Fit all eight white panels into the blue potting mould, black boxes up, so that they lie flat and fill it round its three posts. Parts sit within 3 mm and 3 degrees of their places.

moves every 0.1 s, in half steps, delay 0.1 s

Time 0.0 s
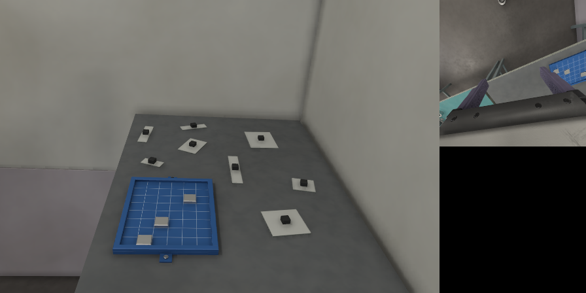C527 R422569349501600500516500599110e351551312

hold
B502502501
B509507504
B518513508
B526520513
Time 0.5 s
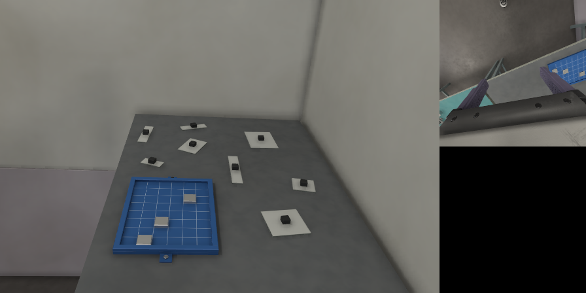C527 R425569351501600500515499599110e353551313

B534527516
B541532519
B546536522
B550540524
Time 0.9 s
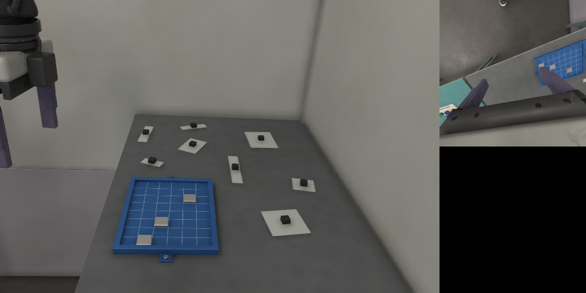C527 R444569369501600500510500600110e372551326

B553542525
B554543526
B553542526
B551541525
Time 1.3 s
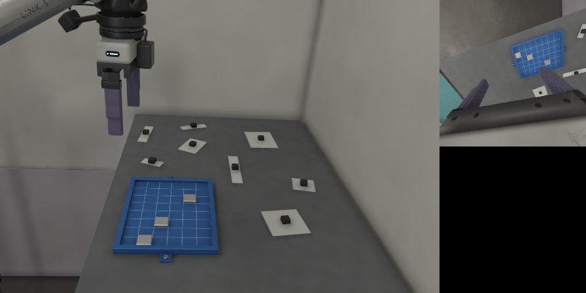C527 R471569397501600500502500600110e402551348

B548538523
B544535521
B538530518
B531524515
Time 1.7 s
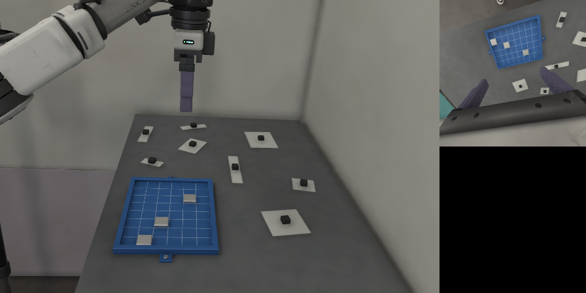C527 R493569424500600500496500600110e428551371

B523518511
B515511507
hold
hold
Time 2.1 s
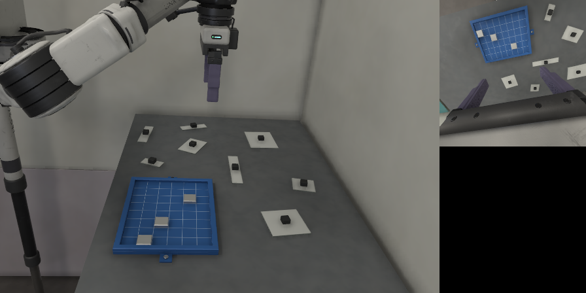C527 R502569436500600500493500600110e441551383

hold
hold
hold
hold
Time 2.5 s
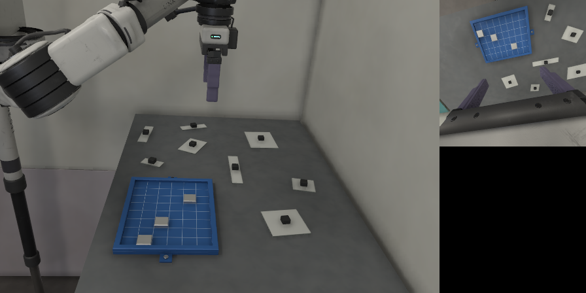C527 R502569435501600500493500600110e441551383

hold
R499506510500496500460e498494501
R497512525500490500460e498486504
R494520542500484500460e498476508
R492528558500478500500e497462514
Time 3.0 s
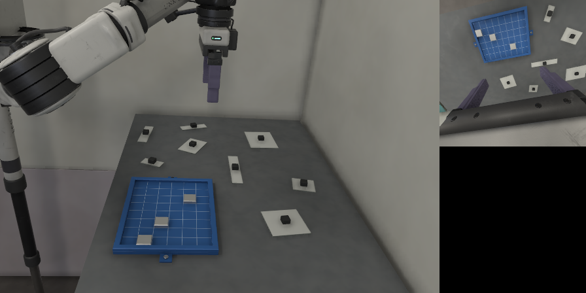C527 R501570438500600500490500599110e441550384

R490536573500474500460e514478517
R490540580500470500460e532502520
R491542582502468499463e543516522
R492542579502468499500e545518526
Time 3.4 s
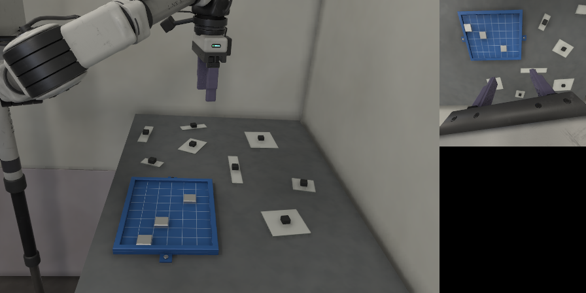C527 R500577452500600500472500596063e444546387

R492544579501468502500e547518529
R492548579500468500500
R493550581500468500500
R492550579500468500500
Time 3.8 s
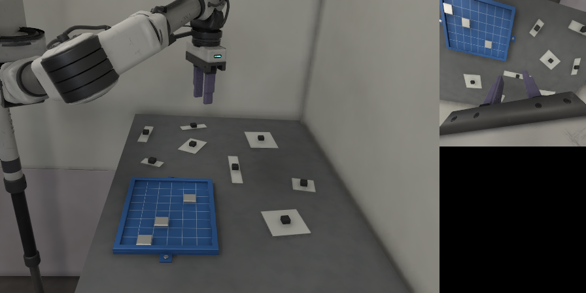C527 R498587469500600500450500586040e454550394

R492552579502468499500e547518543
R492554579502468499500
R492556576501468502500
R492558576501468502500
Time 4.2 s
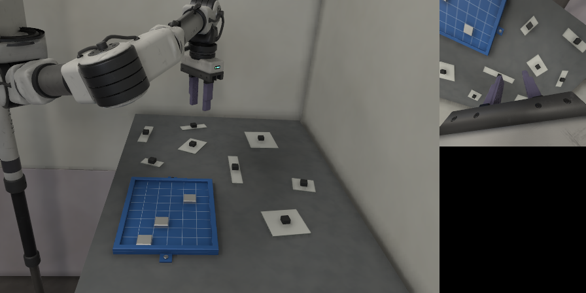C527 R496599488500600500429500570040e467556406

R491562575502470499500
R491564570502470499500e538530552
R491568563500468500500e533530548
R493572555500468500500e528532544
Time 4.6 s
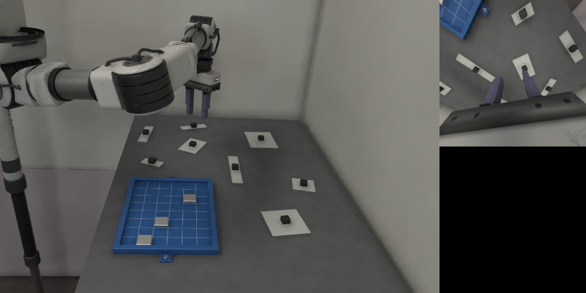C527 R494611501500600501416499555040e474561414

R494572542502478499500
R498564530502488499500
R498550516
R502536506
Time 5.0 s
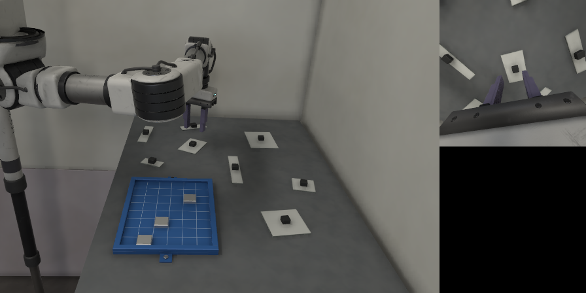C527 R493626511499600501408499540040e479568422

R501518502
hold
hold
R500504500
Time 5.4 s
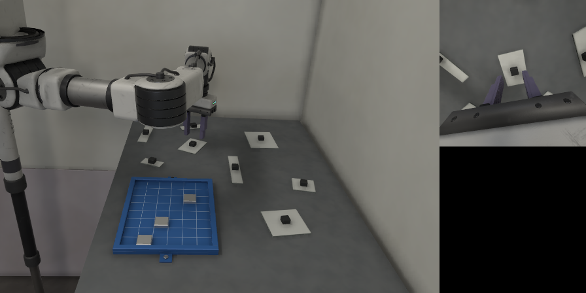C527 R493631512500600501408499539040e479571423

R498510501
R498518501
R497524502
R498528504e502510503
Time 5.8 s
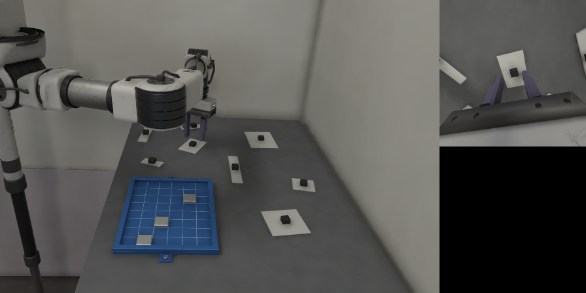C527 R493633512500600501408499539040e479572423

R499528503e501504502
R500522500e500504500
R499514498e500506500
R500506500e500504500
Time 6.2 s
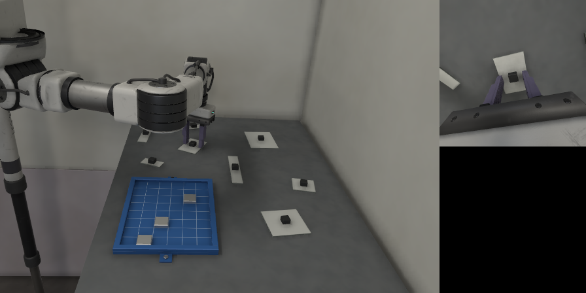C527 R493639512500600501408499539040e480574423

hold
hold
hold
R500500500500498500494
hold
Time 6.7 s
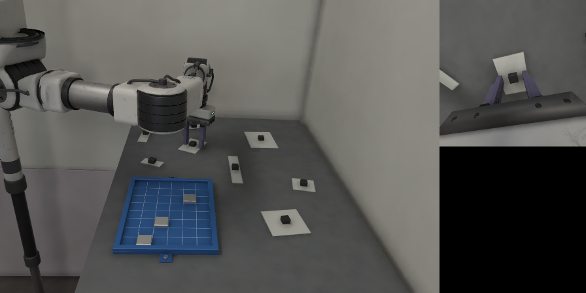C527 R493639512500600501408499539040e480574423

R500500500500500500500
R500500500500500500494
hold
R500500500500500500494
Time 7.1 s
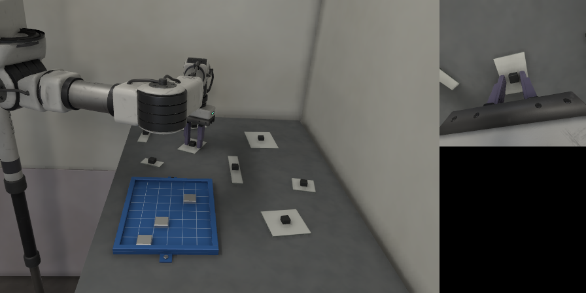C527 R493639512500600501408499539030e480574423

hold
R500500500500500500494
hold
R500500500500500500494
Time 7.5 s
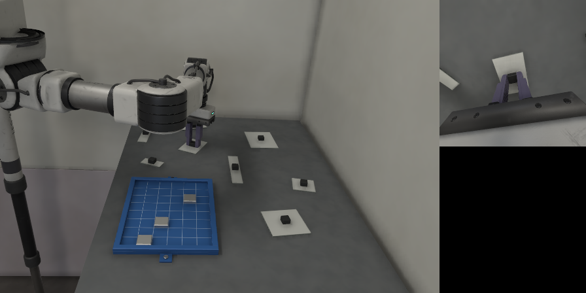C527 R493639512500600501408499539018e480574423

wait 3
R500500500500500500494
hold
hold
R500490500
R499478498
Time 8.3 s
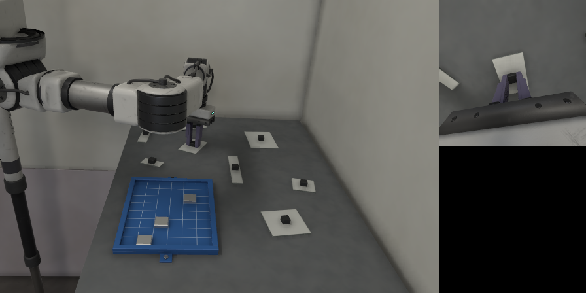C527 R493639512500600501408499539017e480574423

R498458494500504500500
R497446485500510500500
R499444465500520500500
R499450443500528500500e473470451
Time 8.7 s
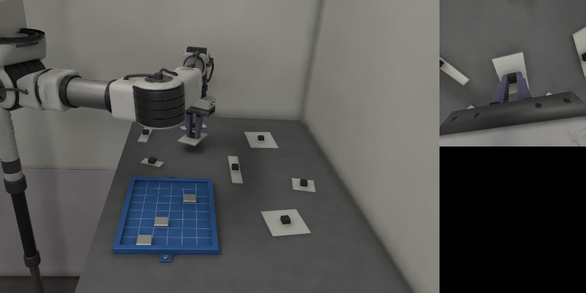C527 R492630510500600501410500543017e479571422

R497462426500532500500e462474434
R495472418500532500500e455484427
R493482416499532503500e451490427
R495488415498532501500e448488434
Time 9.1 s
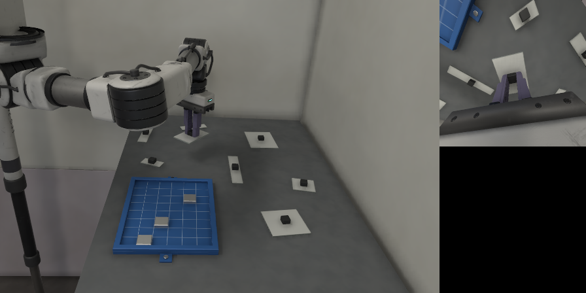C527 R492622494501600501422500563017e471566408

R497492414498534501500
R494492413500534500500
R495496411500532500500
R494498409500532500500e429500438
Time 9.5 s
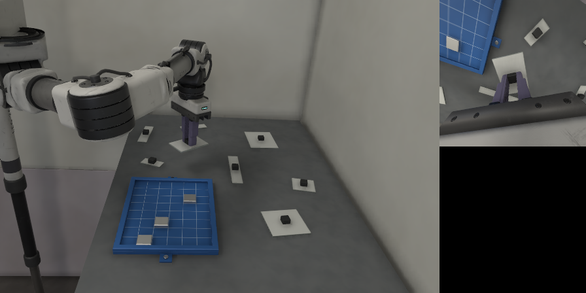C527 R490620476501600501440499580017e459565394

R493500412498532501500e428494444
R493502412498532501500e428496451
R495504411500532500500
R495504411500532500500
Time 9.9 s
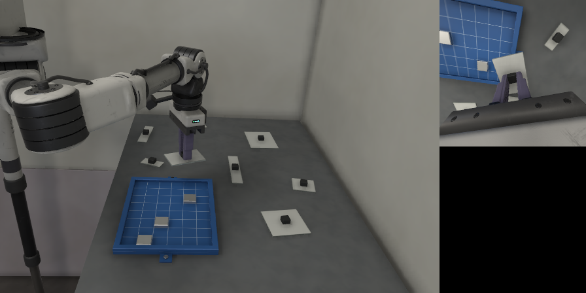C527 R489620457500600501460499592017e444565382

R496508412500534500500
R495512415498534501500e430502469
R493518416498532501500e433504474
R494524421500528500500e435510477
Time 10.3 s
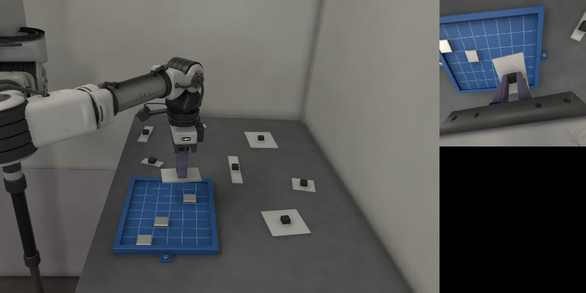C527 R488622439501600501484499599017e428567373

R495536437500518500500
R496546457
R499540479
R499530491
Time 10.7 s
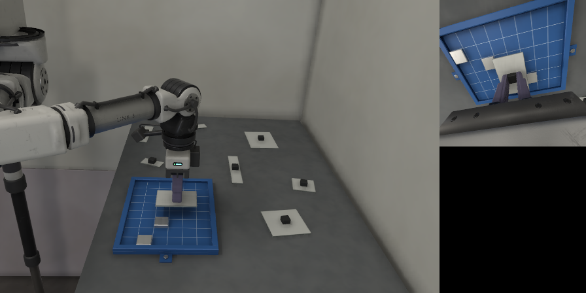C527 R487631427500600501495499600017e418571370

R499516498
hold
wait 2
R501500502
R501502502500502500500
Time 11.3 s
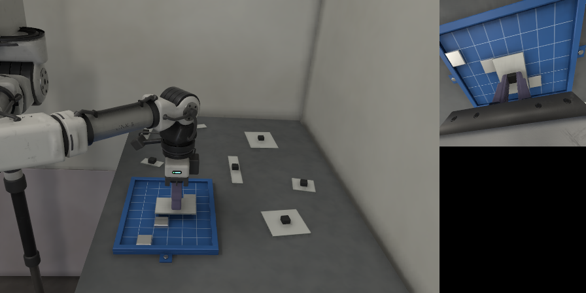C527 R487633426500600501494499600017e417573369

R501506502
R501506502
R501506502
R501506502
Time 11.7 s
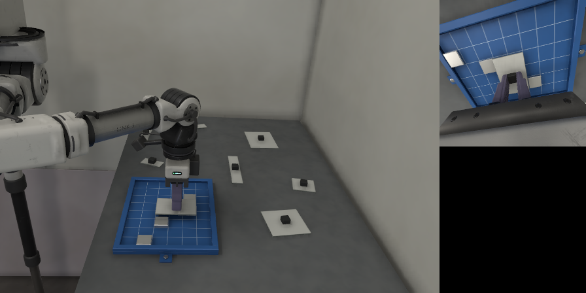C527 R487634427500600501495499600017e417574370

R500506500
R500506500
hold
hold
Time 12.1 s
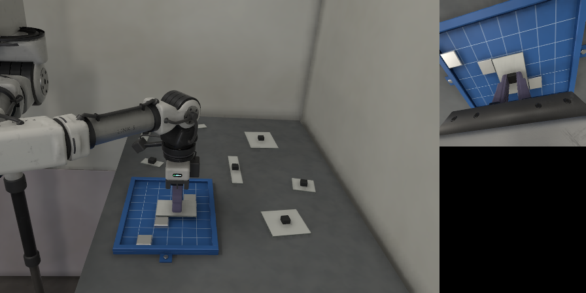C527 R487636427500600501495499600017e418575370

hold
R500502500
R500504500
R500504500
R499504498
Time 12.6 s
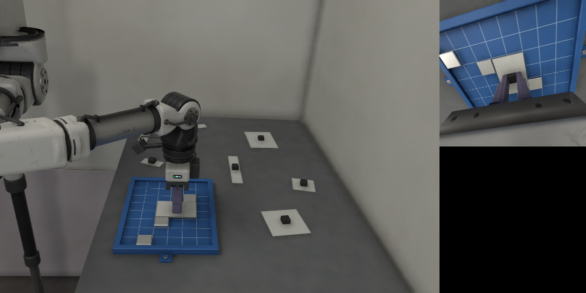C527 R487636427500600501495499600017e418575370

R499504498
R500504500
R501504502
hold
R500500500
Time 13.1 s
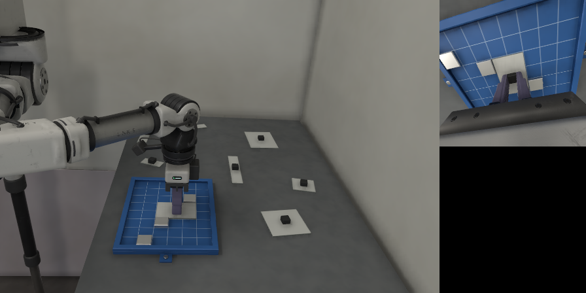C527 R487637427501600501495499600017e418575370

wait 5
R500500500500500500517
hold
hold
hold
hold
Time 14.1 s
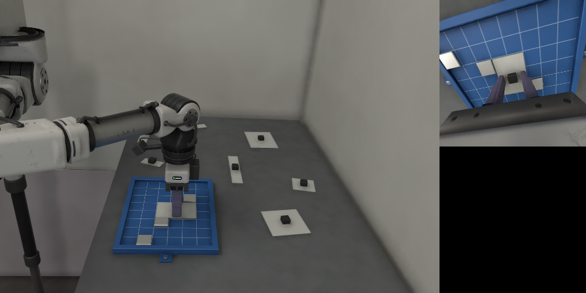C527 R487637427501600501495499600034e417575370

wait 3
R500488500
R503472501
R510454501
R522444500500498500500
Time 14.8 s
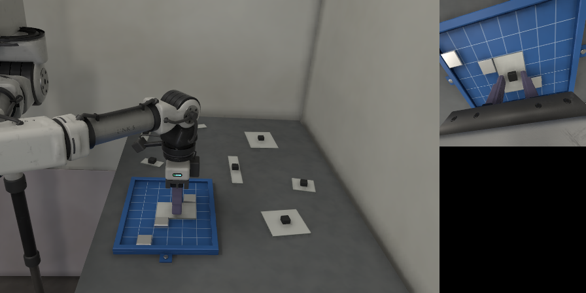C527 R488633427501600501495499600034e418573370

R546446497500496500500
R571458495500494500500e555478519
R588472496500494500500e566480524
R595482496500494500500e572486530
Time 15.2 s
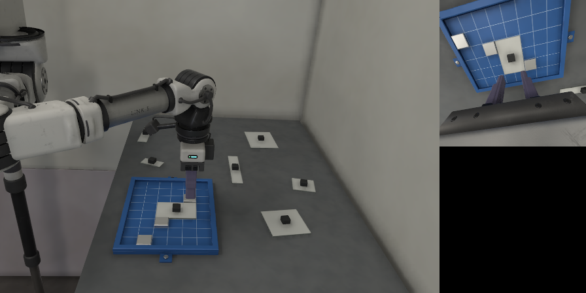C527 R496623426501600501493499600034e425569372

R597488495500494500500e570498531
R596494493499494498500e567500533
R594498491499494498500e567500538
R596502493499494498500e568502542
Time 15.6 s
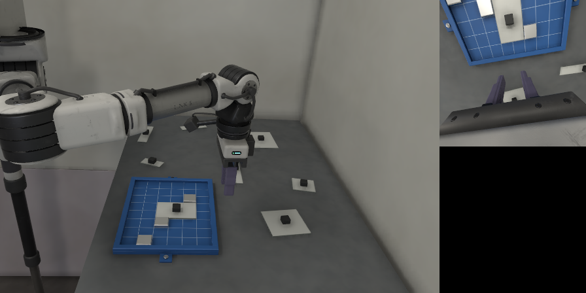C527 R517620425500600501488499599034e440568379

R596508493499494498500e564506544
R594518494499494498500e565510549
R588534493499494498500e560516549
R578550495499494498500
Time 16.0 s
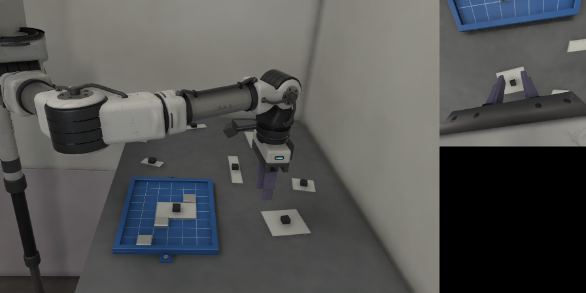C527 R536622424500600501484499599034e454569388

R553564494
R528570496
R511558495
R503538498
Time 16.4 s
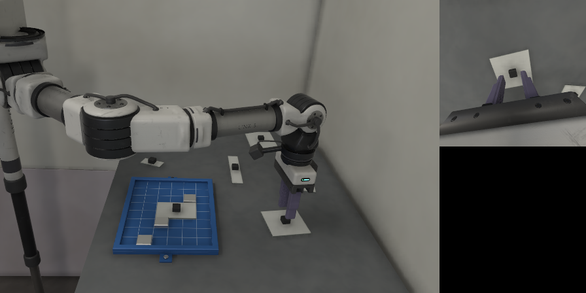C527 R548634423500600501481499598034e462575396

R501518497
R500508500500500500500
R500502500
hold
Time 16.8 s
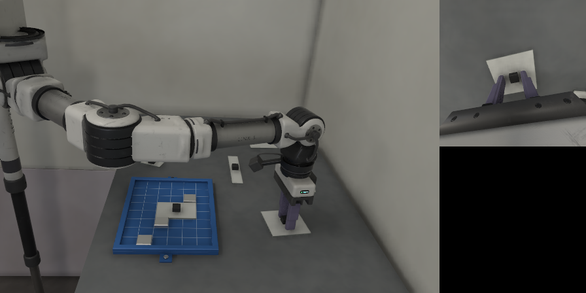C527 R549639423501600500481500598034e463578396

R498500501500500500494
R499498503
R499498506
hold
R498500501500500500494
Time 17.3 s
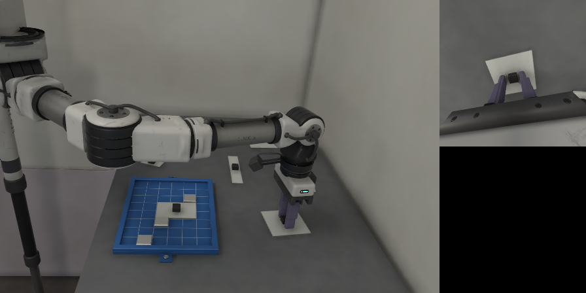C527 R549639423501600501481500598028e463578396

hold
R500502500500500500494
hold
R500502500500500500494
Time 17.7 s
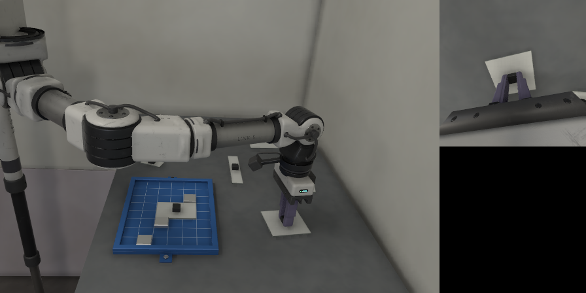C527 R548639423501600501481500598018e462578396

R500498500
R501488502e502488499
R501472502e501478502
R496452500500502500500e499472498
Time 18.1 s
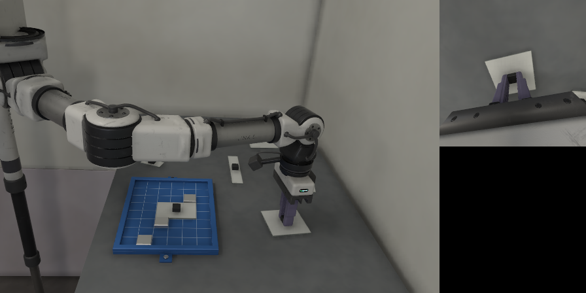C527 R548638423501600501481500598017e462578396

R485438495e488472489
R461434487500504500500e469468470
R435446480500506500500e445470452
R418462477501506502500e430478443
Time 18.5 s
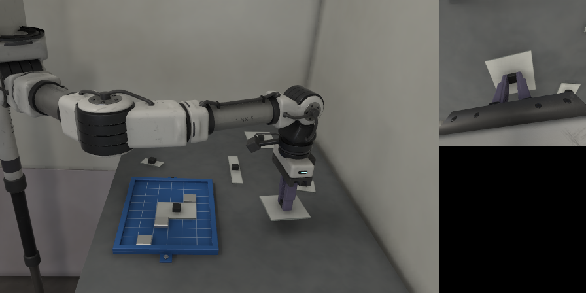C527 R545626423501600500483500599017e459571393

R411478476501506502500e425490443
R408490476501506502500e423492447
R406498475501506502500
R403504475501506502500
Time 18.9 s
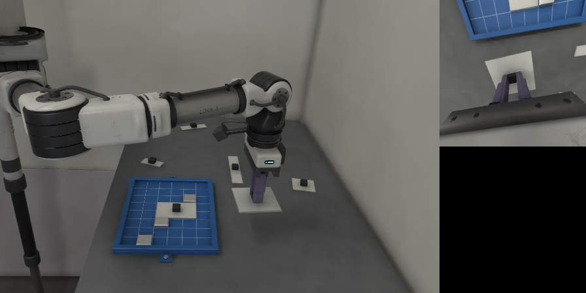C527 R527621418501600500488500599017e444568381

R403510475501508502500e411508458
R404518474501508502500e413504465
R413526475501506502500
R432540480501504502500
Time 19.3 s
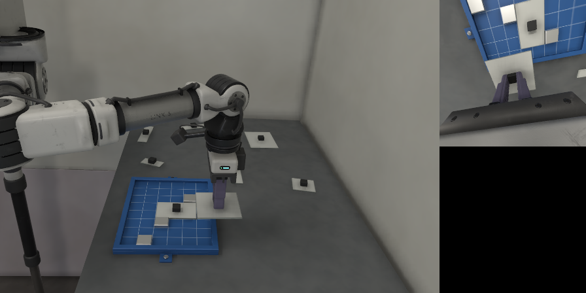C527 R504623411501600501493500600017e421570371

R455550486
R476548492
R491536497
R497518499
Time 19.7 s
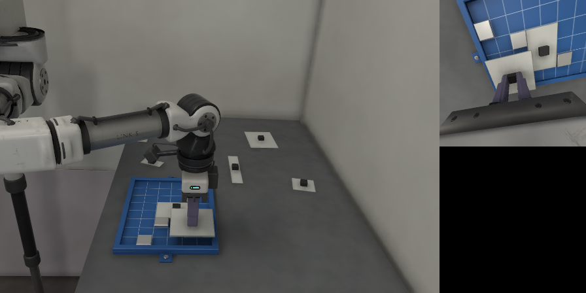C527 R496632409500600501495499600017e415575369

R500506500
R500500500
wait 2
R499502498500502500500
R497504499
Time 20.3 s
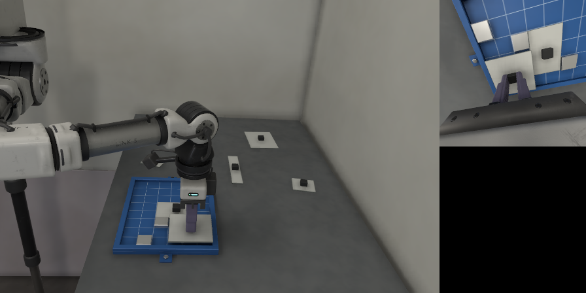C527 R496634409500600501495499600017e415576369

R496504498
R498504497
hold
hold
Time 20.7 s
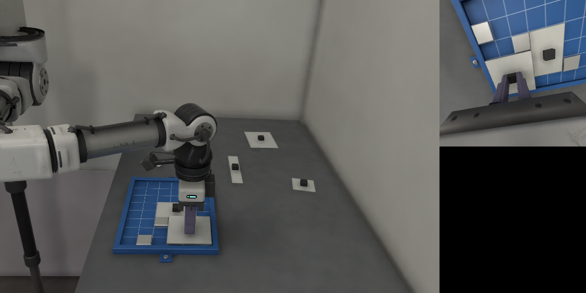C527 R495635408500600501495499600017e414576369

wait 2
R500502500
R501506502
R501508502
R500506500
R499506498
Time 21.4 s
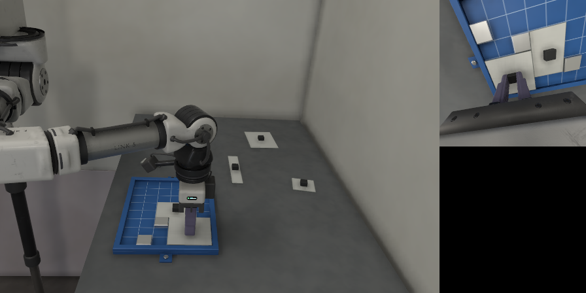C527 R495636408500600501495499600017e414577369

hold
hold
R498502501500500500517
hold
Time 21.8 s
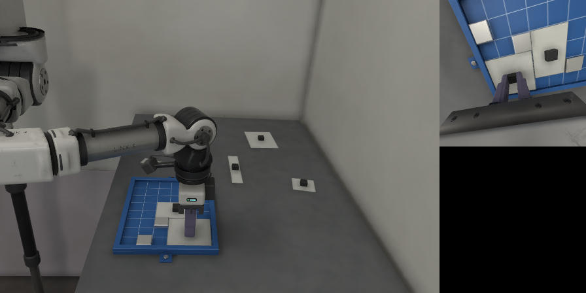C527 R495637408501600501495499600017e414577369

hold
R500502500
Re500494500
hold
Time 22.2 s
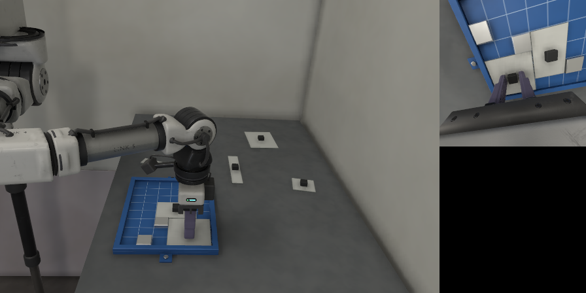C527 R495637408501600501495499600033e414577369

hold
hold
hold
R500490500
R501478502
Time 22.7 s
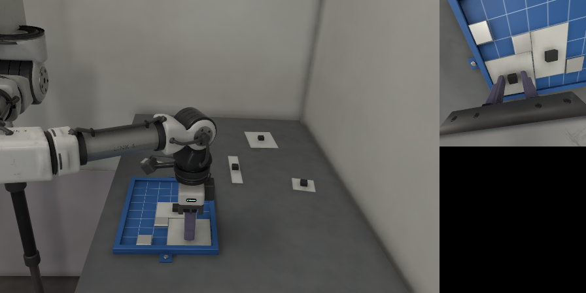C527 R495636408501600501495499600034e414576369

R501464509
R500454519
R499454539500492500500
R499464558500484500500e530476509
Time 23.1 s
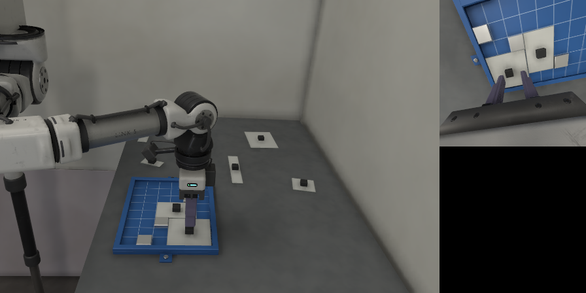C527 R495629411501600501495499600034e415573369

R498476570500476500500e535482511
R499482577500468500500e541490512
R498486578500464500500e545494514
R498490578500464500500e546492516
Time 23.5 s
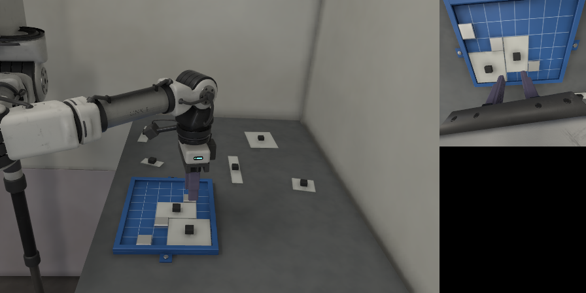C527 R495624426501600501475500597034e422570371

R498490578500466500500
R498490578500466500500
R497492576500466500500
R498496575501464502500e552494526
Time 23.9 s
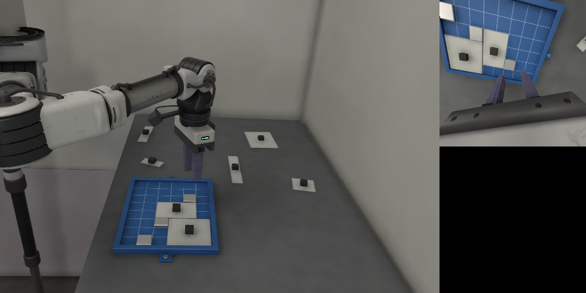C527 R494621443501600500451500587034e433568375

R499498577501464502500
R499498577500466500500
R498498578500466500500
R497498576500464500500
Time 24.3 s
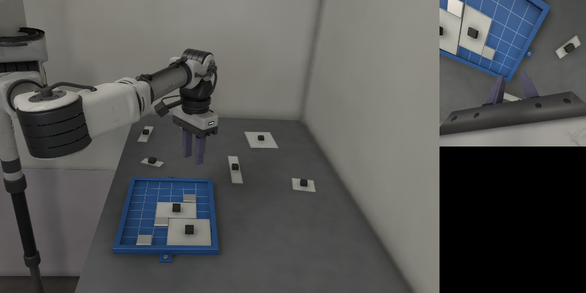C527 R494621459500600500431500572034e445568382

R498498578502464499500e554494544
R499500579502466499500
R498500578500466500500
R498502578500466500500
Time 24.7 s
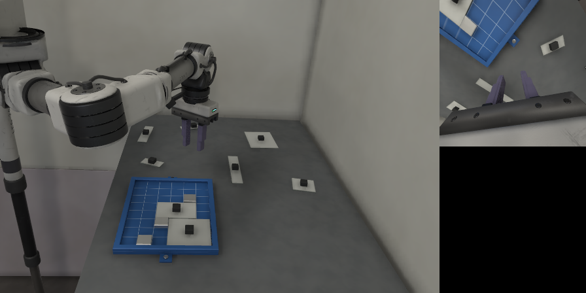C527 R494621475500600501415500552034e457567391

R499502577500466500500
R498502575500466500500e548498560
R498502575500464500500e543496556
R497500576502464499500e542502561
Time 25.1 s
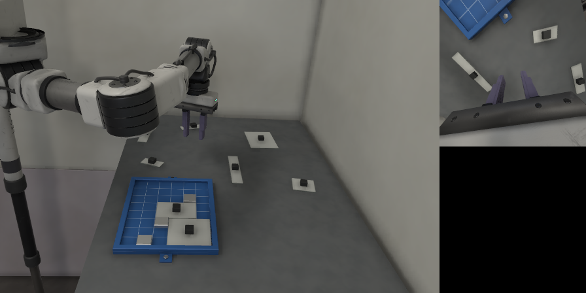C527 R493621491500600500404500529034e468568403

R495502577503466501500e540502565
R495502577500466500500
R497504576500466500500
R498506578500464500500
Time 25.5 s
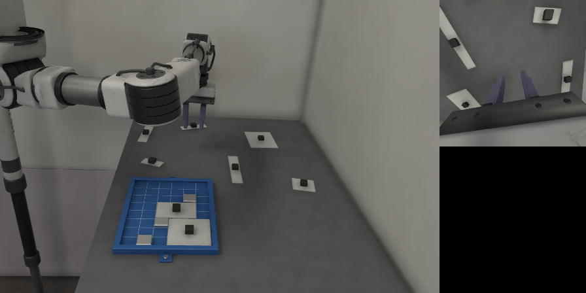C527 R492621510499600500400499500034e478568421

R498508578502464499500
R496506579502466499500e524504575
R498508578500466500500e521500572
R499510577500466500500e517500575
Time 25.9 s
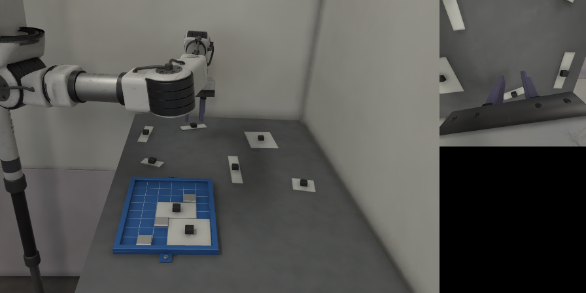C527 R492623524499600500403499477034e483569433

R499512577502474499500
R500516574502484499500
R500526569500492500500
R500538562
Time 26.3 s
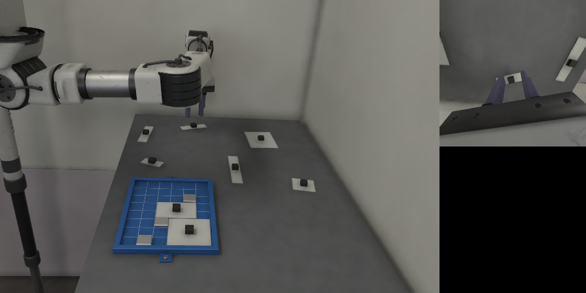C527 R492626540499600500408499461034e486570448

R499546543e502520537
R501550523502500499500e501518516
R501542509
R498530504
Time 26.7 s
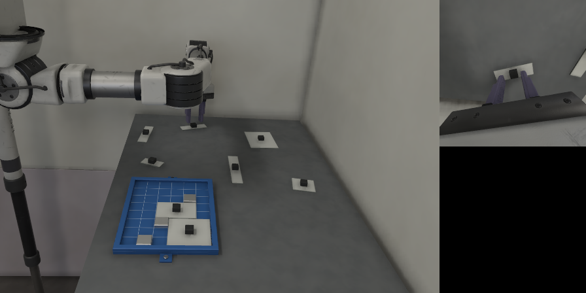C527 R492636548499600500408499461034e486575458

R498514501
hold
hold
hold
R501502497500500500494
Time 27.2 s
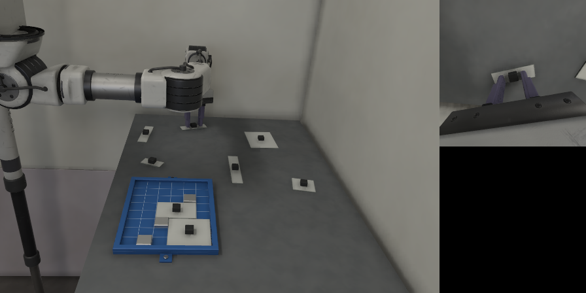C527 R492638548499600500408500461034e486577458

R500504496
R500504496
hold
R500500500500500500494
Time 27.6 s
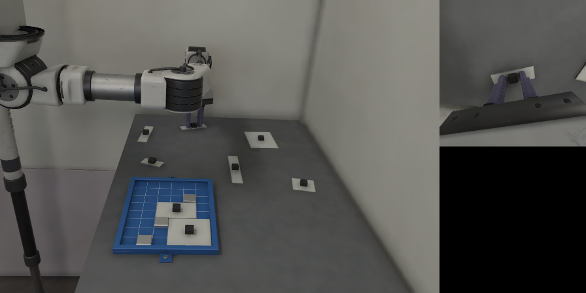C527 R491639548499600500408500461028e486577458

hold
R500500500500500500494
hold
R500500500500500500494
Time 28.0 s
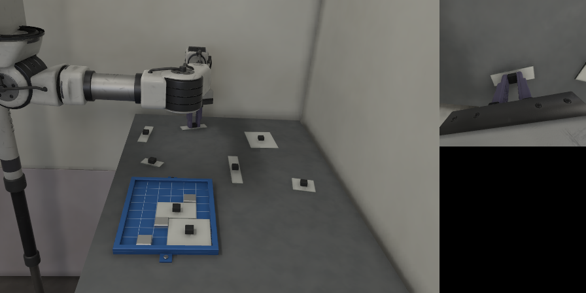C527 R491639548499600500408500461018e486577458

hold
R500502500500500500494
hold
R500500500
R500492500
R502482499
R502466496
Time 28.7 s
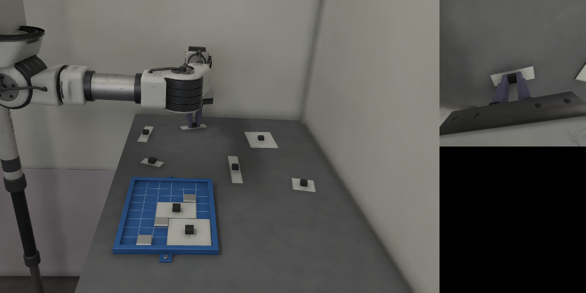C527 R491638548499600500408500461017e486576457

R501454490500502500500
R503450475500512500500e498470475
R504454459500522500500e497468462
R506462446500530500500
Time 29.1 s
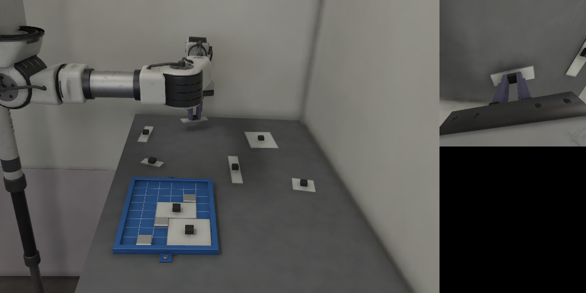C527 R492630545500600501407500464017e486573455

R506472439498534501500
R506482436498534501500
R505488435500534500500
R504490433500534500500e484488432
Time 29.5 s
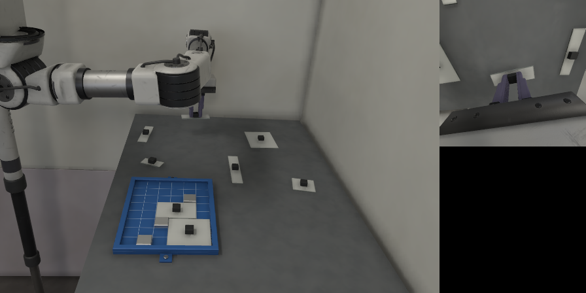C527 R493623531500600500401500490017e484569440

R505492430500534500500
R505494430498534501500
R505494430499534503500
R506496432501534502500e474494434
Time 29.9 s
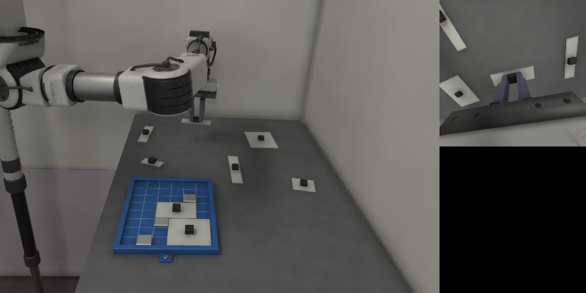C527 R494622516500600501401500515017e480568426

R506496432500534500500
R507498434500536500500
R507498434498536501500
R506500432498534501500
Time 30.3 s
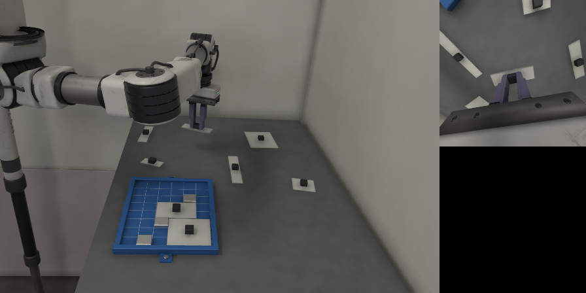C527 R495621504500600501407499537017e476567416

R505500430500534500500e462496441
R506500432500534500500e461492447
R509500432500534500500
R508500431498534501500
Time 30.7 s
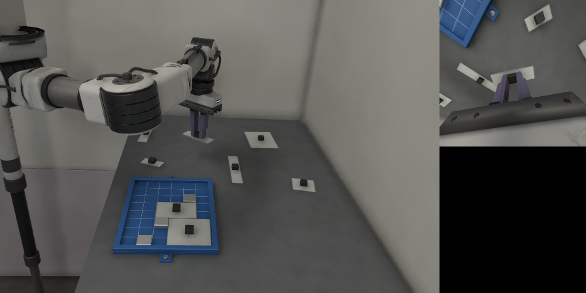C527 R496621489500600501419499559017e468566404

R507500429498534501500
R508502431500534500500
R508504431500534500500e455498455
R507502429500534500500e451492458
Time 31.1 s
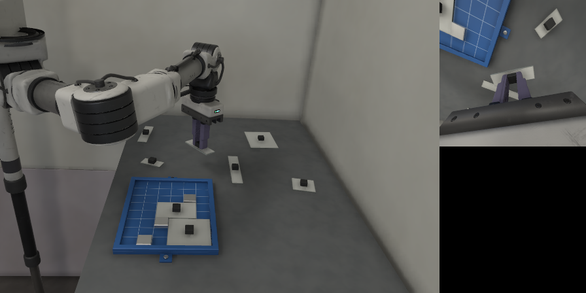C527 R498621474500600501437499577017e459567393

R505502430499536498500
R506504432499536498500
R507504434498534501500
R507504434498534501500
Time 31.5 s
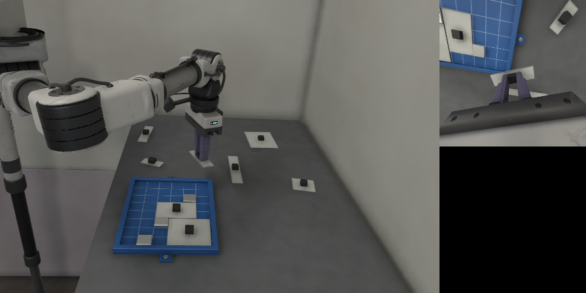C527 R499622460501600501459500591017e449567385

R507504434500534500500e455496472
R508508431500534500500
R508512431500532500500
R505520435500524500500
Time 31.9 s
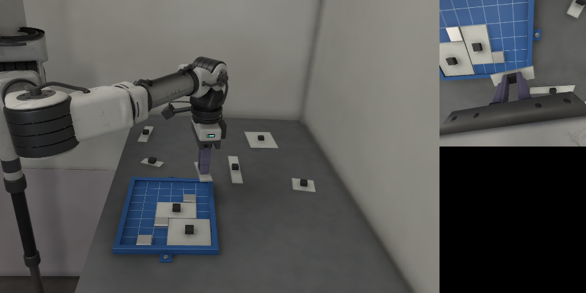C527 R501623446501600501483499598017e440567379

R504526440500514500500
R504534455
R500540471e482514490
R500536486
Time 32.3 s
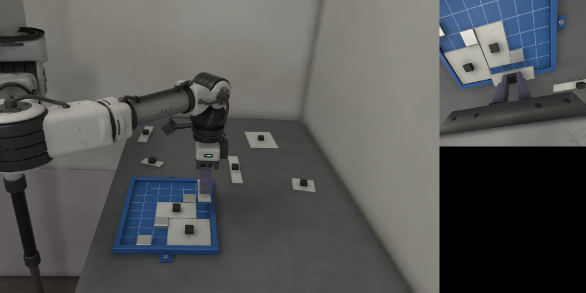C527 R502628433500600501495499600017e433571375

R498524494
R500512500
R500504500
hold
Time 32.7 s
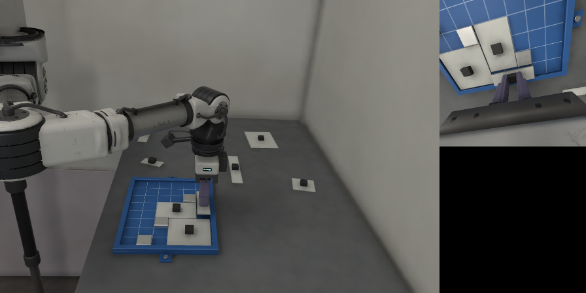C527 R502634431501600501495499600017e432573374

hold
R500500500
R500504500500502500500
R499506498
R499506498
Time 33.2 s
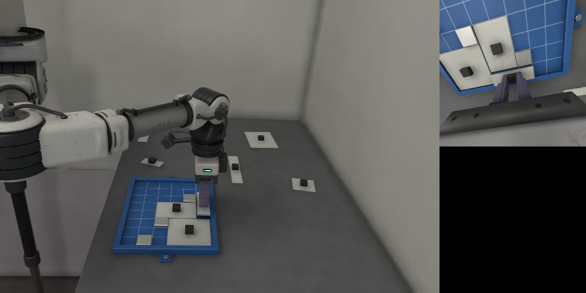C527 R502635431501600501495499600017e432573374

hold
R500502500
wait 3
R500502500
R500504500
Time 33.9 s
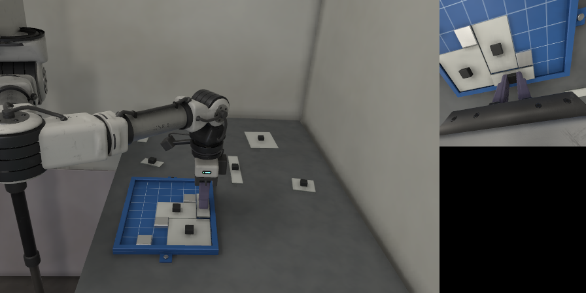C527 R502635431501600501495499600017e432574374

R500506500
R500506500
R500506500
R500506500
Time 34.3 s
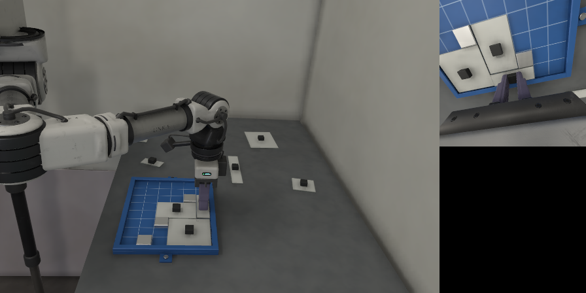C527 R502636431501600501495499600017e432574374

R500506500
R500500500
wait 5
R500500500500500500517
hold
hold
hold
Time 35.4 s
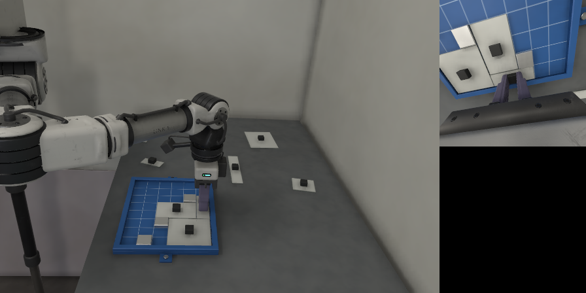C527 R502637431501600501495499600017e432575374

hold
hold
hold
hold
R500488500
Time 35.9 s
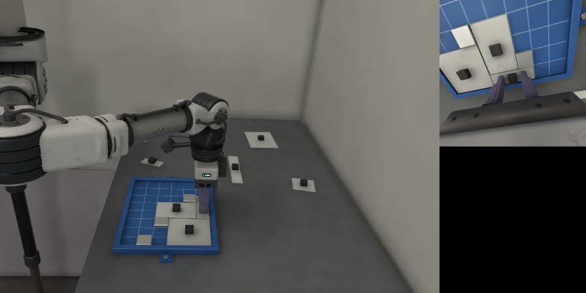C527 R502637431501600501495499600034e432575374

R503474501
R509456503
R521444510
R545446521500504500500
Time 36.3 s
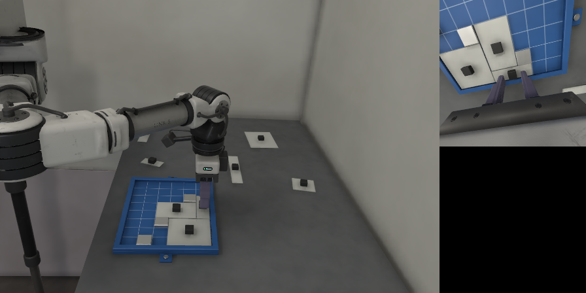C527 R502632431501600501495499600034e432573375

R565460534500506500500e563472535
R581474541500506500500
R588480543500506500500
R589488545500508500500
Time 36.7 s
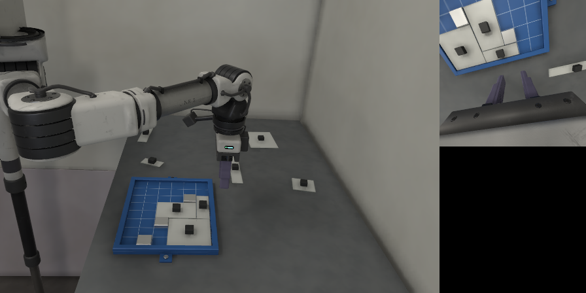C527 R515623437501600501499499600034e444568382

R588492543499508498500e572494560
R588498543499506498500e567496564
R588502543499506498500e566500569
R586506542499508498500e565502575
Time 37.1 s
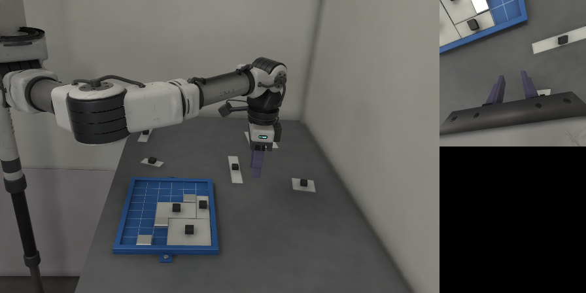C527 R533621447500600501504499600034e460567395

R587508539499508498500e560506578
R587510539501506497500e559512584
R585518540501506497500e556514590
R580530539499506498500e550514596
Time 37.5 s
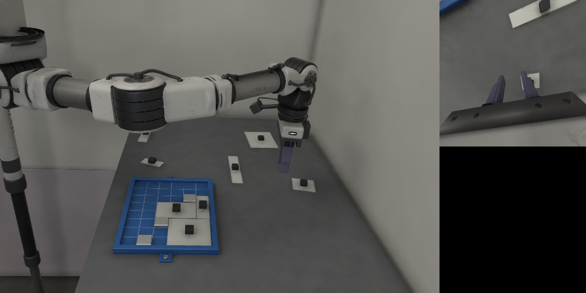C527 R552622456500600501509499600034e474568412

R573544536499506498500
R552558526
R530564514
R514556503
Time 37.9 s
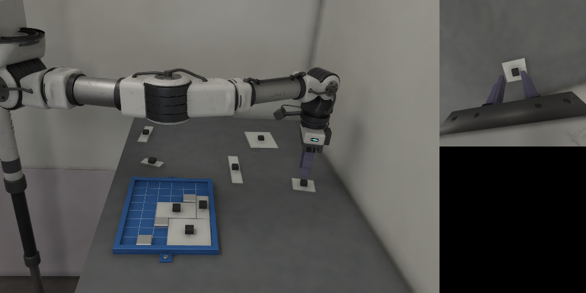C527 R567632464500600500513499599034e483575433

R507538500
R500520500
hold
hold
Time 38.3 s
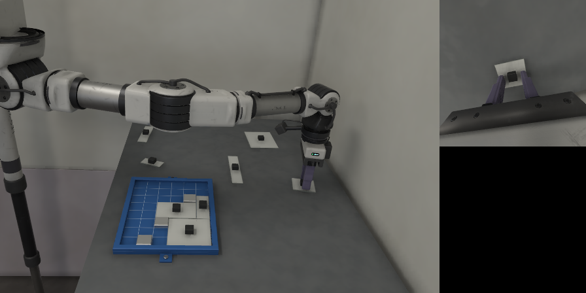C527 R568639464501600500513500599034e483578433

hold
R500500500500500500494
R499500503
hold
hold
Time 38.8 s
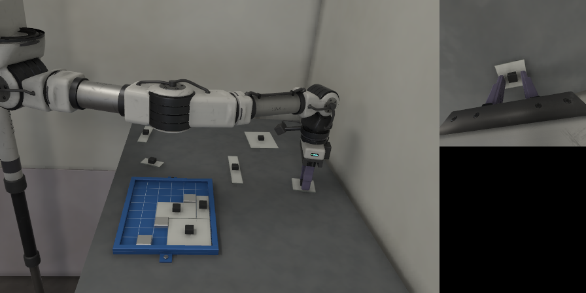C527 R568639464501600500513500599028e483578433

R500500500500500500494
hold
R500500500500500500494
hold
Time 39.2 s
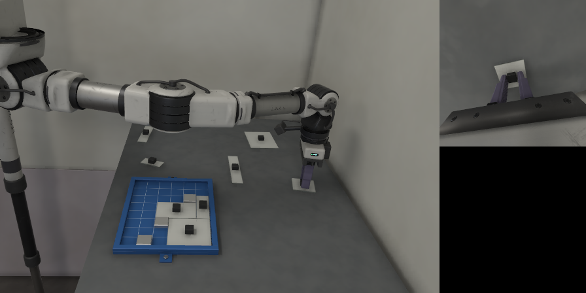C527 R568639464501600500513500599018e483578433

R500500500500500500494
hold
hold
R500488500
R499474498
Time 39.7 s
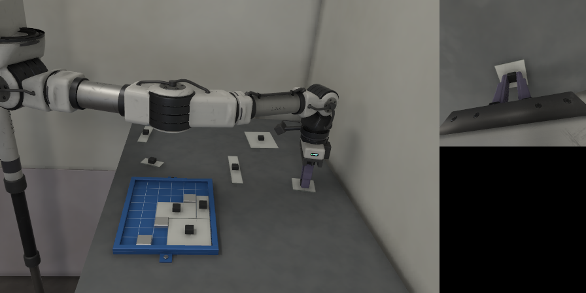C527 R568638464501600500513500599017e483578433

R493454497500498500500
R483440496e493464478
R461438492501496502500e479460449
R437446488501494502500
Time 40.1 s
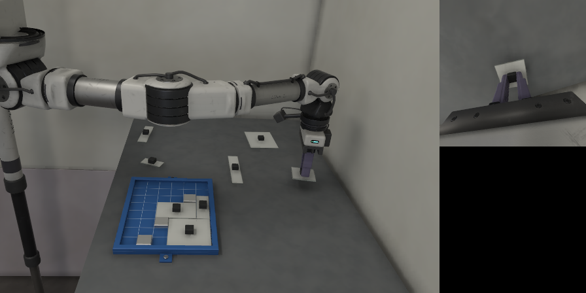C527 R565628464501600500512500599017e482573430

R421462484501494502500
R414476484500494500500
R408486483501494502500e452486419
R407490481499494503500e451484427
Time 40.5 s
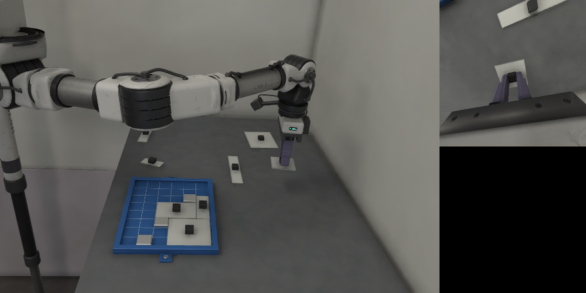C527 R549621461502600500507500600017e474568413

R406496480499494503500e448492431
R407500481501494502500e445500433
R408502483501494502500e448502441
R411504484501494502500e445500445
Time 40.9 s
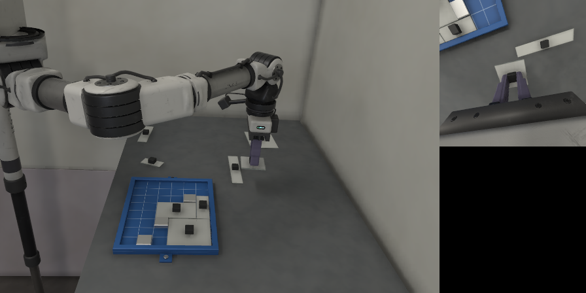C527 R529620456502600500503500600017e463566398

R409508485501492502500e446504449
R409512485501492502500e446506454
R408518483501494502500e443506456
R413526483501494502500
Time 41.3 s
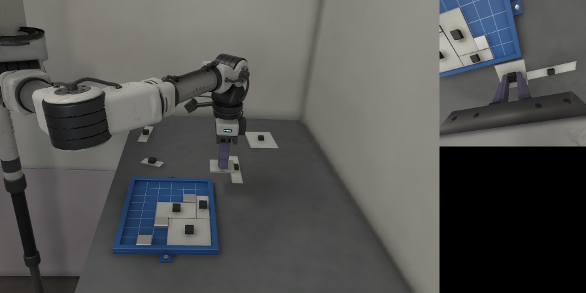C527 R510622453501600501497499600017e452567387

R432538487
R454548492
R478546495
R494532499
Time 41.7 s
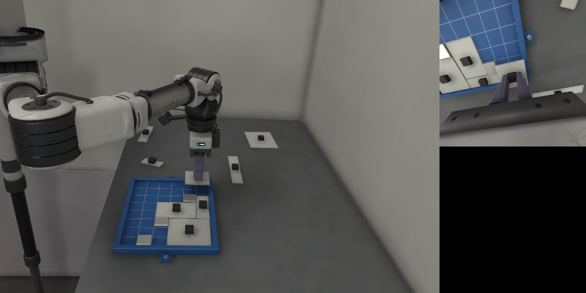C527 R497631451501600501495499600017e442571380

R500516500
hold
R500500500
hold
hold
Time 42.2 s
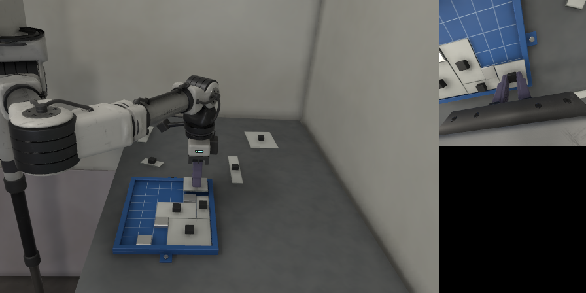C527 R497634450501600501495499600017e441573379

R502502499
R501504497
R501506497
R501506497
R502504499
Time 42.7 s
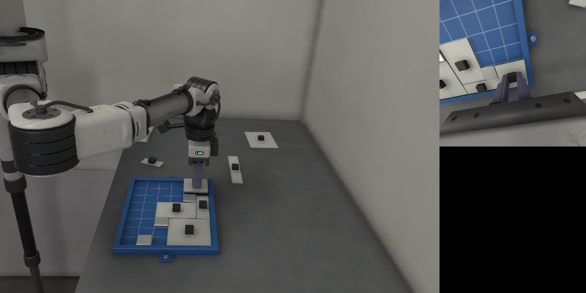C527 R497635450501600501495499600017e441574379

hold
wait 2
R500502500
R500504500
R500506500
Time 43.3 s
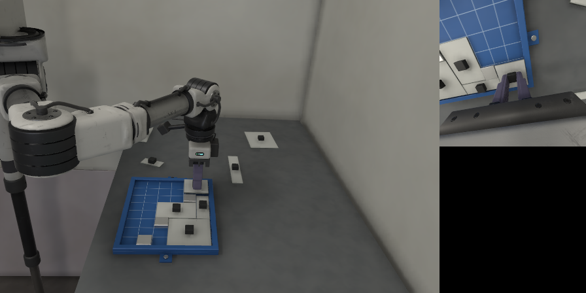C527 R497635450501600501495499600017e441574379

R500508500
R500508500
R500506500
R502504499
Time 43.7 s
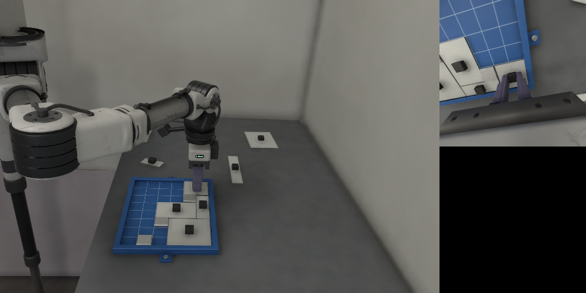C527 R497637450501600501495499600017e441575379

R500504500500498500500
R500500500500500500500
hold
hold
hold
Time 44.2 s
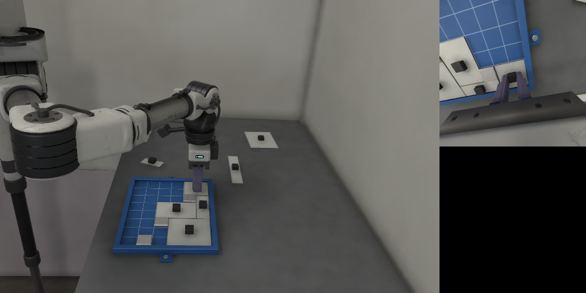C527 R497637450501600501495499600017e441575379

hold
hold
R500500500500500500514
hold
R500500500500498500500
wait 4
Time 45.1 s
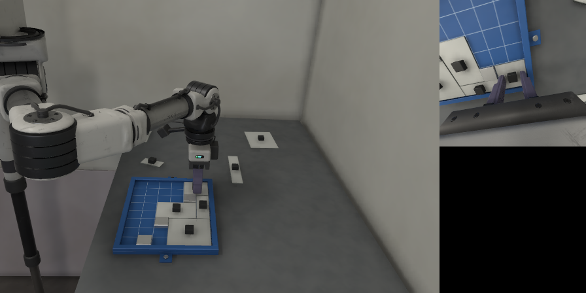C527 R497637450501600501494499600031e441575379

hold
R500494500
R499486498
R498474501
R498464504500496500500
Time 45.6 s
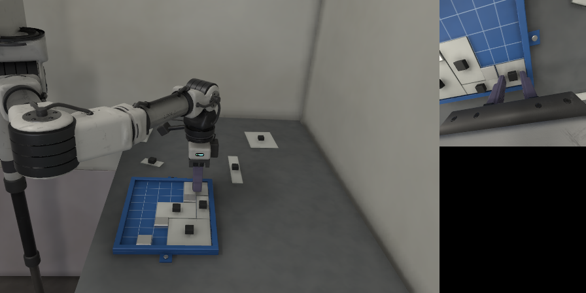C527 R497635450501600501494499600031e441574379

R494456509500484500500
R487454513498472501500
R481460522500468500500
R473470529500466500500e506480506
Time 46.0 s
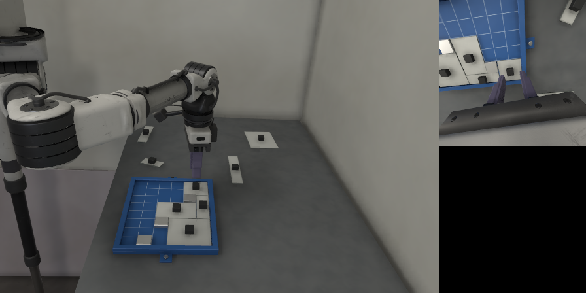C527 R495626452501600500480500598031e442571380

R468480535500466500500
R467486538500466500500
R464490537501468502500
R462494537501468502500
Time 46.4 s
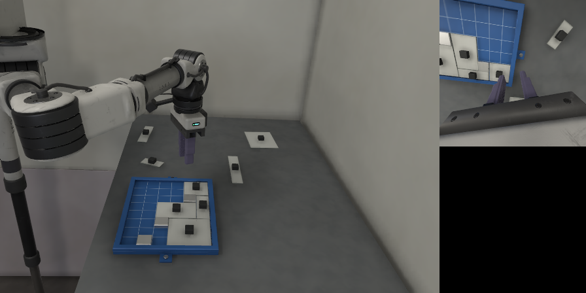C527 R489621459501600501457500590031e443568381

R462496537500466500500
R462498537500466500500
R462500537500466500500
R463502536500466500500
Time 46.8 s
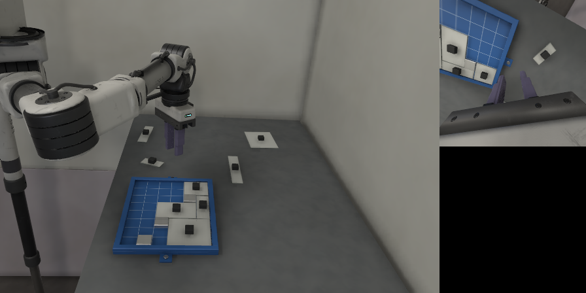C527 R481621467501600501436500577031e447568383

R464504537500468500500e523496516
R466508539500468500500
R466512539500466500500
R466516536501466502500
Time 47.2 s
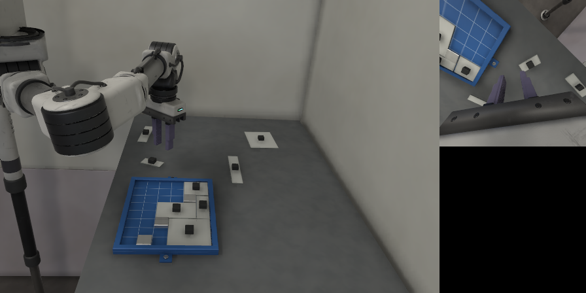C527 R473622475501600501419500559031e452568387

R470524531501466502500
R472532527500468500500
R478542521500476500500
R485548514500484500500
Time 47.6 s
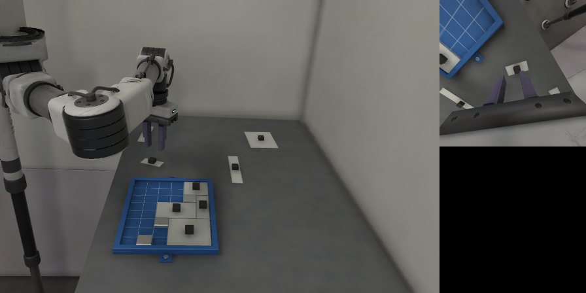C527 R467629482500600501407500537031e458573392

R494546506e506518506
R498540504
R500530500
R500520500
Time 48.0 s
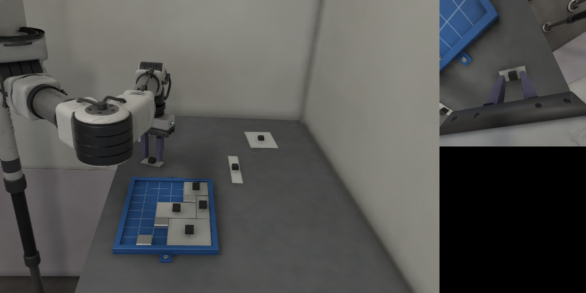C527 R466637483500600501406500534031e459576393

R500510500
hold
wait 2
R498500501500500500494
hold
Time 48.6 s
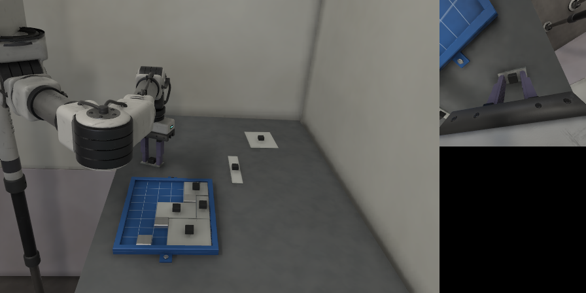C527 R466639483500600501406500534031e459578393

R498500501
R500500500500500500494
hold
R500500500500500500494
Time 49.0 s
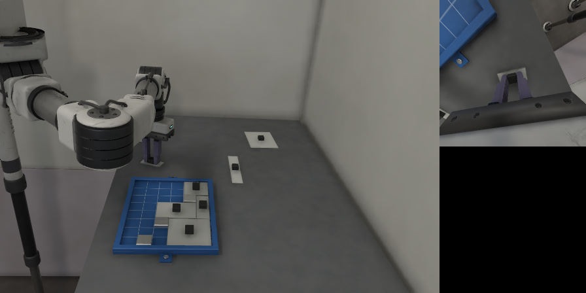C527 R466639483500600501406500534019e459578393

hold
hold
hold
R500490500500500500494
R500476500
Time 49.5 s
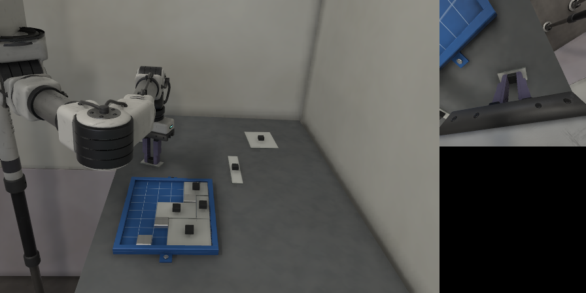C527 R466639483500600501406500534017e459578393

R502458496500504500500
R504446488498510501500
R505446468498520501500
R510454449500528500500e448476457
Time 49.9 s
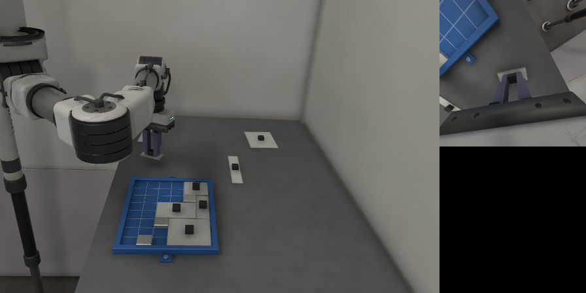C527 R466631482500600501407500537017e458574392

R512464430500534500500e429480446
R516474421500534500500e419488445
R516484418500534500500e417498449
R517488420500534500500e420498457
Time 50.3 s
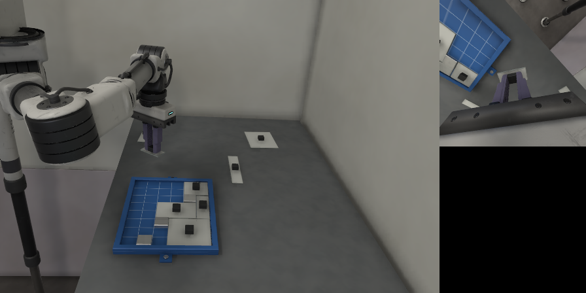C527 R468623468500600501418500557017e445570382

R516490421500534500500
R515494419498534501500
R516496418498534501500
R516500418500534500500
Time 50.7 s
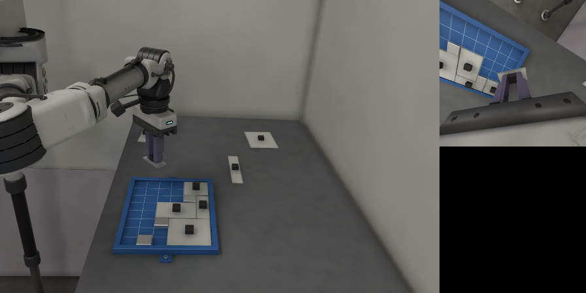C527 R472621451500600501435499576017e428571373

R516500418500536500500e429502479
R515500416500536500500e436498486
R515502416497534499500e442502487
R513506418497534499500e446506490
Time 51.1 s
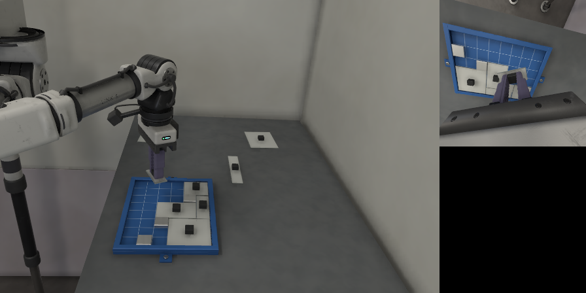C527 R475620434500600501456499590017e413572369

R513510418500534500500e455502496
R515512419500534500500
R517518423500534500500
R515528428500530500500
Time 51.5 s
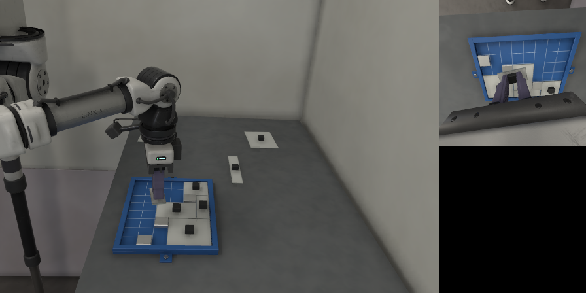C527 R478622416500600501480499598017e403573367

R512538445499518498500
R507544462
R504538481
R502528492498500501500
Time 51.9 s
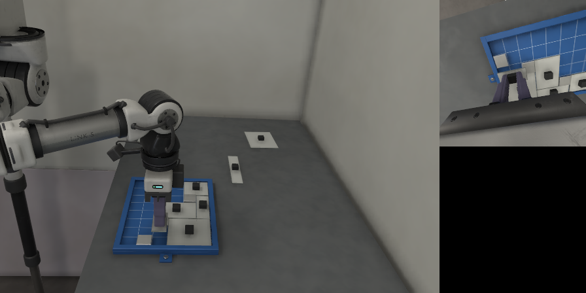C527 R480630404501600501494499600017e399578367

R500514500
hold
R500500500
R500500500
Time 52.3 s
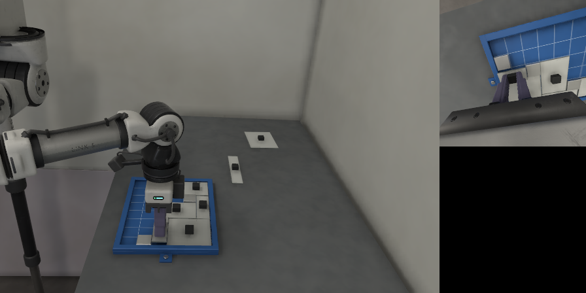C527 R481634404500600500495500600017e399580367

hold
R498502501e497494499
R498504501
R500506500
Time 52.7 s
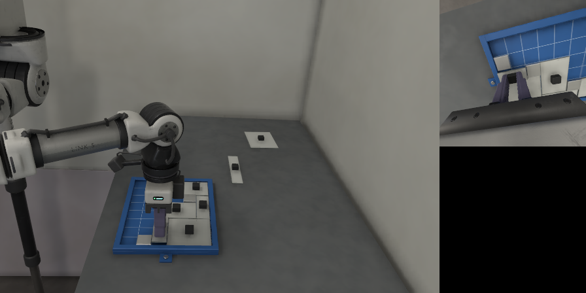C527 R480634404500600500494500600017e399579367

R500506500
hold
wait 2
R500502500500502500500
R501504502
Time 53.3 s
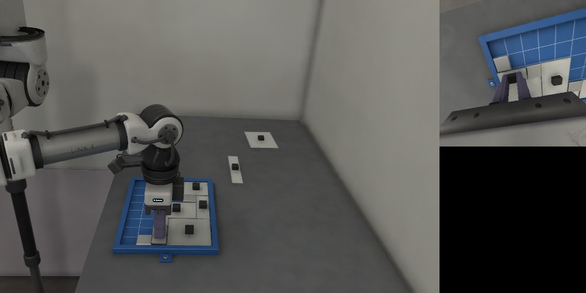C527 R480635404500600500494500600017e398579367

R501506502
R501506502
R500506500
R500506500
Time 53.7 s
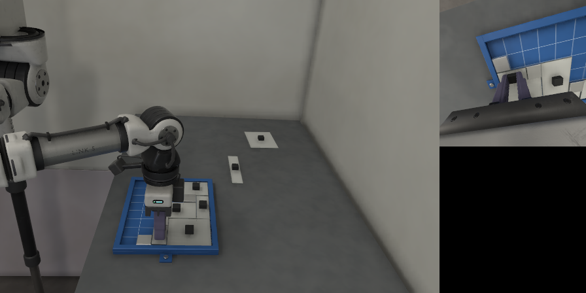C527 R481636404500600500495500600017e399580367

R500504500
R500502500
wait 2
R500500500500500500515
R500500500500500500514
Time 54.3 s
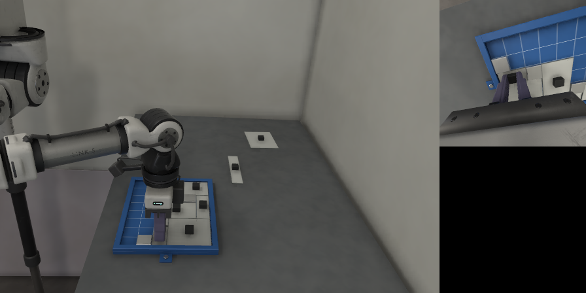C527 R481637404501600500495500600017e399580367

hold
hold
hold
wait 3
R500490500
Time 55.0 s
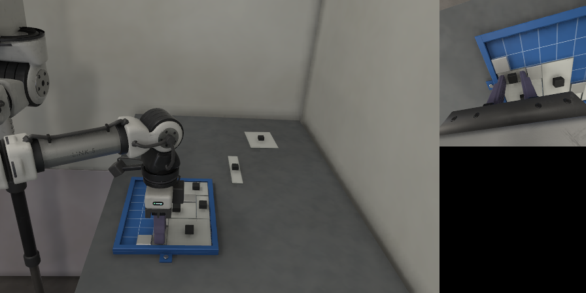C527 R481637404500600500495500600031e399580367

R501476502
R501458509
R501446523
R501450549e524466501
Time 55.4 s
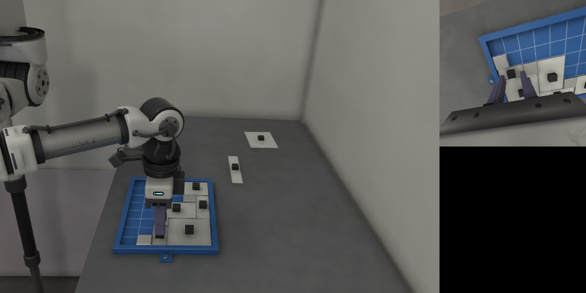C527 R481630405501600500495500600031e399578367

R500460574500502500500
R500472588
R500480593
R498488592503502501500e559484510
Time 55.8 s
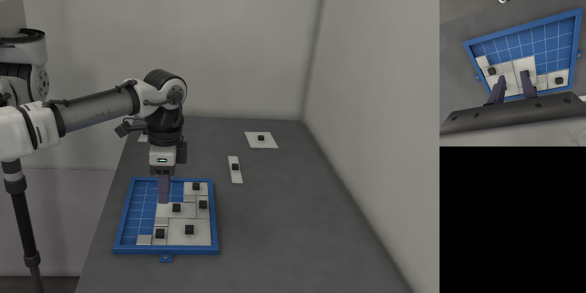C527 R481622423501600500496500600031e410572368

R495492591
R492494591500504500500
R490496592
R490496592e570484524
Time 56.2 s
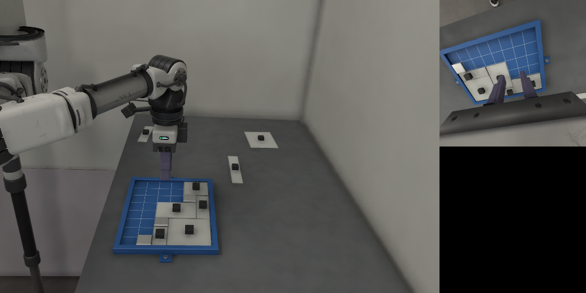C527 R479621440501600500499500600031e420570371

R489496593502502499500e572480530
R486498592
R483498592501502502500
R482500590501502502500
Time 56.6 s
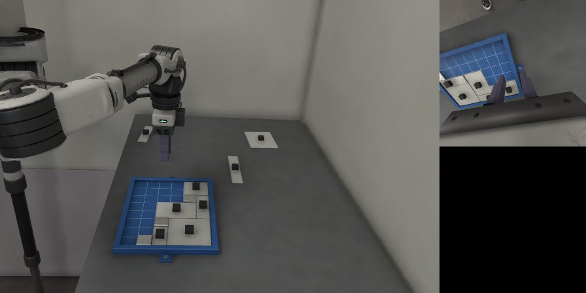C527 R477620460501600500500500600031e436566377

R482500590
R479502590502502499500e574482559
R478504591
R475504590500502500500
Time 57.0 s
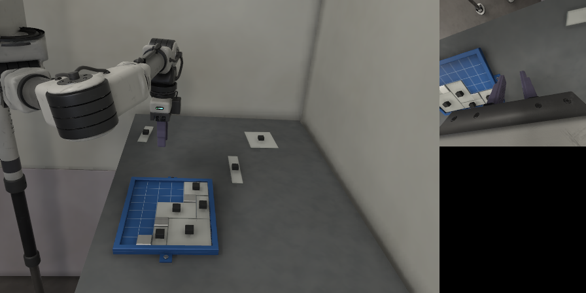C527 R472620479501600500501500600031e453563389

R474502588500504500500
R473504587e562486581
R471506588e557486585
R471508588501502502500e553490590
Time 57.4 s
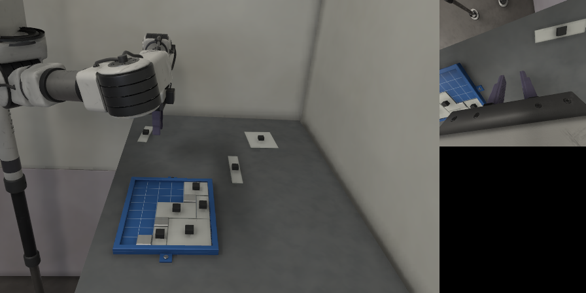C527 R467621498501600500503500600031e468560406

R471508588
R468510587502502499500
R466516584502502499500
R466528577
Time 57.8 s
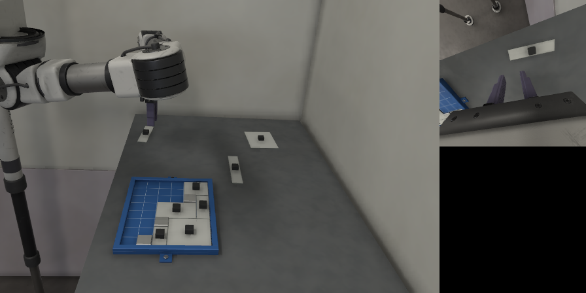C527 R460623516501600500505500600031e479558426

R470540567e523510583
R478552547
R486558526
R494550509
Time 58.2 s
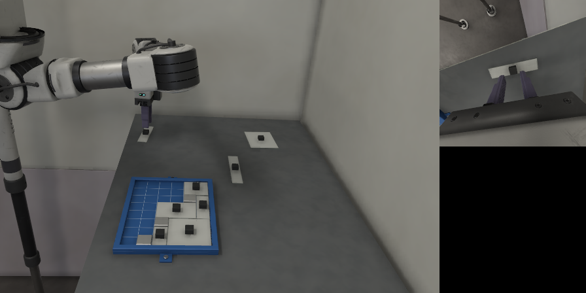C527 R454633529501600500505500600031e484561443

R498534501
R500516500
hold
hold
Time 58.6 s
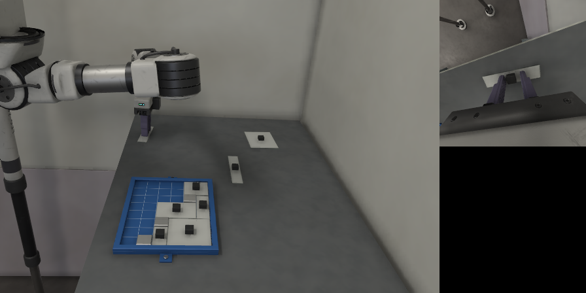C527 R454639529501600501505499600031e485565446

hold
R501500497500500500494
R501500494
hold
R502500499500500500494
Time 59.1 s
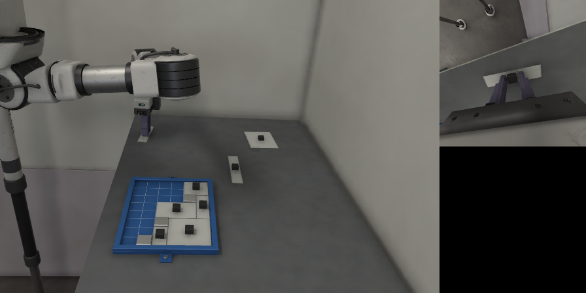C527 R454639529501600501505499600025e485565445

R500500500
R500500500500500500494
hold
hold
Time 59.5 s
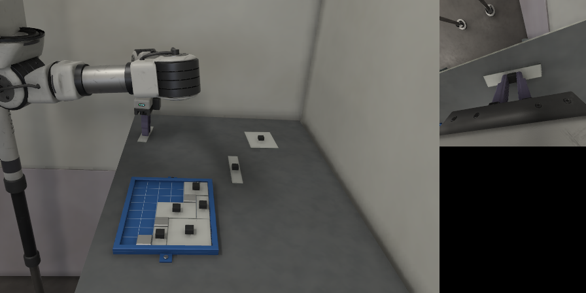C527 R454639529501600501505499600017e485565445

R500500500500500500494
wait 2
R500488500
R502474499
R504454495
R510442486e490468478
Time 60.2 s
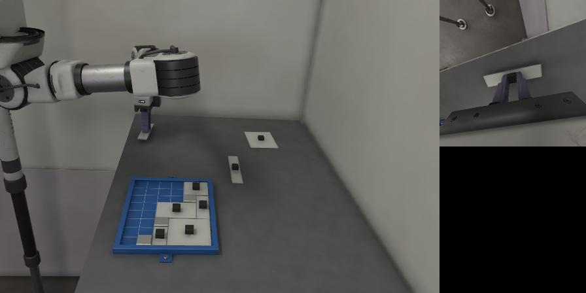C527 R454635528501600501505499600017e485564444

R525440465e484466449
R538446440498498501500e476474423
R542460425e470488410
R542474421500498500500e465496406
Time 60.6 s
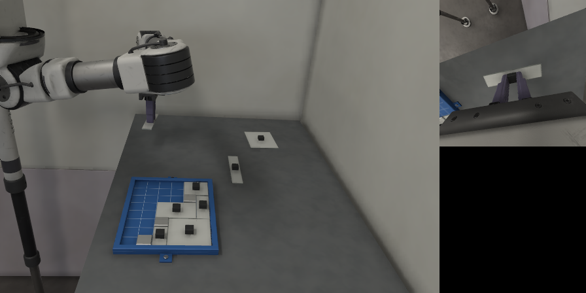C527 R460623519501600501504499600017e481558434

R538484418500498500500e461502406
R535490413500496500500e454506406
R531494408
R529498408497498499500
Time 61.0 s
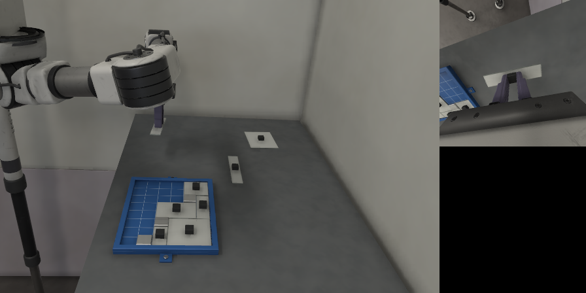C527 R468620502501600501502499600017e473558413

R526500407497498499500
R522500409e434514419
R519502407500498500500e425510425
R516502406
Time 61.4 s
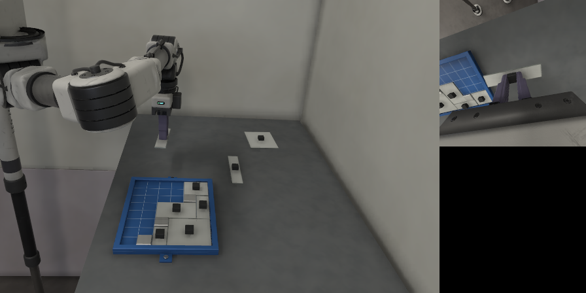C527 R473620482501600501501499600017e460562395

R513502406500498500500
R512500404498496501500
R509500404e413510447
R506500403
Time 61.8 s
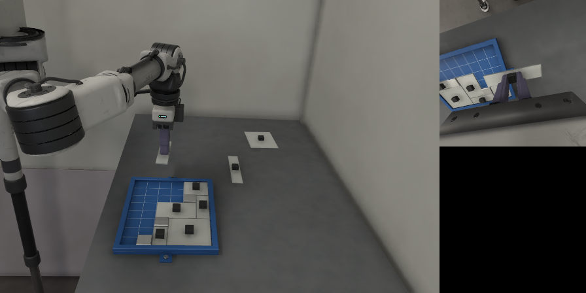C527 R476620462500600501498499600017e442566381

R501502406499498498500
R500502407
R494508406500498500500
R491514406498498501500e414516477
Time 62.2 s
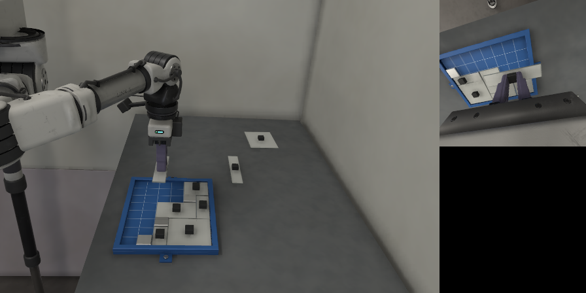C527 R476621442501600501497499600017e423569372

R486520409498498501500e414516482
R482524414500498500500e416520488
R484536432e431524492
R489546453
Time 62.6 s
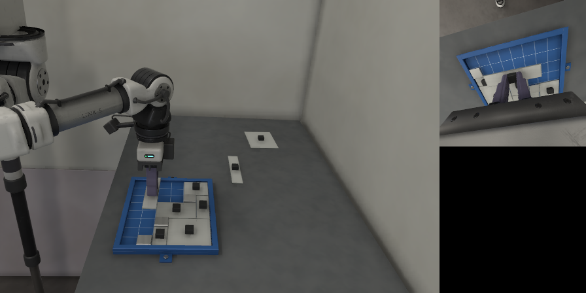C527 R473625423501600501496499600017e405574367

R494542475
R497532492
R499518498
R500506500
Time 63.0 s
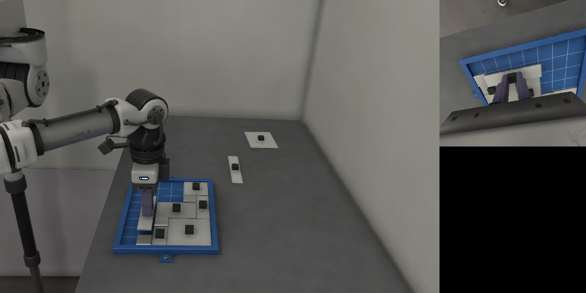C527 R472633418501600501495499600017e398579367

hold
hold
R501500502
R501502502
R501506502
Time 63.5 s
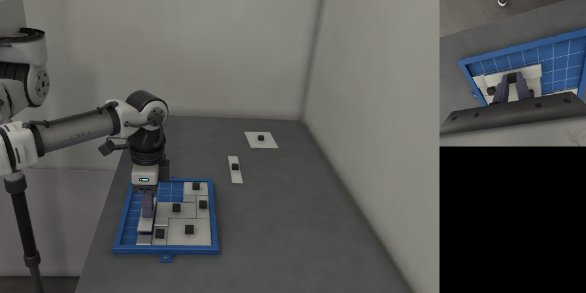C527 R472634418501600501496499600017e398579367

R503508501500498500500
hold
R500502500
hold
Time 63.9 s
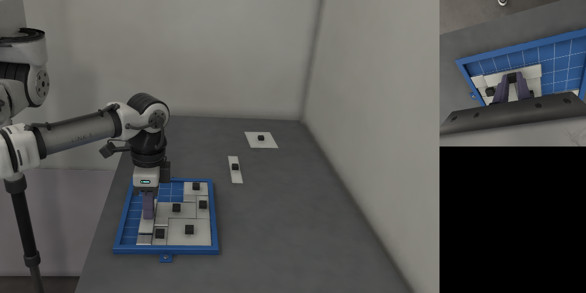C527 R473635419501600501495499600017e399580367

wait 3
R500502500
R500504500
R500506500
R500506500
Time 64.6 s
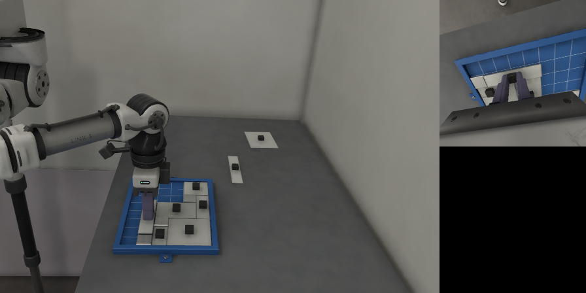C527 R473635419501600501495499600017e399580367

R500506500
R500506500
R500506500
hold
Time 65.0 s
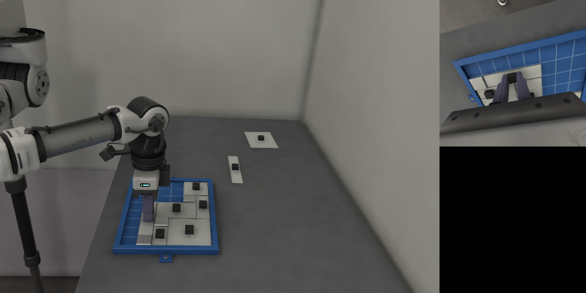C527 R473637419501600501495499600017e399581367

hold
R500502500500500500517
hold
hold
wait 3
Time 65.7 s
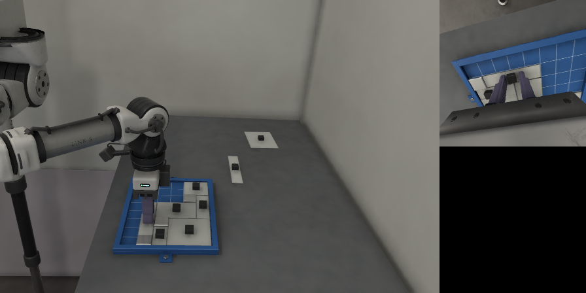C527 R472637419501600501495499600033e399581367

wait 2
R501490497
R503476501
R508458509
R515446519
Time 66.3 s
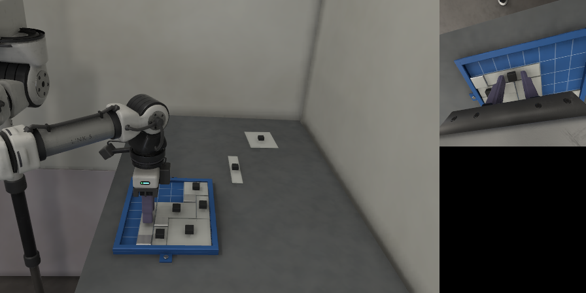C527 R473635419501600501495499600034e399580367

R531450537e558466505
R546460556e583468511
R554472565500502500500e595470518
R558480567
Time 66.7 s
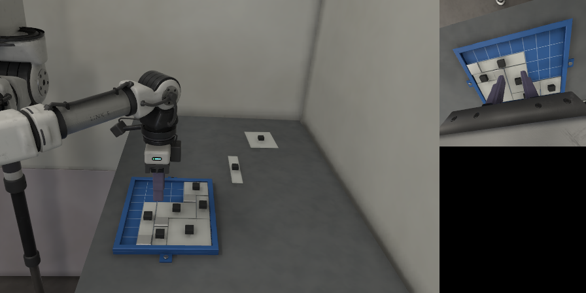C527 R479624426501600501495499600034e410574368

R559486569
R560490571
R560496571
R557498570
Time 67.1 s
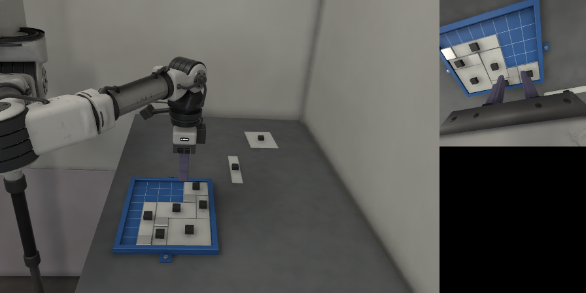C527 R491621441500600501496499600034e431570374

R556500571e581490548
R557502573
R558504572
R560506571
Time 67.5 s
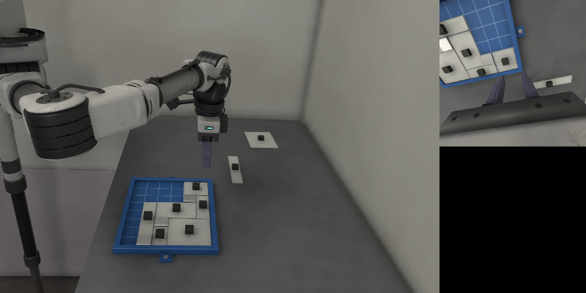C527 R503621456500600501496499600034e449568384

R560512571
R558518572e563500564
R555532567500502500500
R551544557
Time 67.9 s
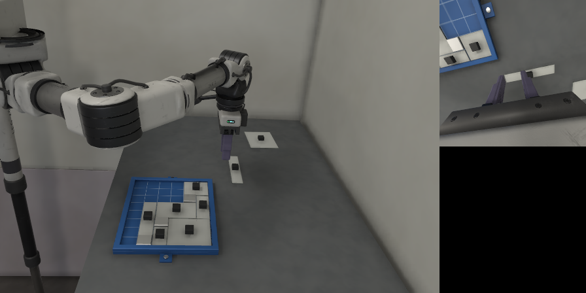C527 R516624471500600501496499600034e464569398

R533558540
R517560522
R505550508
R501534502
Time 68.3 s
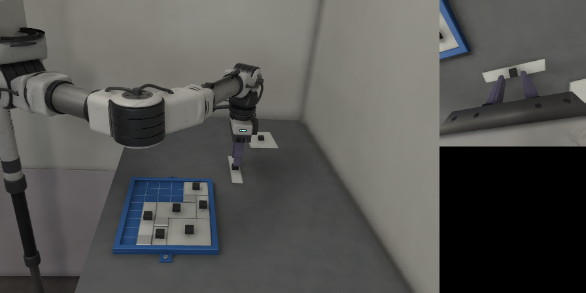C527 R523634480500600500497500600034e471575407

R500518500
hold
hold
R497500499500500500494
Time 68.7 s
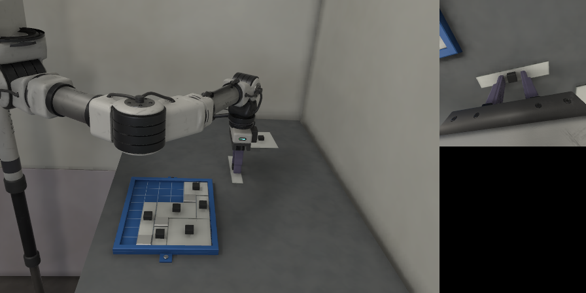C527 R524639481500600500497500600034e471578407

R496500498
hold
hold
hold
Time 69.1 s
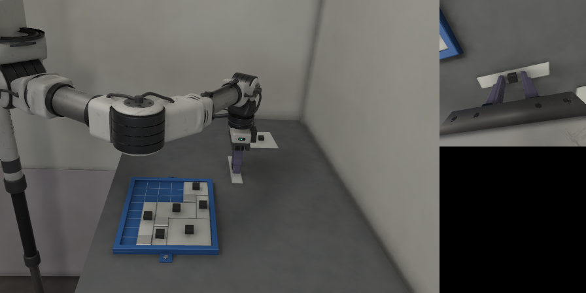C527 R523639480500600500497500600030e471578407

R500500500500500500494
hold
R500500500500500500494
hold
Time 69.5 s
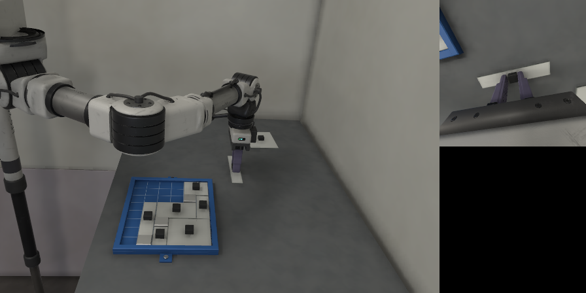C527 R523639480500600500497500600017e471578407

R500500500500500500494
hold
hold
R497488499
R496472498
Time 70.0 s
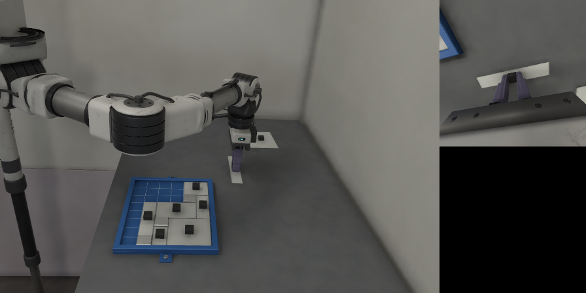C527 R523639480500600500497500600017e471578407

R493452493e493466493
R486440483
R470440465
R454450447
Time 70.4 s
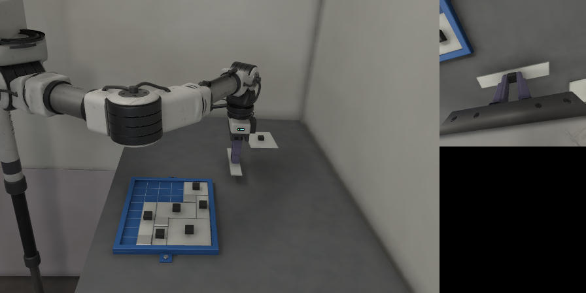C527 R521630479501600500497500600017e469572405

R442466433
R437478429e435490432
R435486425500498500500e429494434
R434490424e420494435
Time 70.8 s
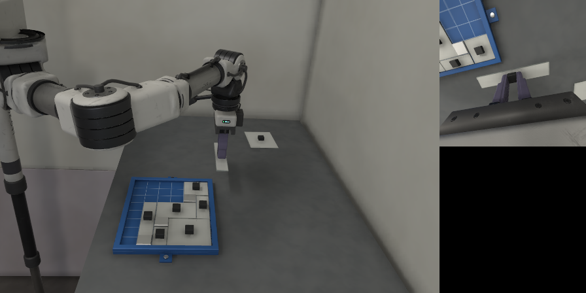C527 R510622466501600501497499600017e458569392

R435494425
R436496430
R436498427
R437500424
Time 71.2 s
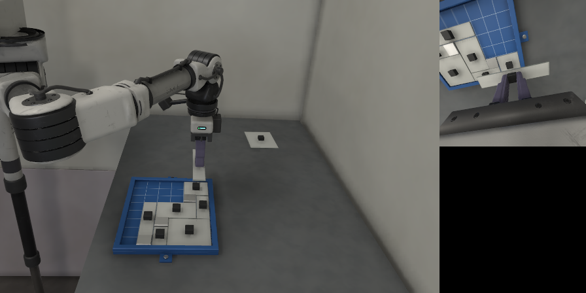C527 R495620448501600501496499600017e436569376

R435504425e400506460
R436506427e401506469
R436508427e394508473
R435510425
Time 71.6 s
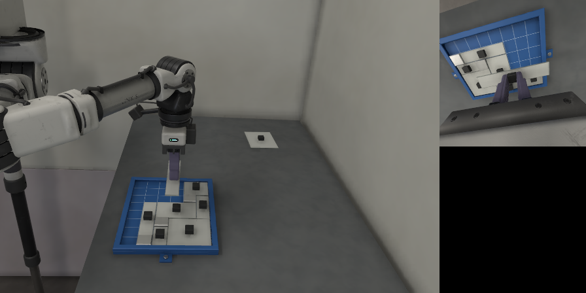C527 R483621434501600501496499600017e419571370

R433514426
R437520431499498503500
R451536446
R468548461
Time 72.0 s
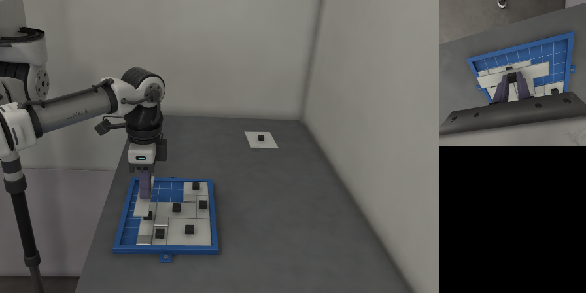C527 R469624419501600501495499600017e396575367

R484546479
R493534493
R498518501
Re500494500
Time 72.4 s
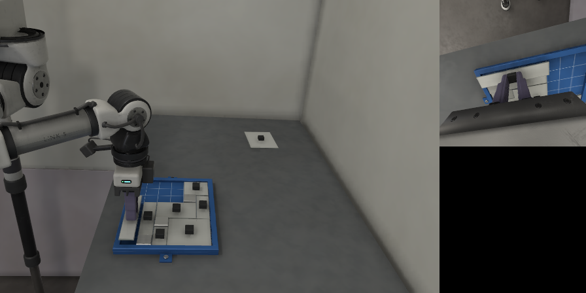C527 R465633413500600501495499600017e388581367

hold
hold
hold
R503502501
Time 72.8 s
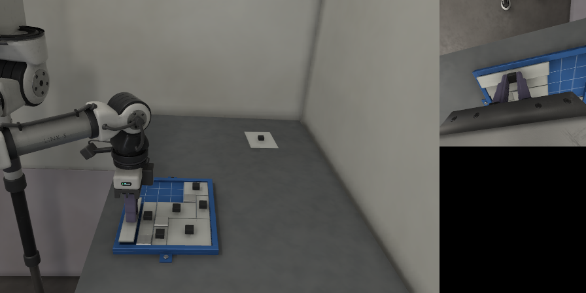C527 R465634414500600501495499600017e388580367

R503504501
R504506502499502498500
R504506502
R501504502500500500500
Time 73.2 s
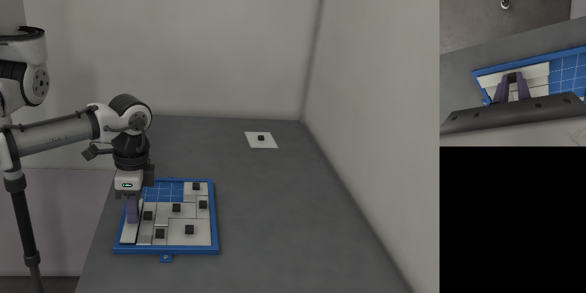C527 R465635414501600500496500600017e388581367

R500502500
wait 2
R500502500
R500504500
R500504500
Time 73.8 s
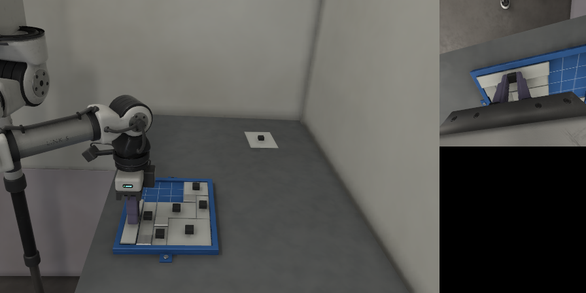C527 R465635414501600500495500600017e389581367

R500504500
R500506500
R500506500
R500506500
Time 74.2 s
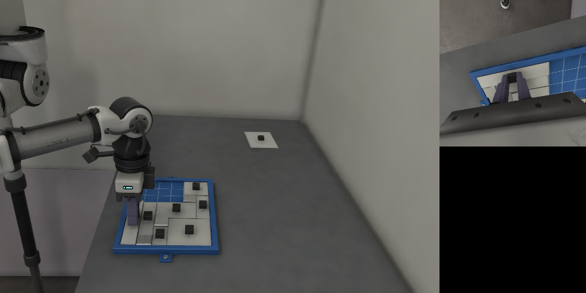C527 R465636414501600500495500600017e389582367

R499506498
R499504498
R500500500
hold
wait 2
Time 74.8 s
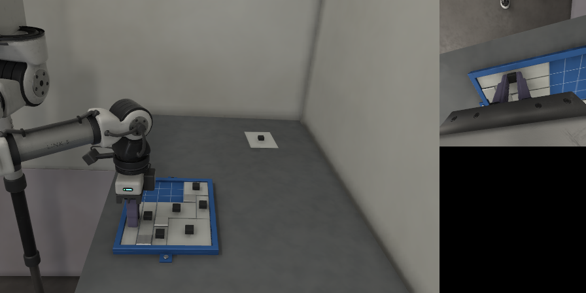C527 R465637414501600500495500600017e389582367

hold
hold
R500500500500500500517
hold
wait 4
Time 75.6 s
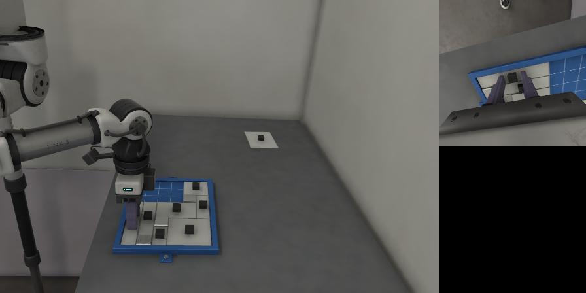C527 R465637414501600500495500600034e389582367

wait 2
R500490500
R503476501
R509458511
R519448526500498500500
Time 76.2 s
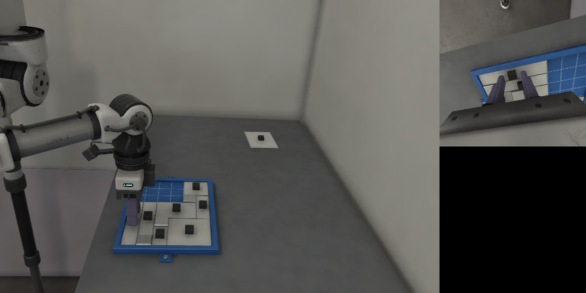C527 R466632415501600500495500600034e390580367

R532452546500488500500
R545464562500478500500
R553476571500472500500e603480508
R553484575500468500500e604480514
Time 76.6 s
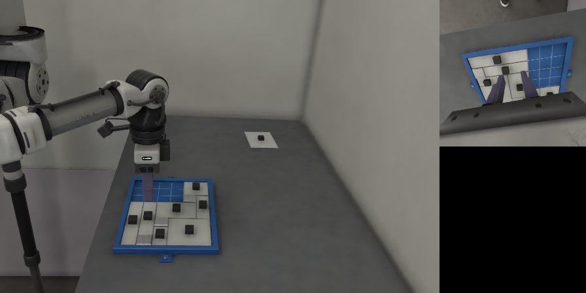C527 R473624425501600500485500599034e402576367

R552488576500464500500e604488521
R553488575502464499500e597490525
R552492576502464499500
R552494576500466500500
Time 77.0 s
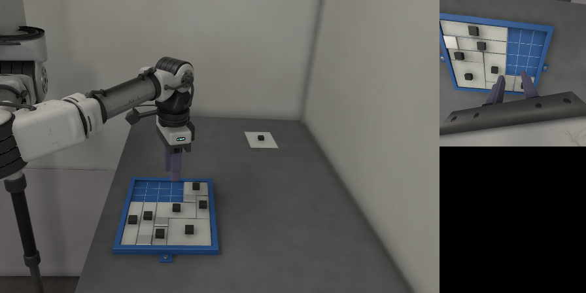C527 R485622441501600501460500592034e424573371

R552496576500466500500
R553498575500464500500
R552498573502464499500e579492552
R552500573502466499500
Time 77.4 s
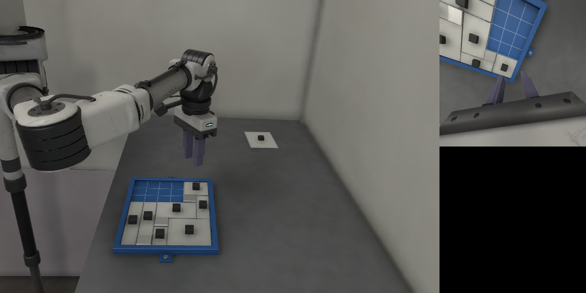C527 R496621457500600500438499578034e444572381

R553500575502466499500
R553500575500464500500
R553502575499464498500
R553502575501466497500e559496566
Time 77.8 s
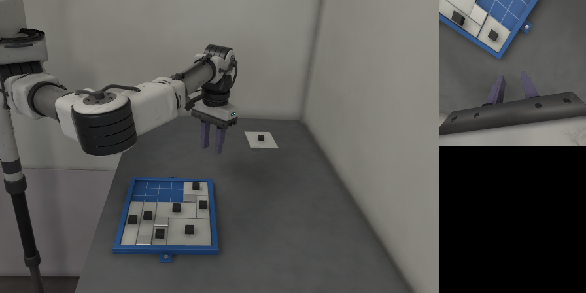C527 R508621475499600500418499557034e464572397

R552502576502466499500e556494571
R552504576500466500500
R553504578500464500500
R553500578501464497500
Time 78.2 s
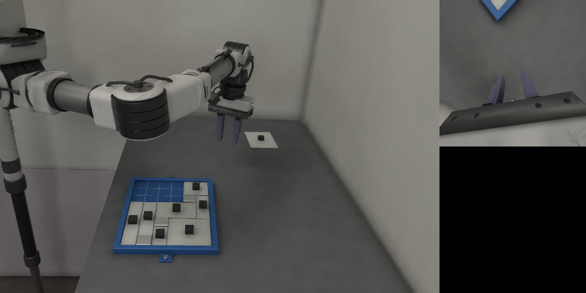C527 R518622489499600500407499538034e472571409

R551502579501466497500
R552506576502466499500e535496584
R553508575502466499500
R555510574501466497500
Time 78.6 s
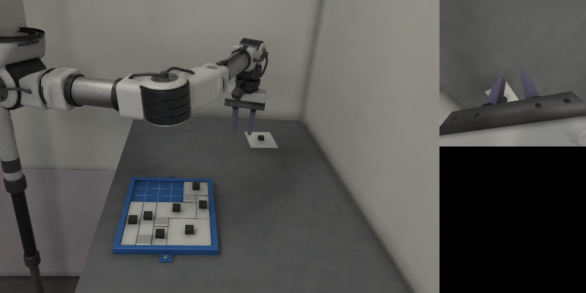C527 R529622505499600501401499512034e481572427

R553514575499468498500
R553520575499472498500
R551528572502482499500
R547536565e504514588
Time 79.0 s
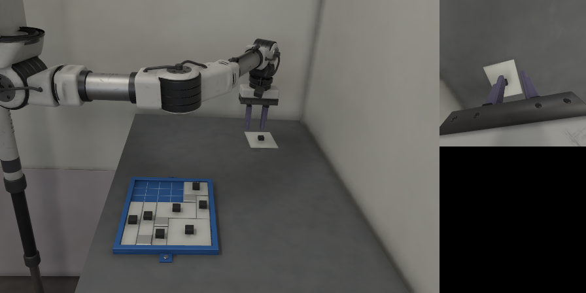C527 R540626522499600500400499490034e486573448

R535548547e503518567
R521554529e498524542
R511552510e500526519
R506534501e500516504
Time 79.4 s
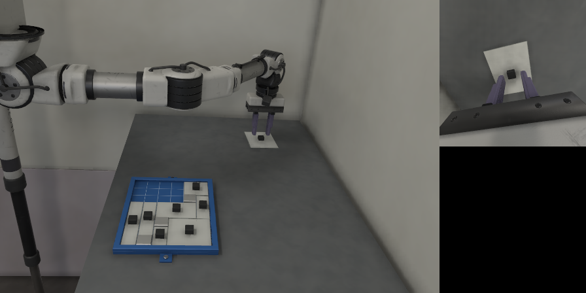C527 R546636531499600501401499489034e486577463

R502516499e500504496
hold
hold
hold
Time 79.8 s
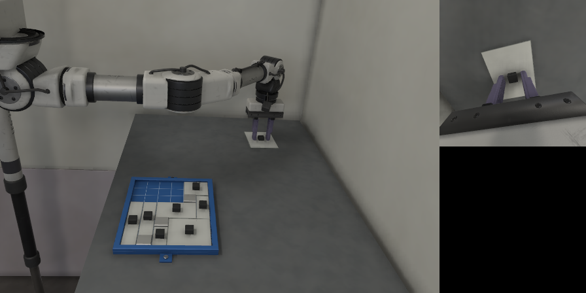C527 R547639531499600501401499489034e486579463

R501500497500500500494
hold
hold
hold
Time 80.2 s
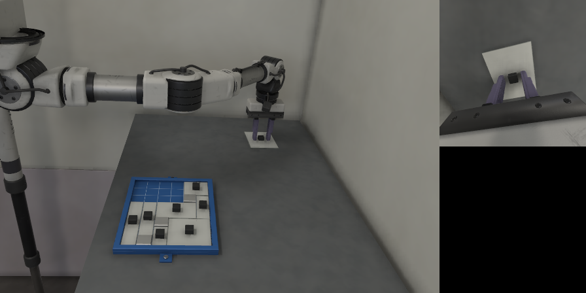C527 R547639530499600501401499489029e486579463

R500500500500500500494
hold
R500500500500500500494
hold
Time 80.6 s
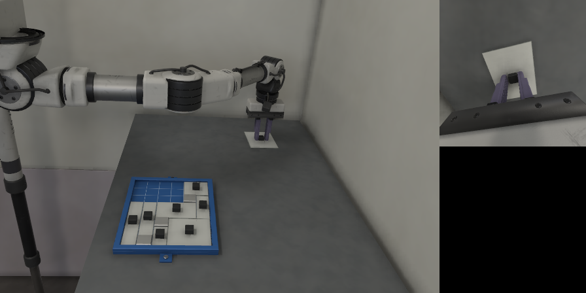C527 R547639530499600501401499489017e486579463

R500500500500500500494
hold
hold
R500490500
R499478498
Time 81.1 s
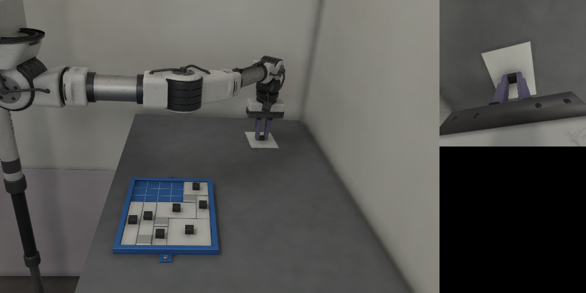C527 R547638530499600501401499489017e486579463

R497460495
R491450489500504500500
R478446476500516500500
R465450461500528500500
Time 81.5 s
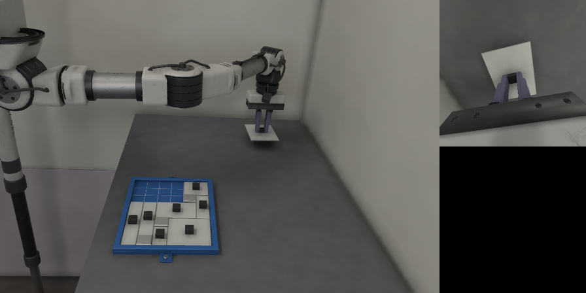C527 R545630529500600501400500492017e486576461

R457462449500534500500e496472424
R453472442498534501500e491478420
R451482439499534503500e487490418
R451486439501536502500e485492422
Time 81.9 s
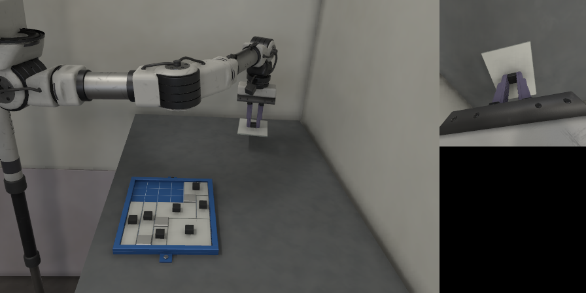C527 R536623518500600501401500515017e485571446

R451490439501536502500
R450494442499536503500
R450496442499536503500
R449500440500536500500
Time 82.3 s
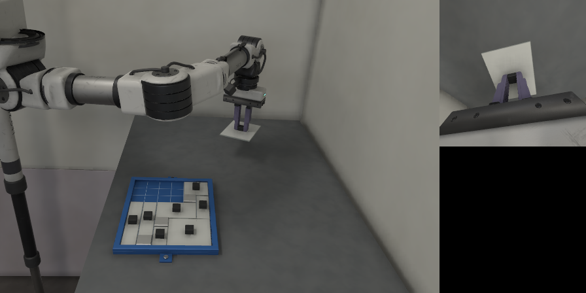C527 R525621504500600501410500543017e480570425

R447500437500536500500e467496426
R447500437499536503500e464494430
R450498437499536503500e462494434
R451500439501534502500e459494436
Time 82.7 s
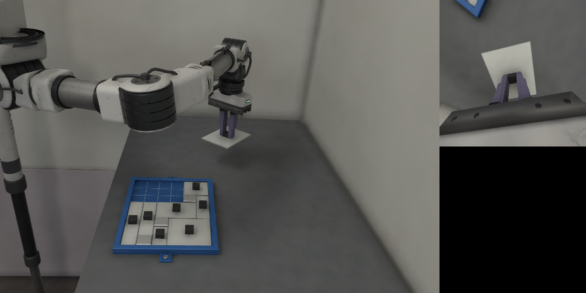C527 R515621492500600501422500563017e475569414

R449500440500534500500e456500436
R448500441500536500500e453502438
R448500438498536501500e449498440
R450502437499534503500e445498440
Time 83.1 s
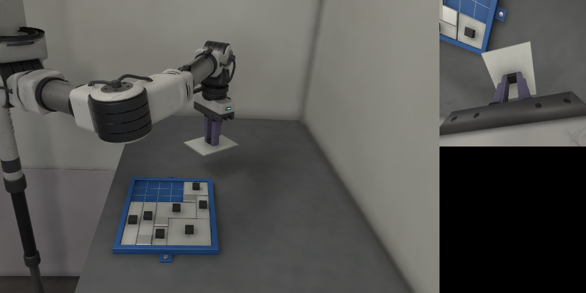C527 R504621479501600501441500581017e465569400

R447502437501534502500e439496442
R445504438500536500500
R448506438498536501500
R449506440499534503500
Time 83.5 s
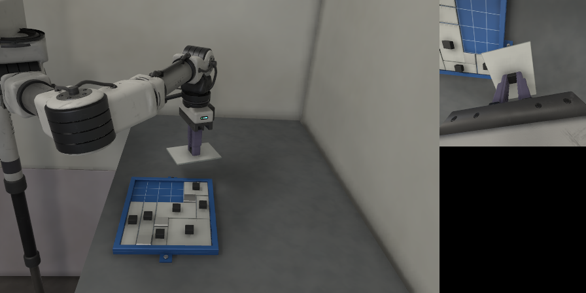C527 R493621466501600501464500593017e452568387

R449508440501534502500
R450510442500534500500
R451516443500528500500
R455524448498522501500e429508467
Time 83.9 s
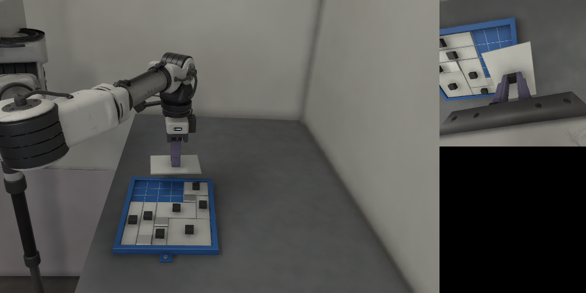C527 R482623453501600501488499599017e437570377

R466536458e440510474
R478542469
R489538483500500500500
R496526493
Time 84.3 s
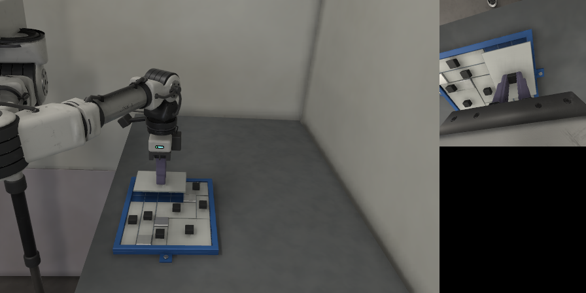C527 R476631445501600500495500600017e425573372

R499514498
hold
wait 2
R498500501
R497504502
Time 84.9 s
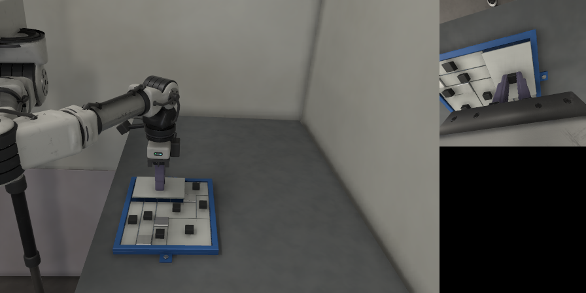C527 R475634445501600500495500600017e423575371

R496506500
R497506499
hold
R498500501
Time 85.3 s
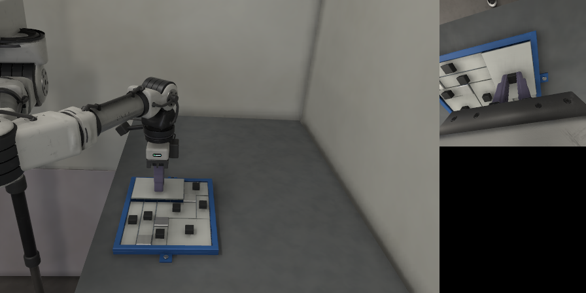C527 R475635445501600500495500600017e423576371

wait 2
R500500500
R500502500
R499504498
R499506498
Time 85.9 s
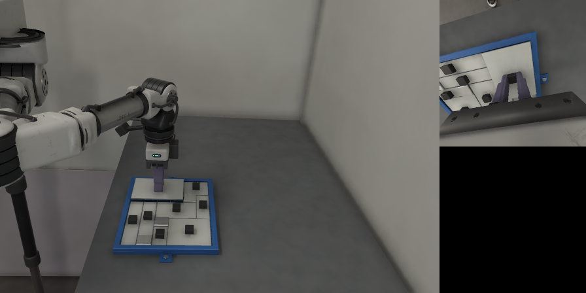C527 R475635445501600500495500600017e423576371

R499506498
R500500500
hold
hold
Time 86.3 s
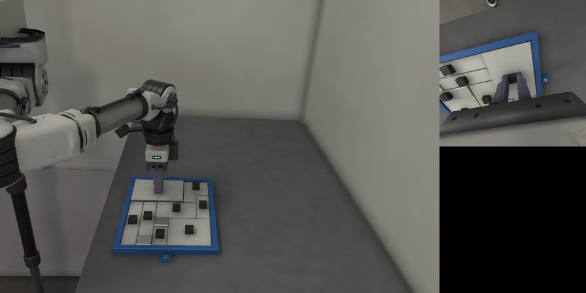C527 R475636445501600500495500600017e423576371

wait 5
R500502500
R500504500
R500506500
R500506500
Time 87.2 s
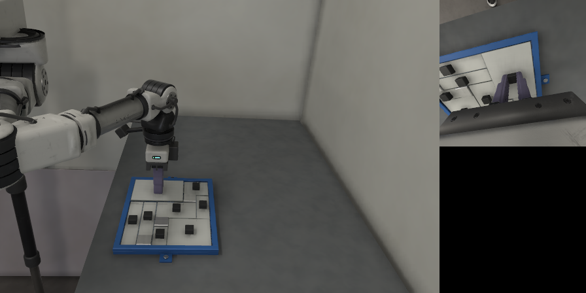C527 R475636445501600500495500600017e423576371

R500504500
R500502500
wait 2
R500502500500500500517
hold
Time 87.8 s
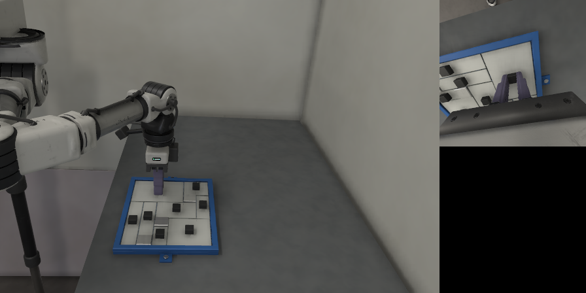C527 R475637445501600501495500600017e423577371

hold
hold
hold
hold
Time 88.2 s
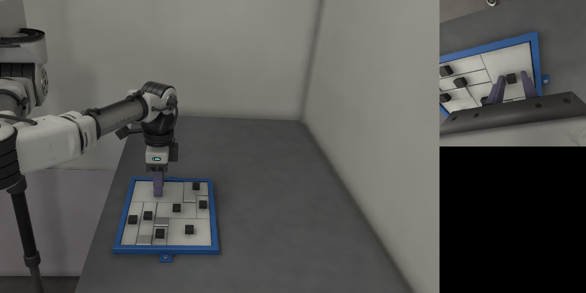C527 R475637445501600501495499600034e423577371

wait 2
R499490498
R499476498
R501458497
R502442496
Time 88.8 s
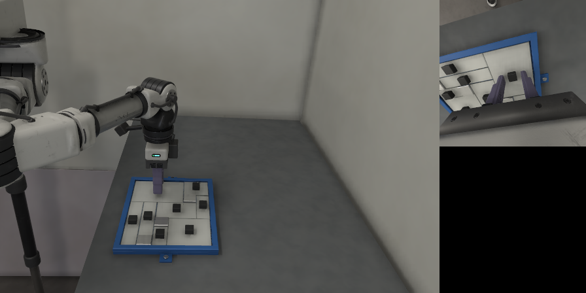C527 R474634445501600500495500600034e422576371

R508428490
R512422482e495460503
R520424473e492462503
R529428460e489468502
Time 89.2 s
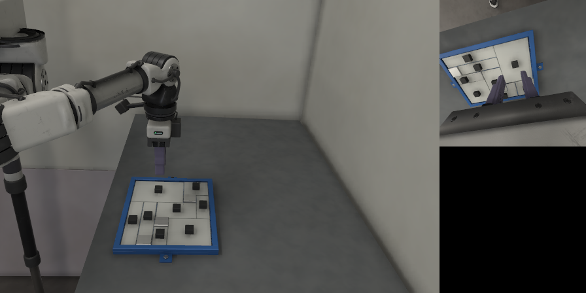C527 R476618442501600500495500600034e421569371

R536436453e492474503
R541444450e498478504
R541454452e496470505
R535462458e491452508
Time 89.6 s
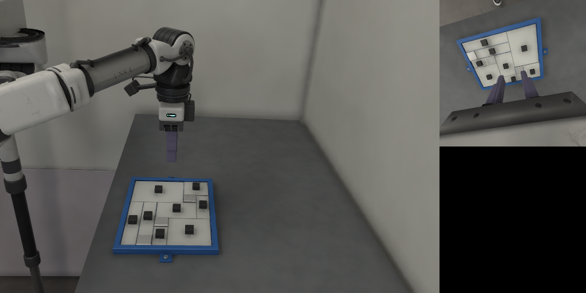C527 R484605432501600501495499600034e420564371

R527472468e493458507
R518480479e498480504
R510492489e501496502
R502498496e501498502
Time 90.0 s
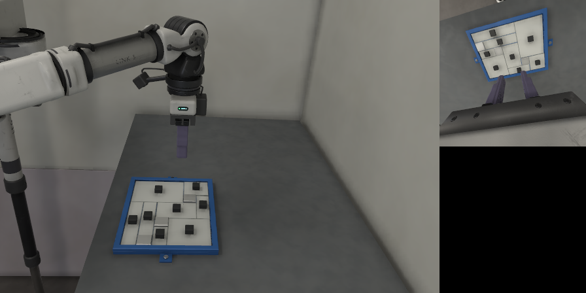C527 R489600426501600501495499600034e418556372

hold
hold
hold
hold
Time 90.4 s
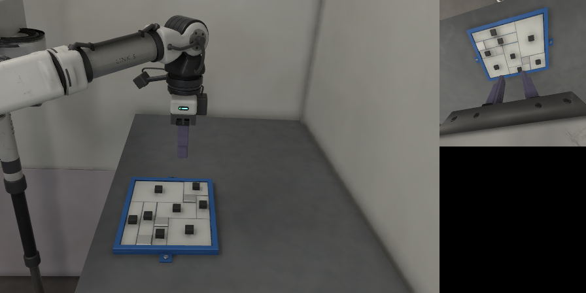C527 R489600426501600500495500600034e418556372

hold
hold
hold
hold
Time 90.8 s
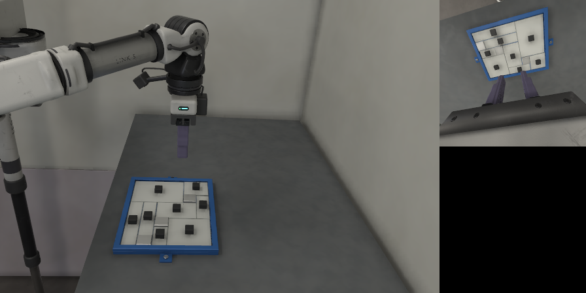C527 R489600426501600500495500600034e418556372

hold
hold
hold
hold
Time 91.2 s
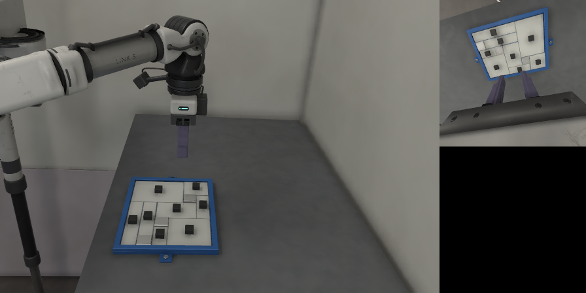C527 R489600426501600500495500600034e418556372

done
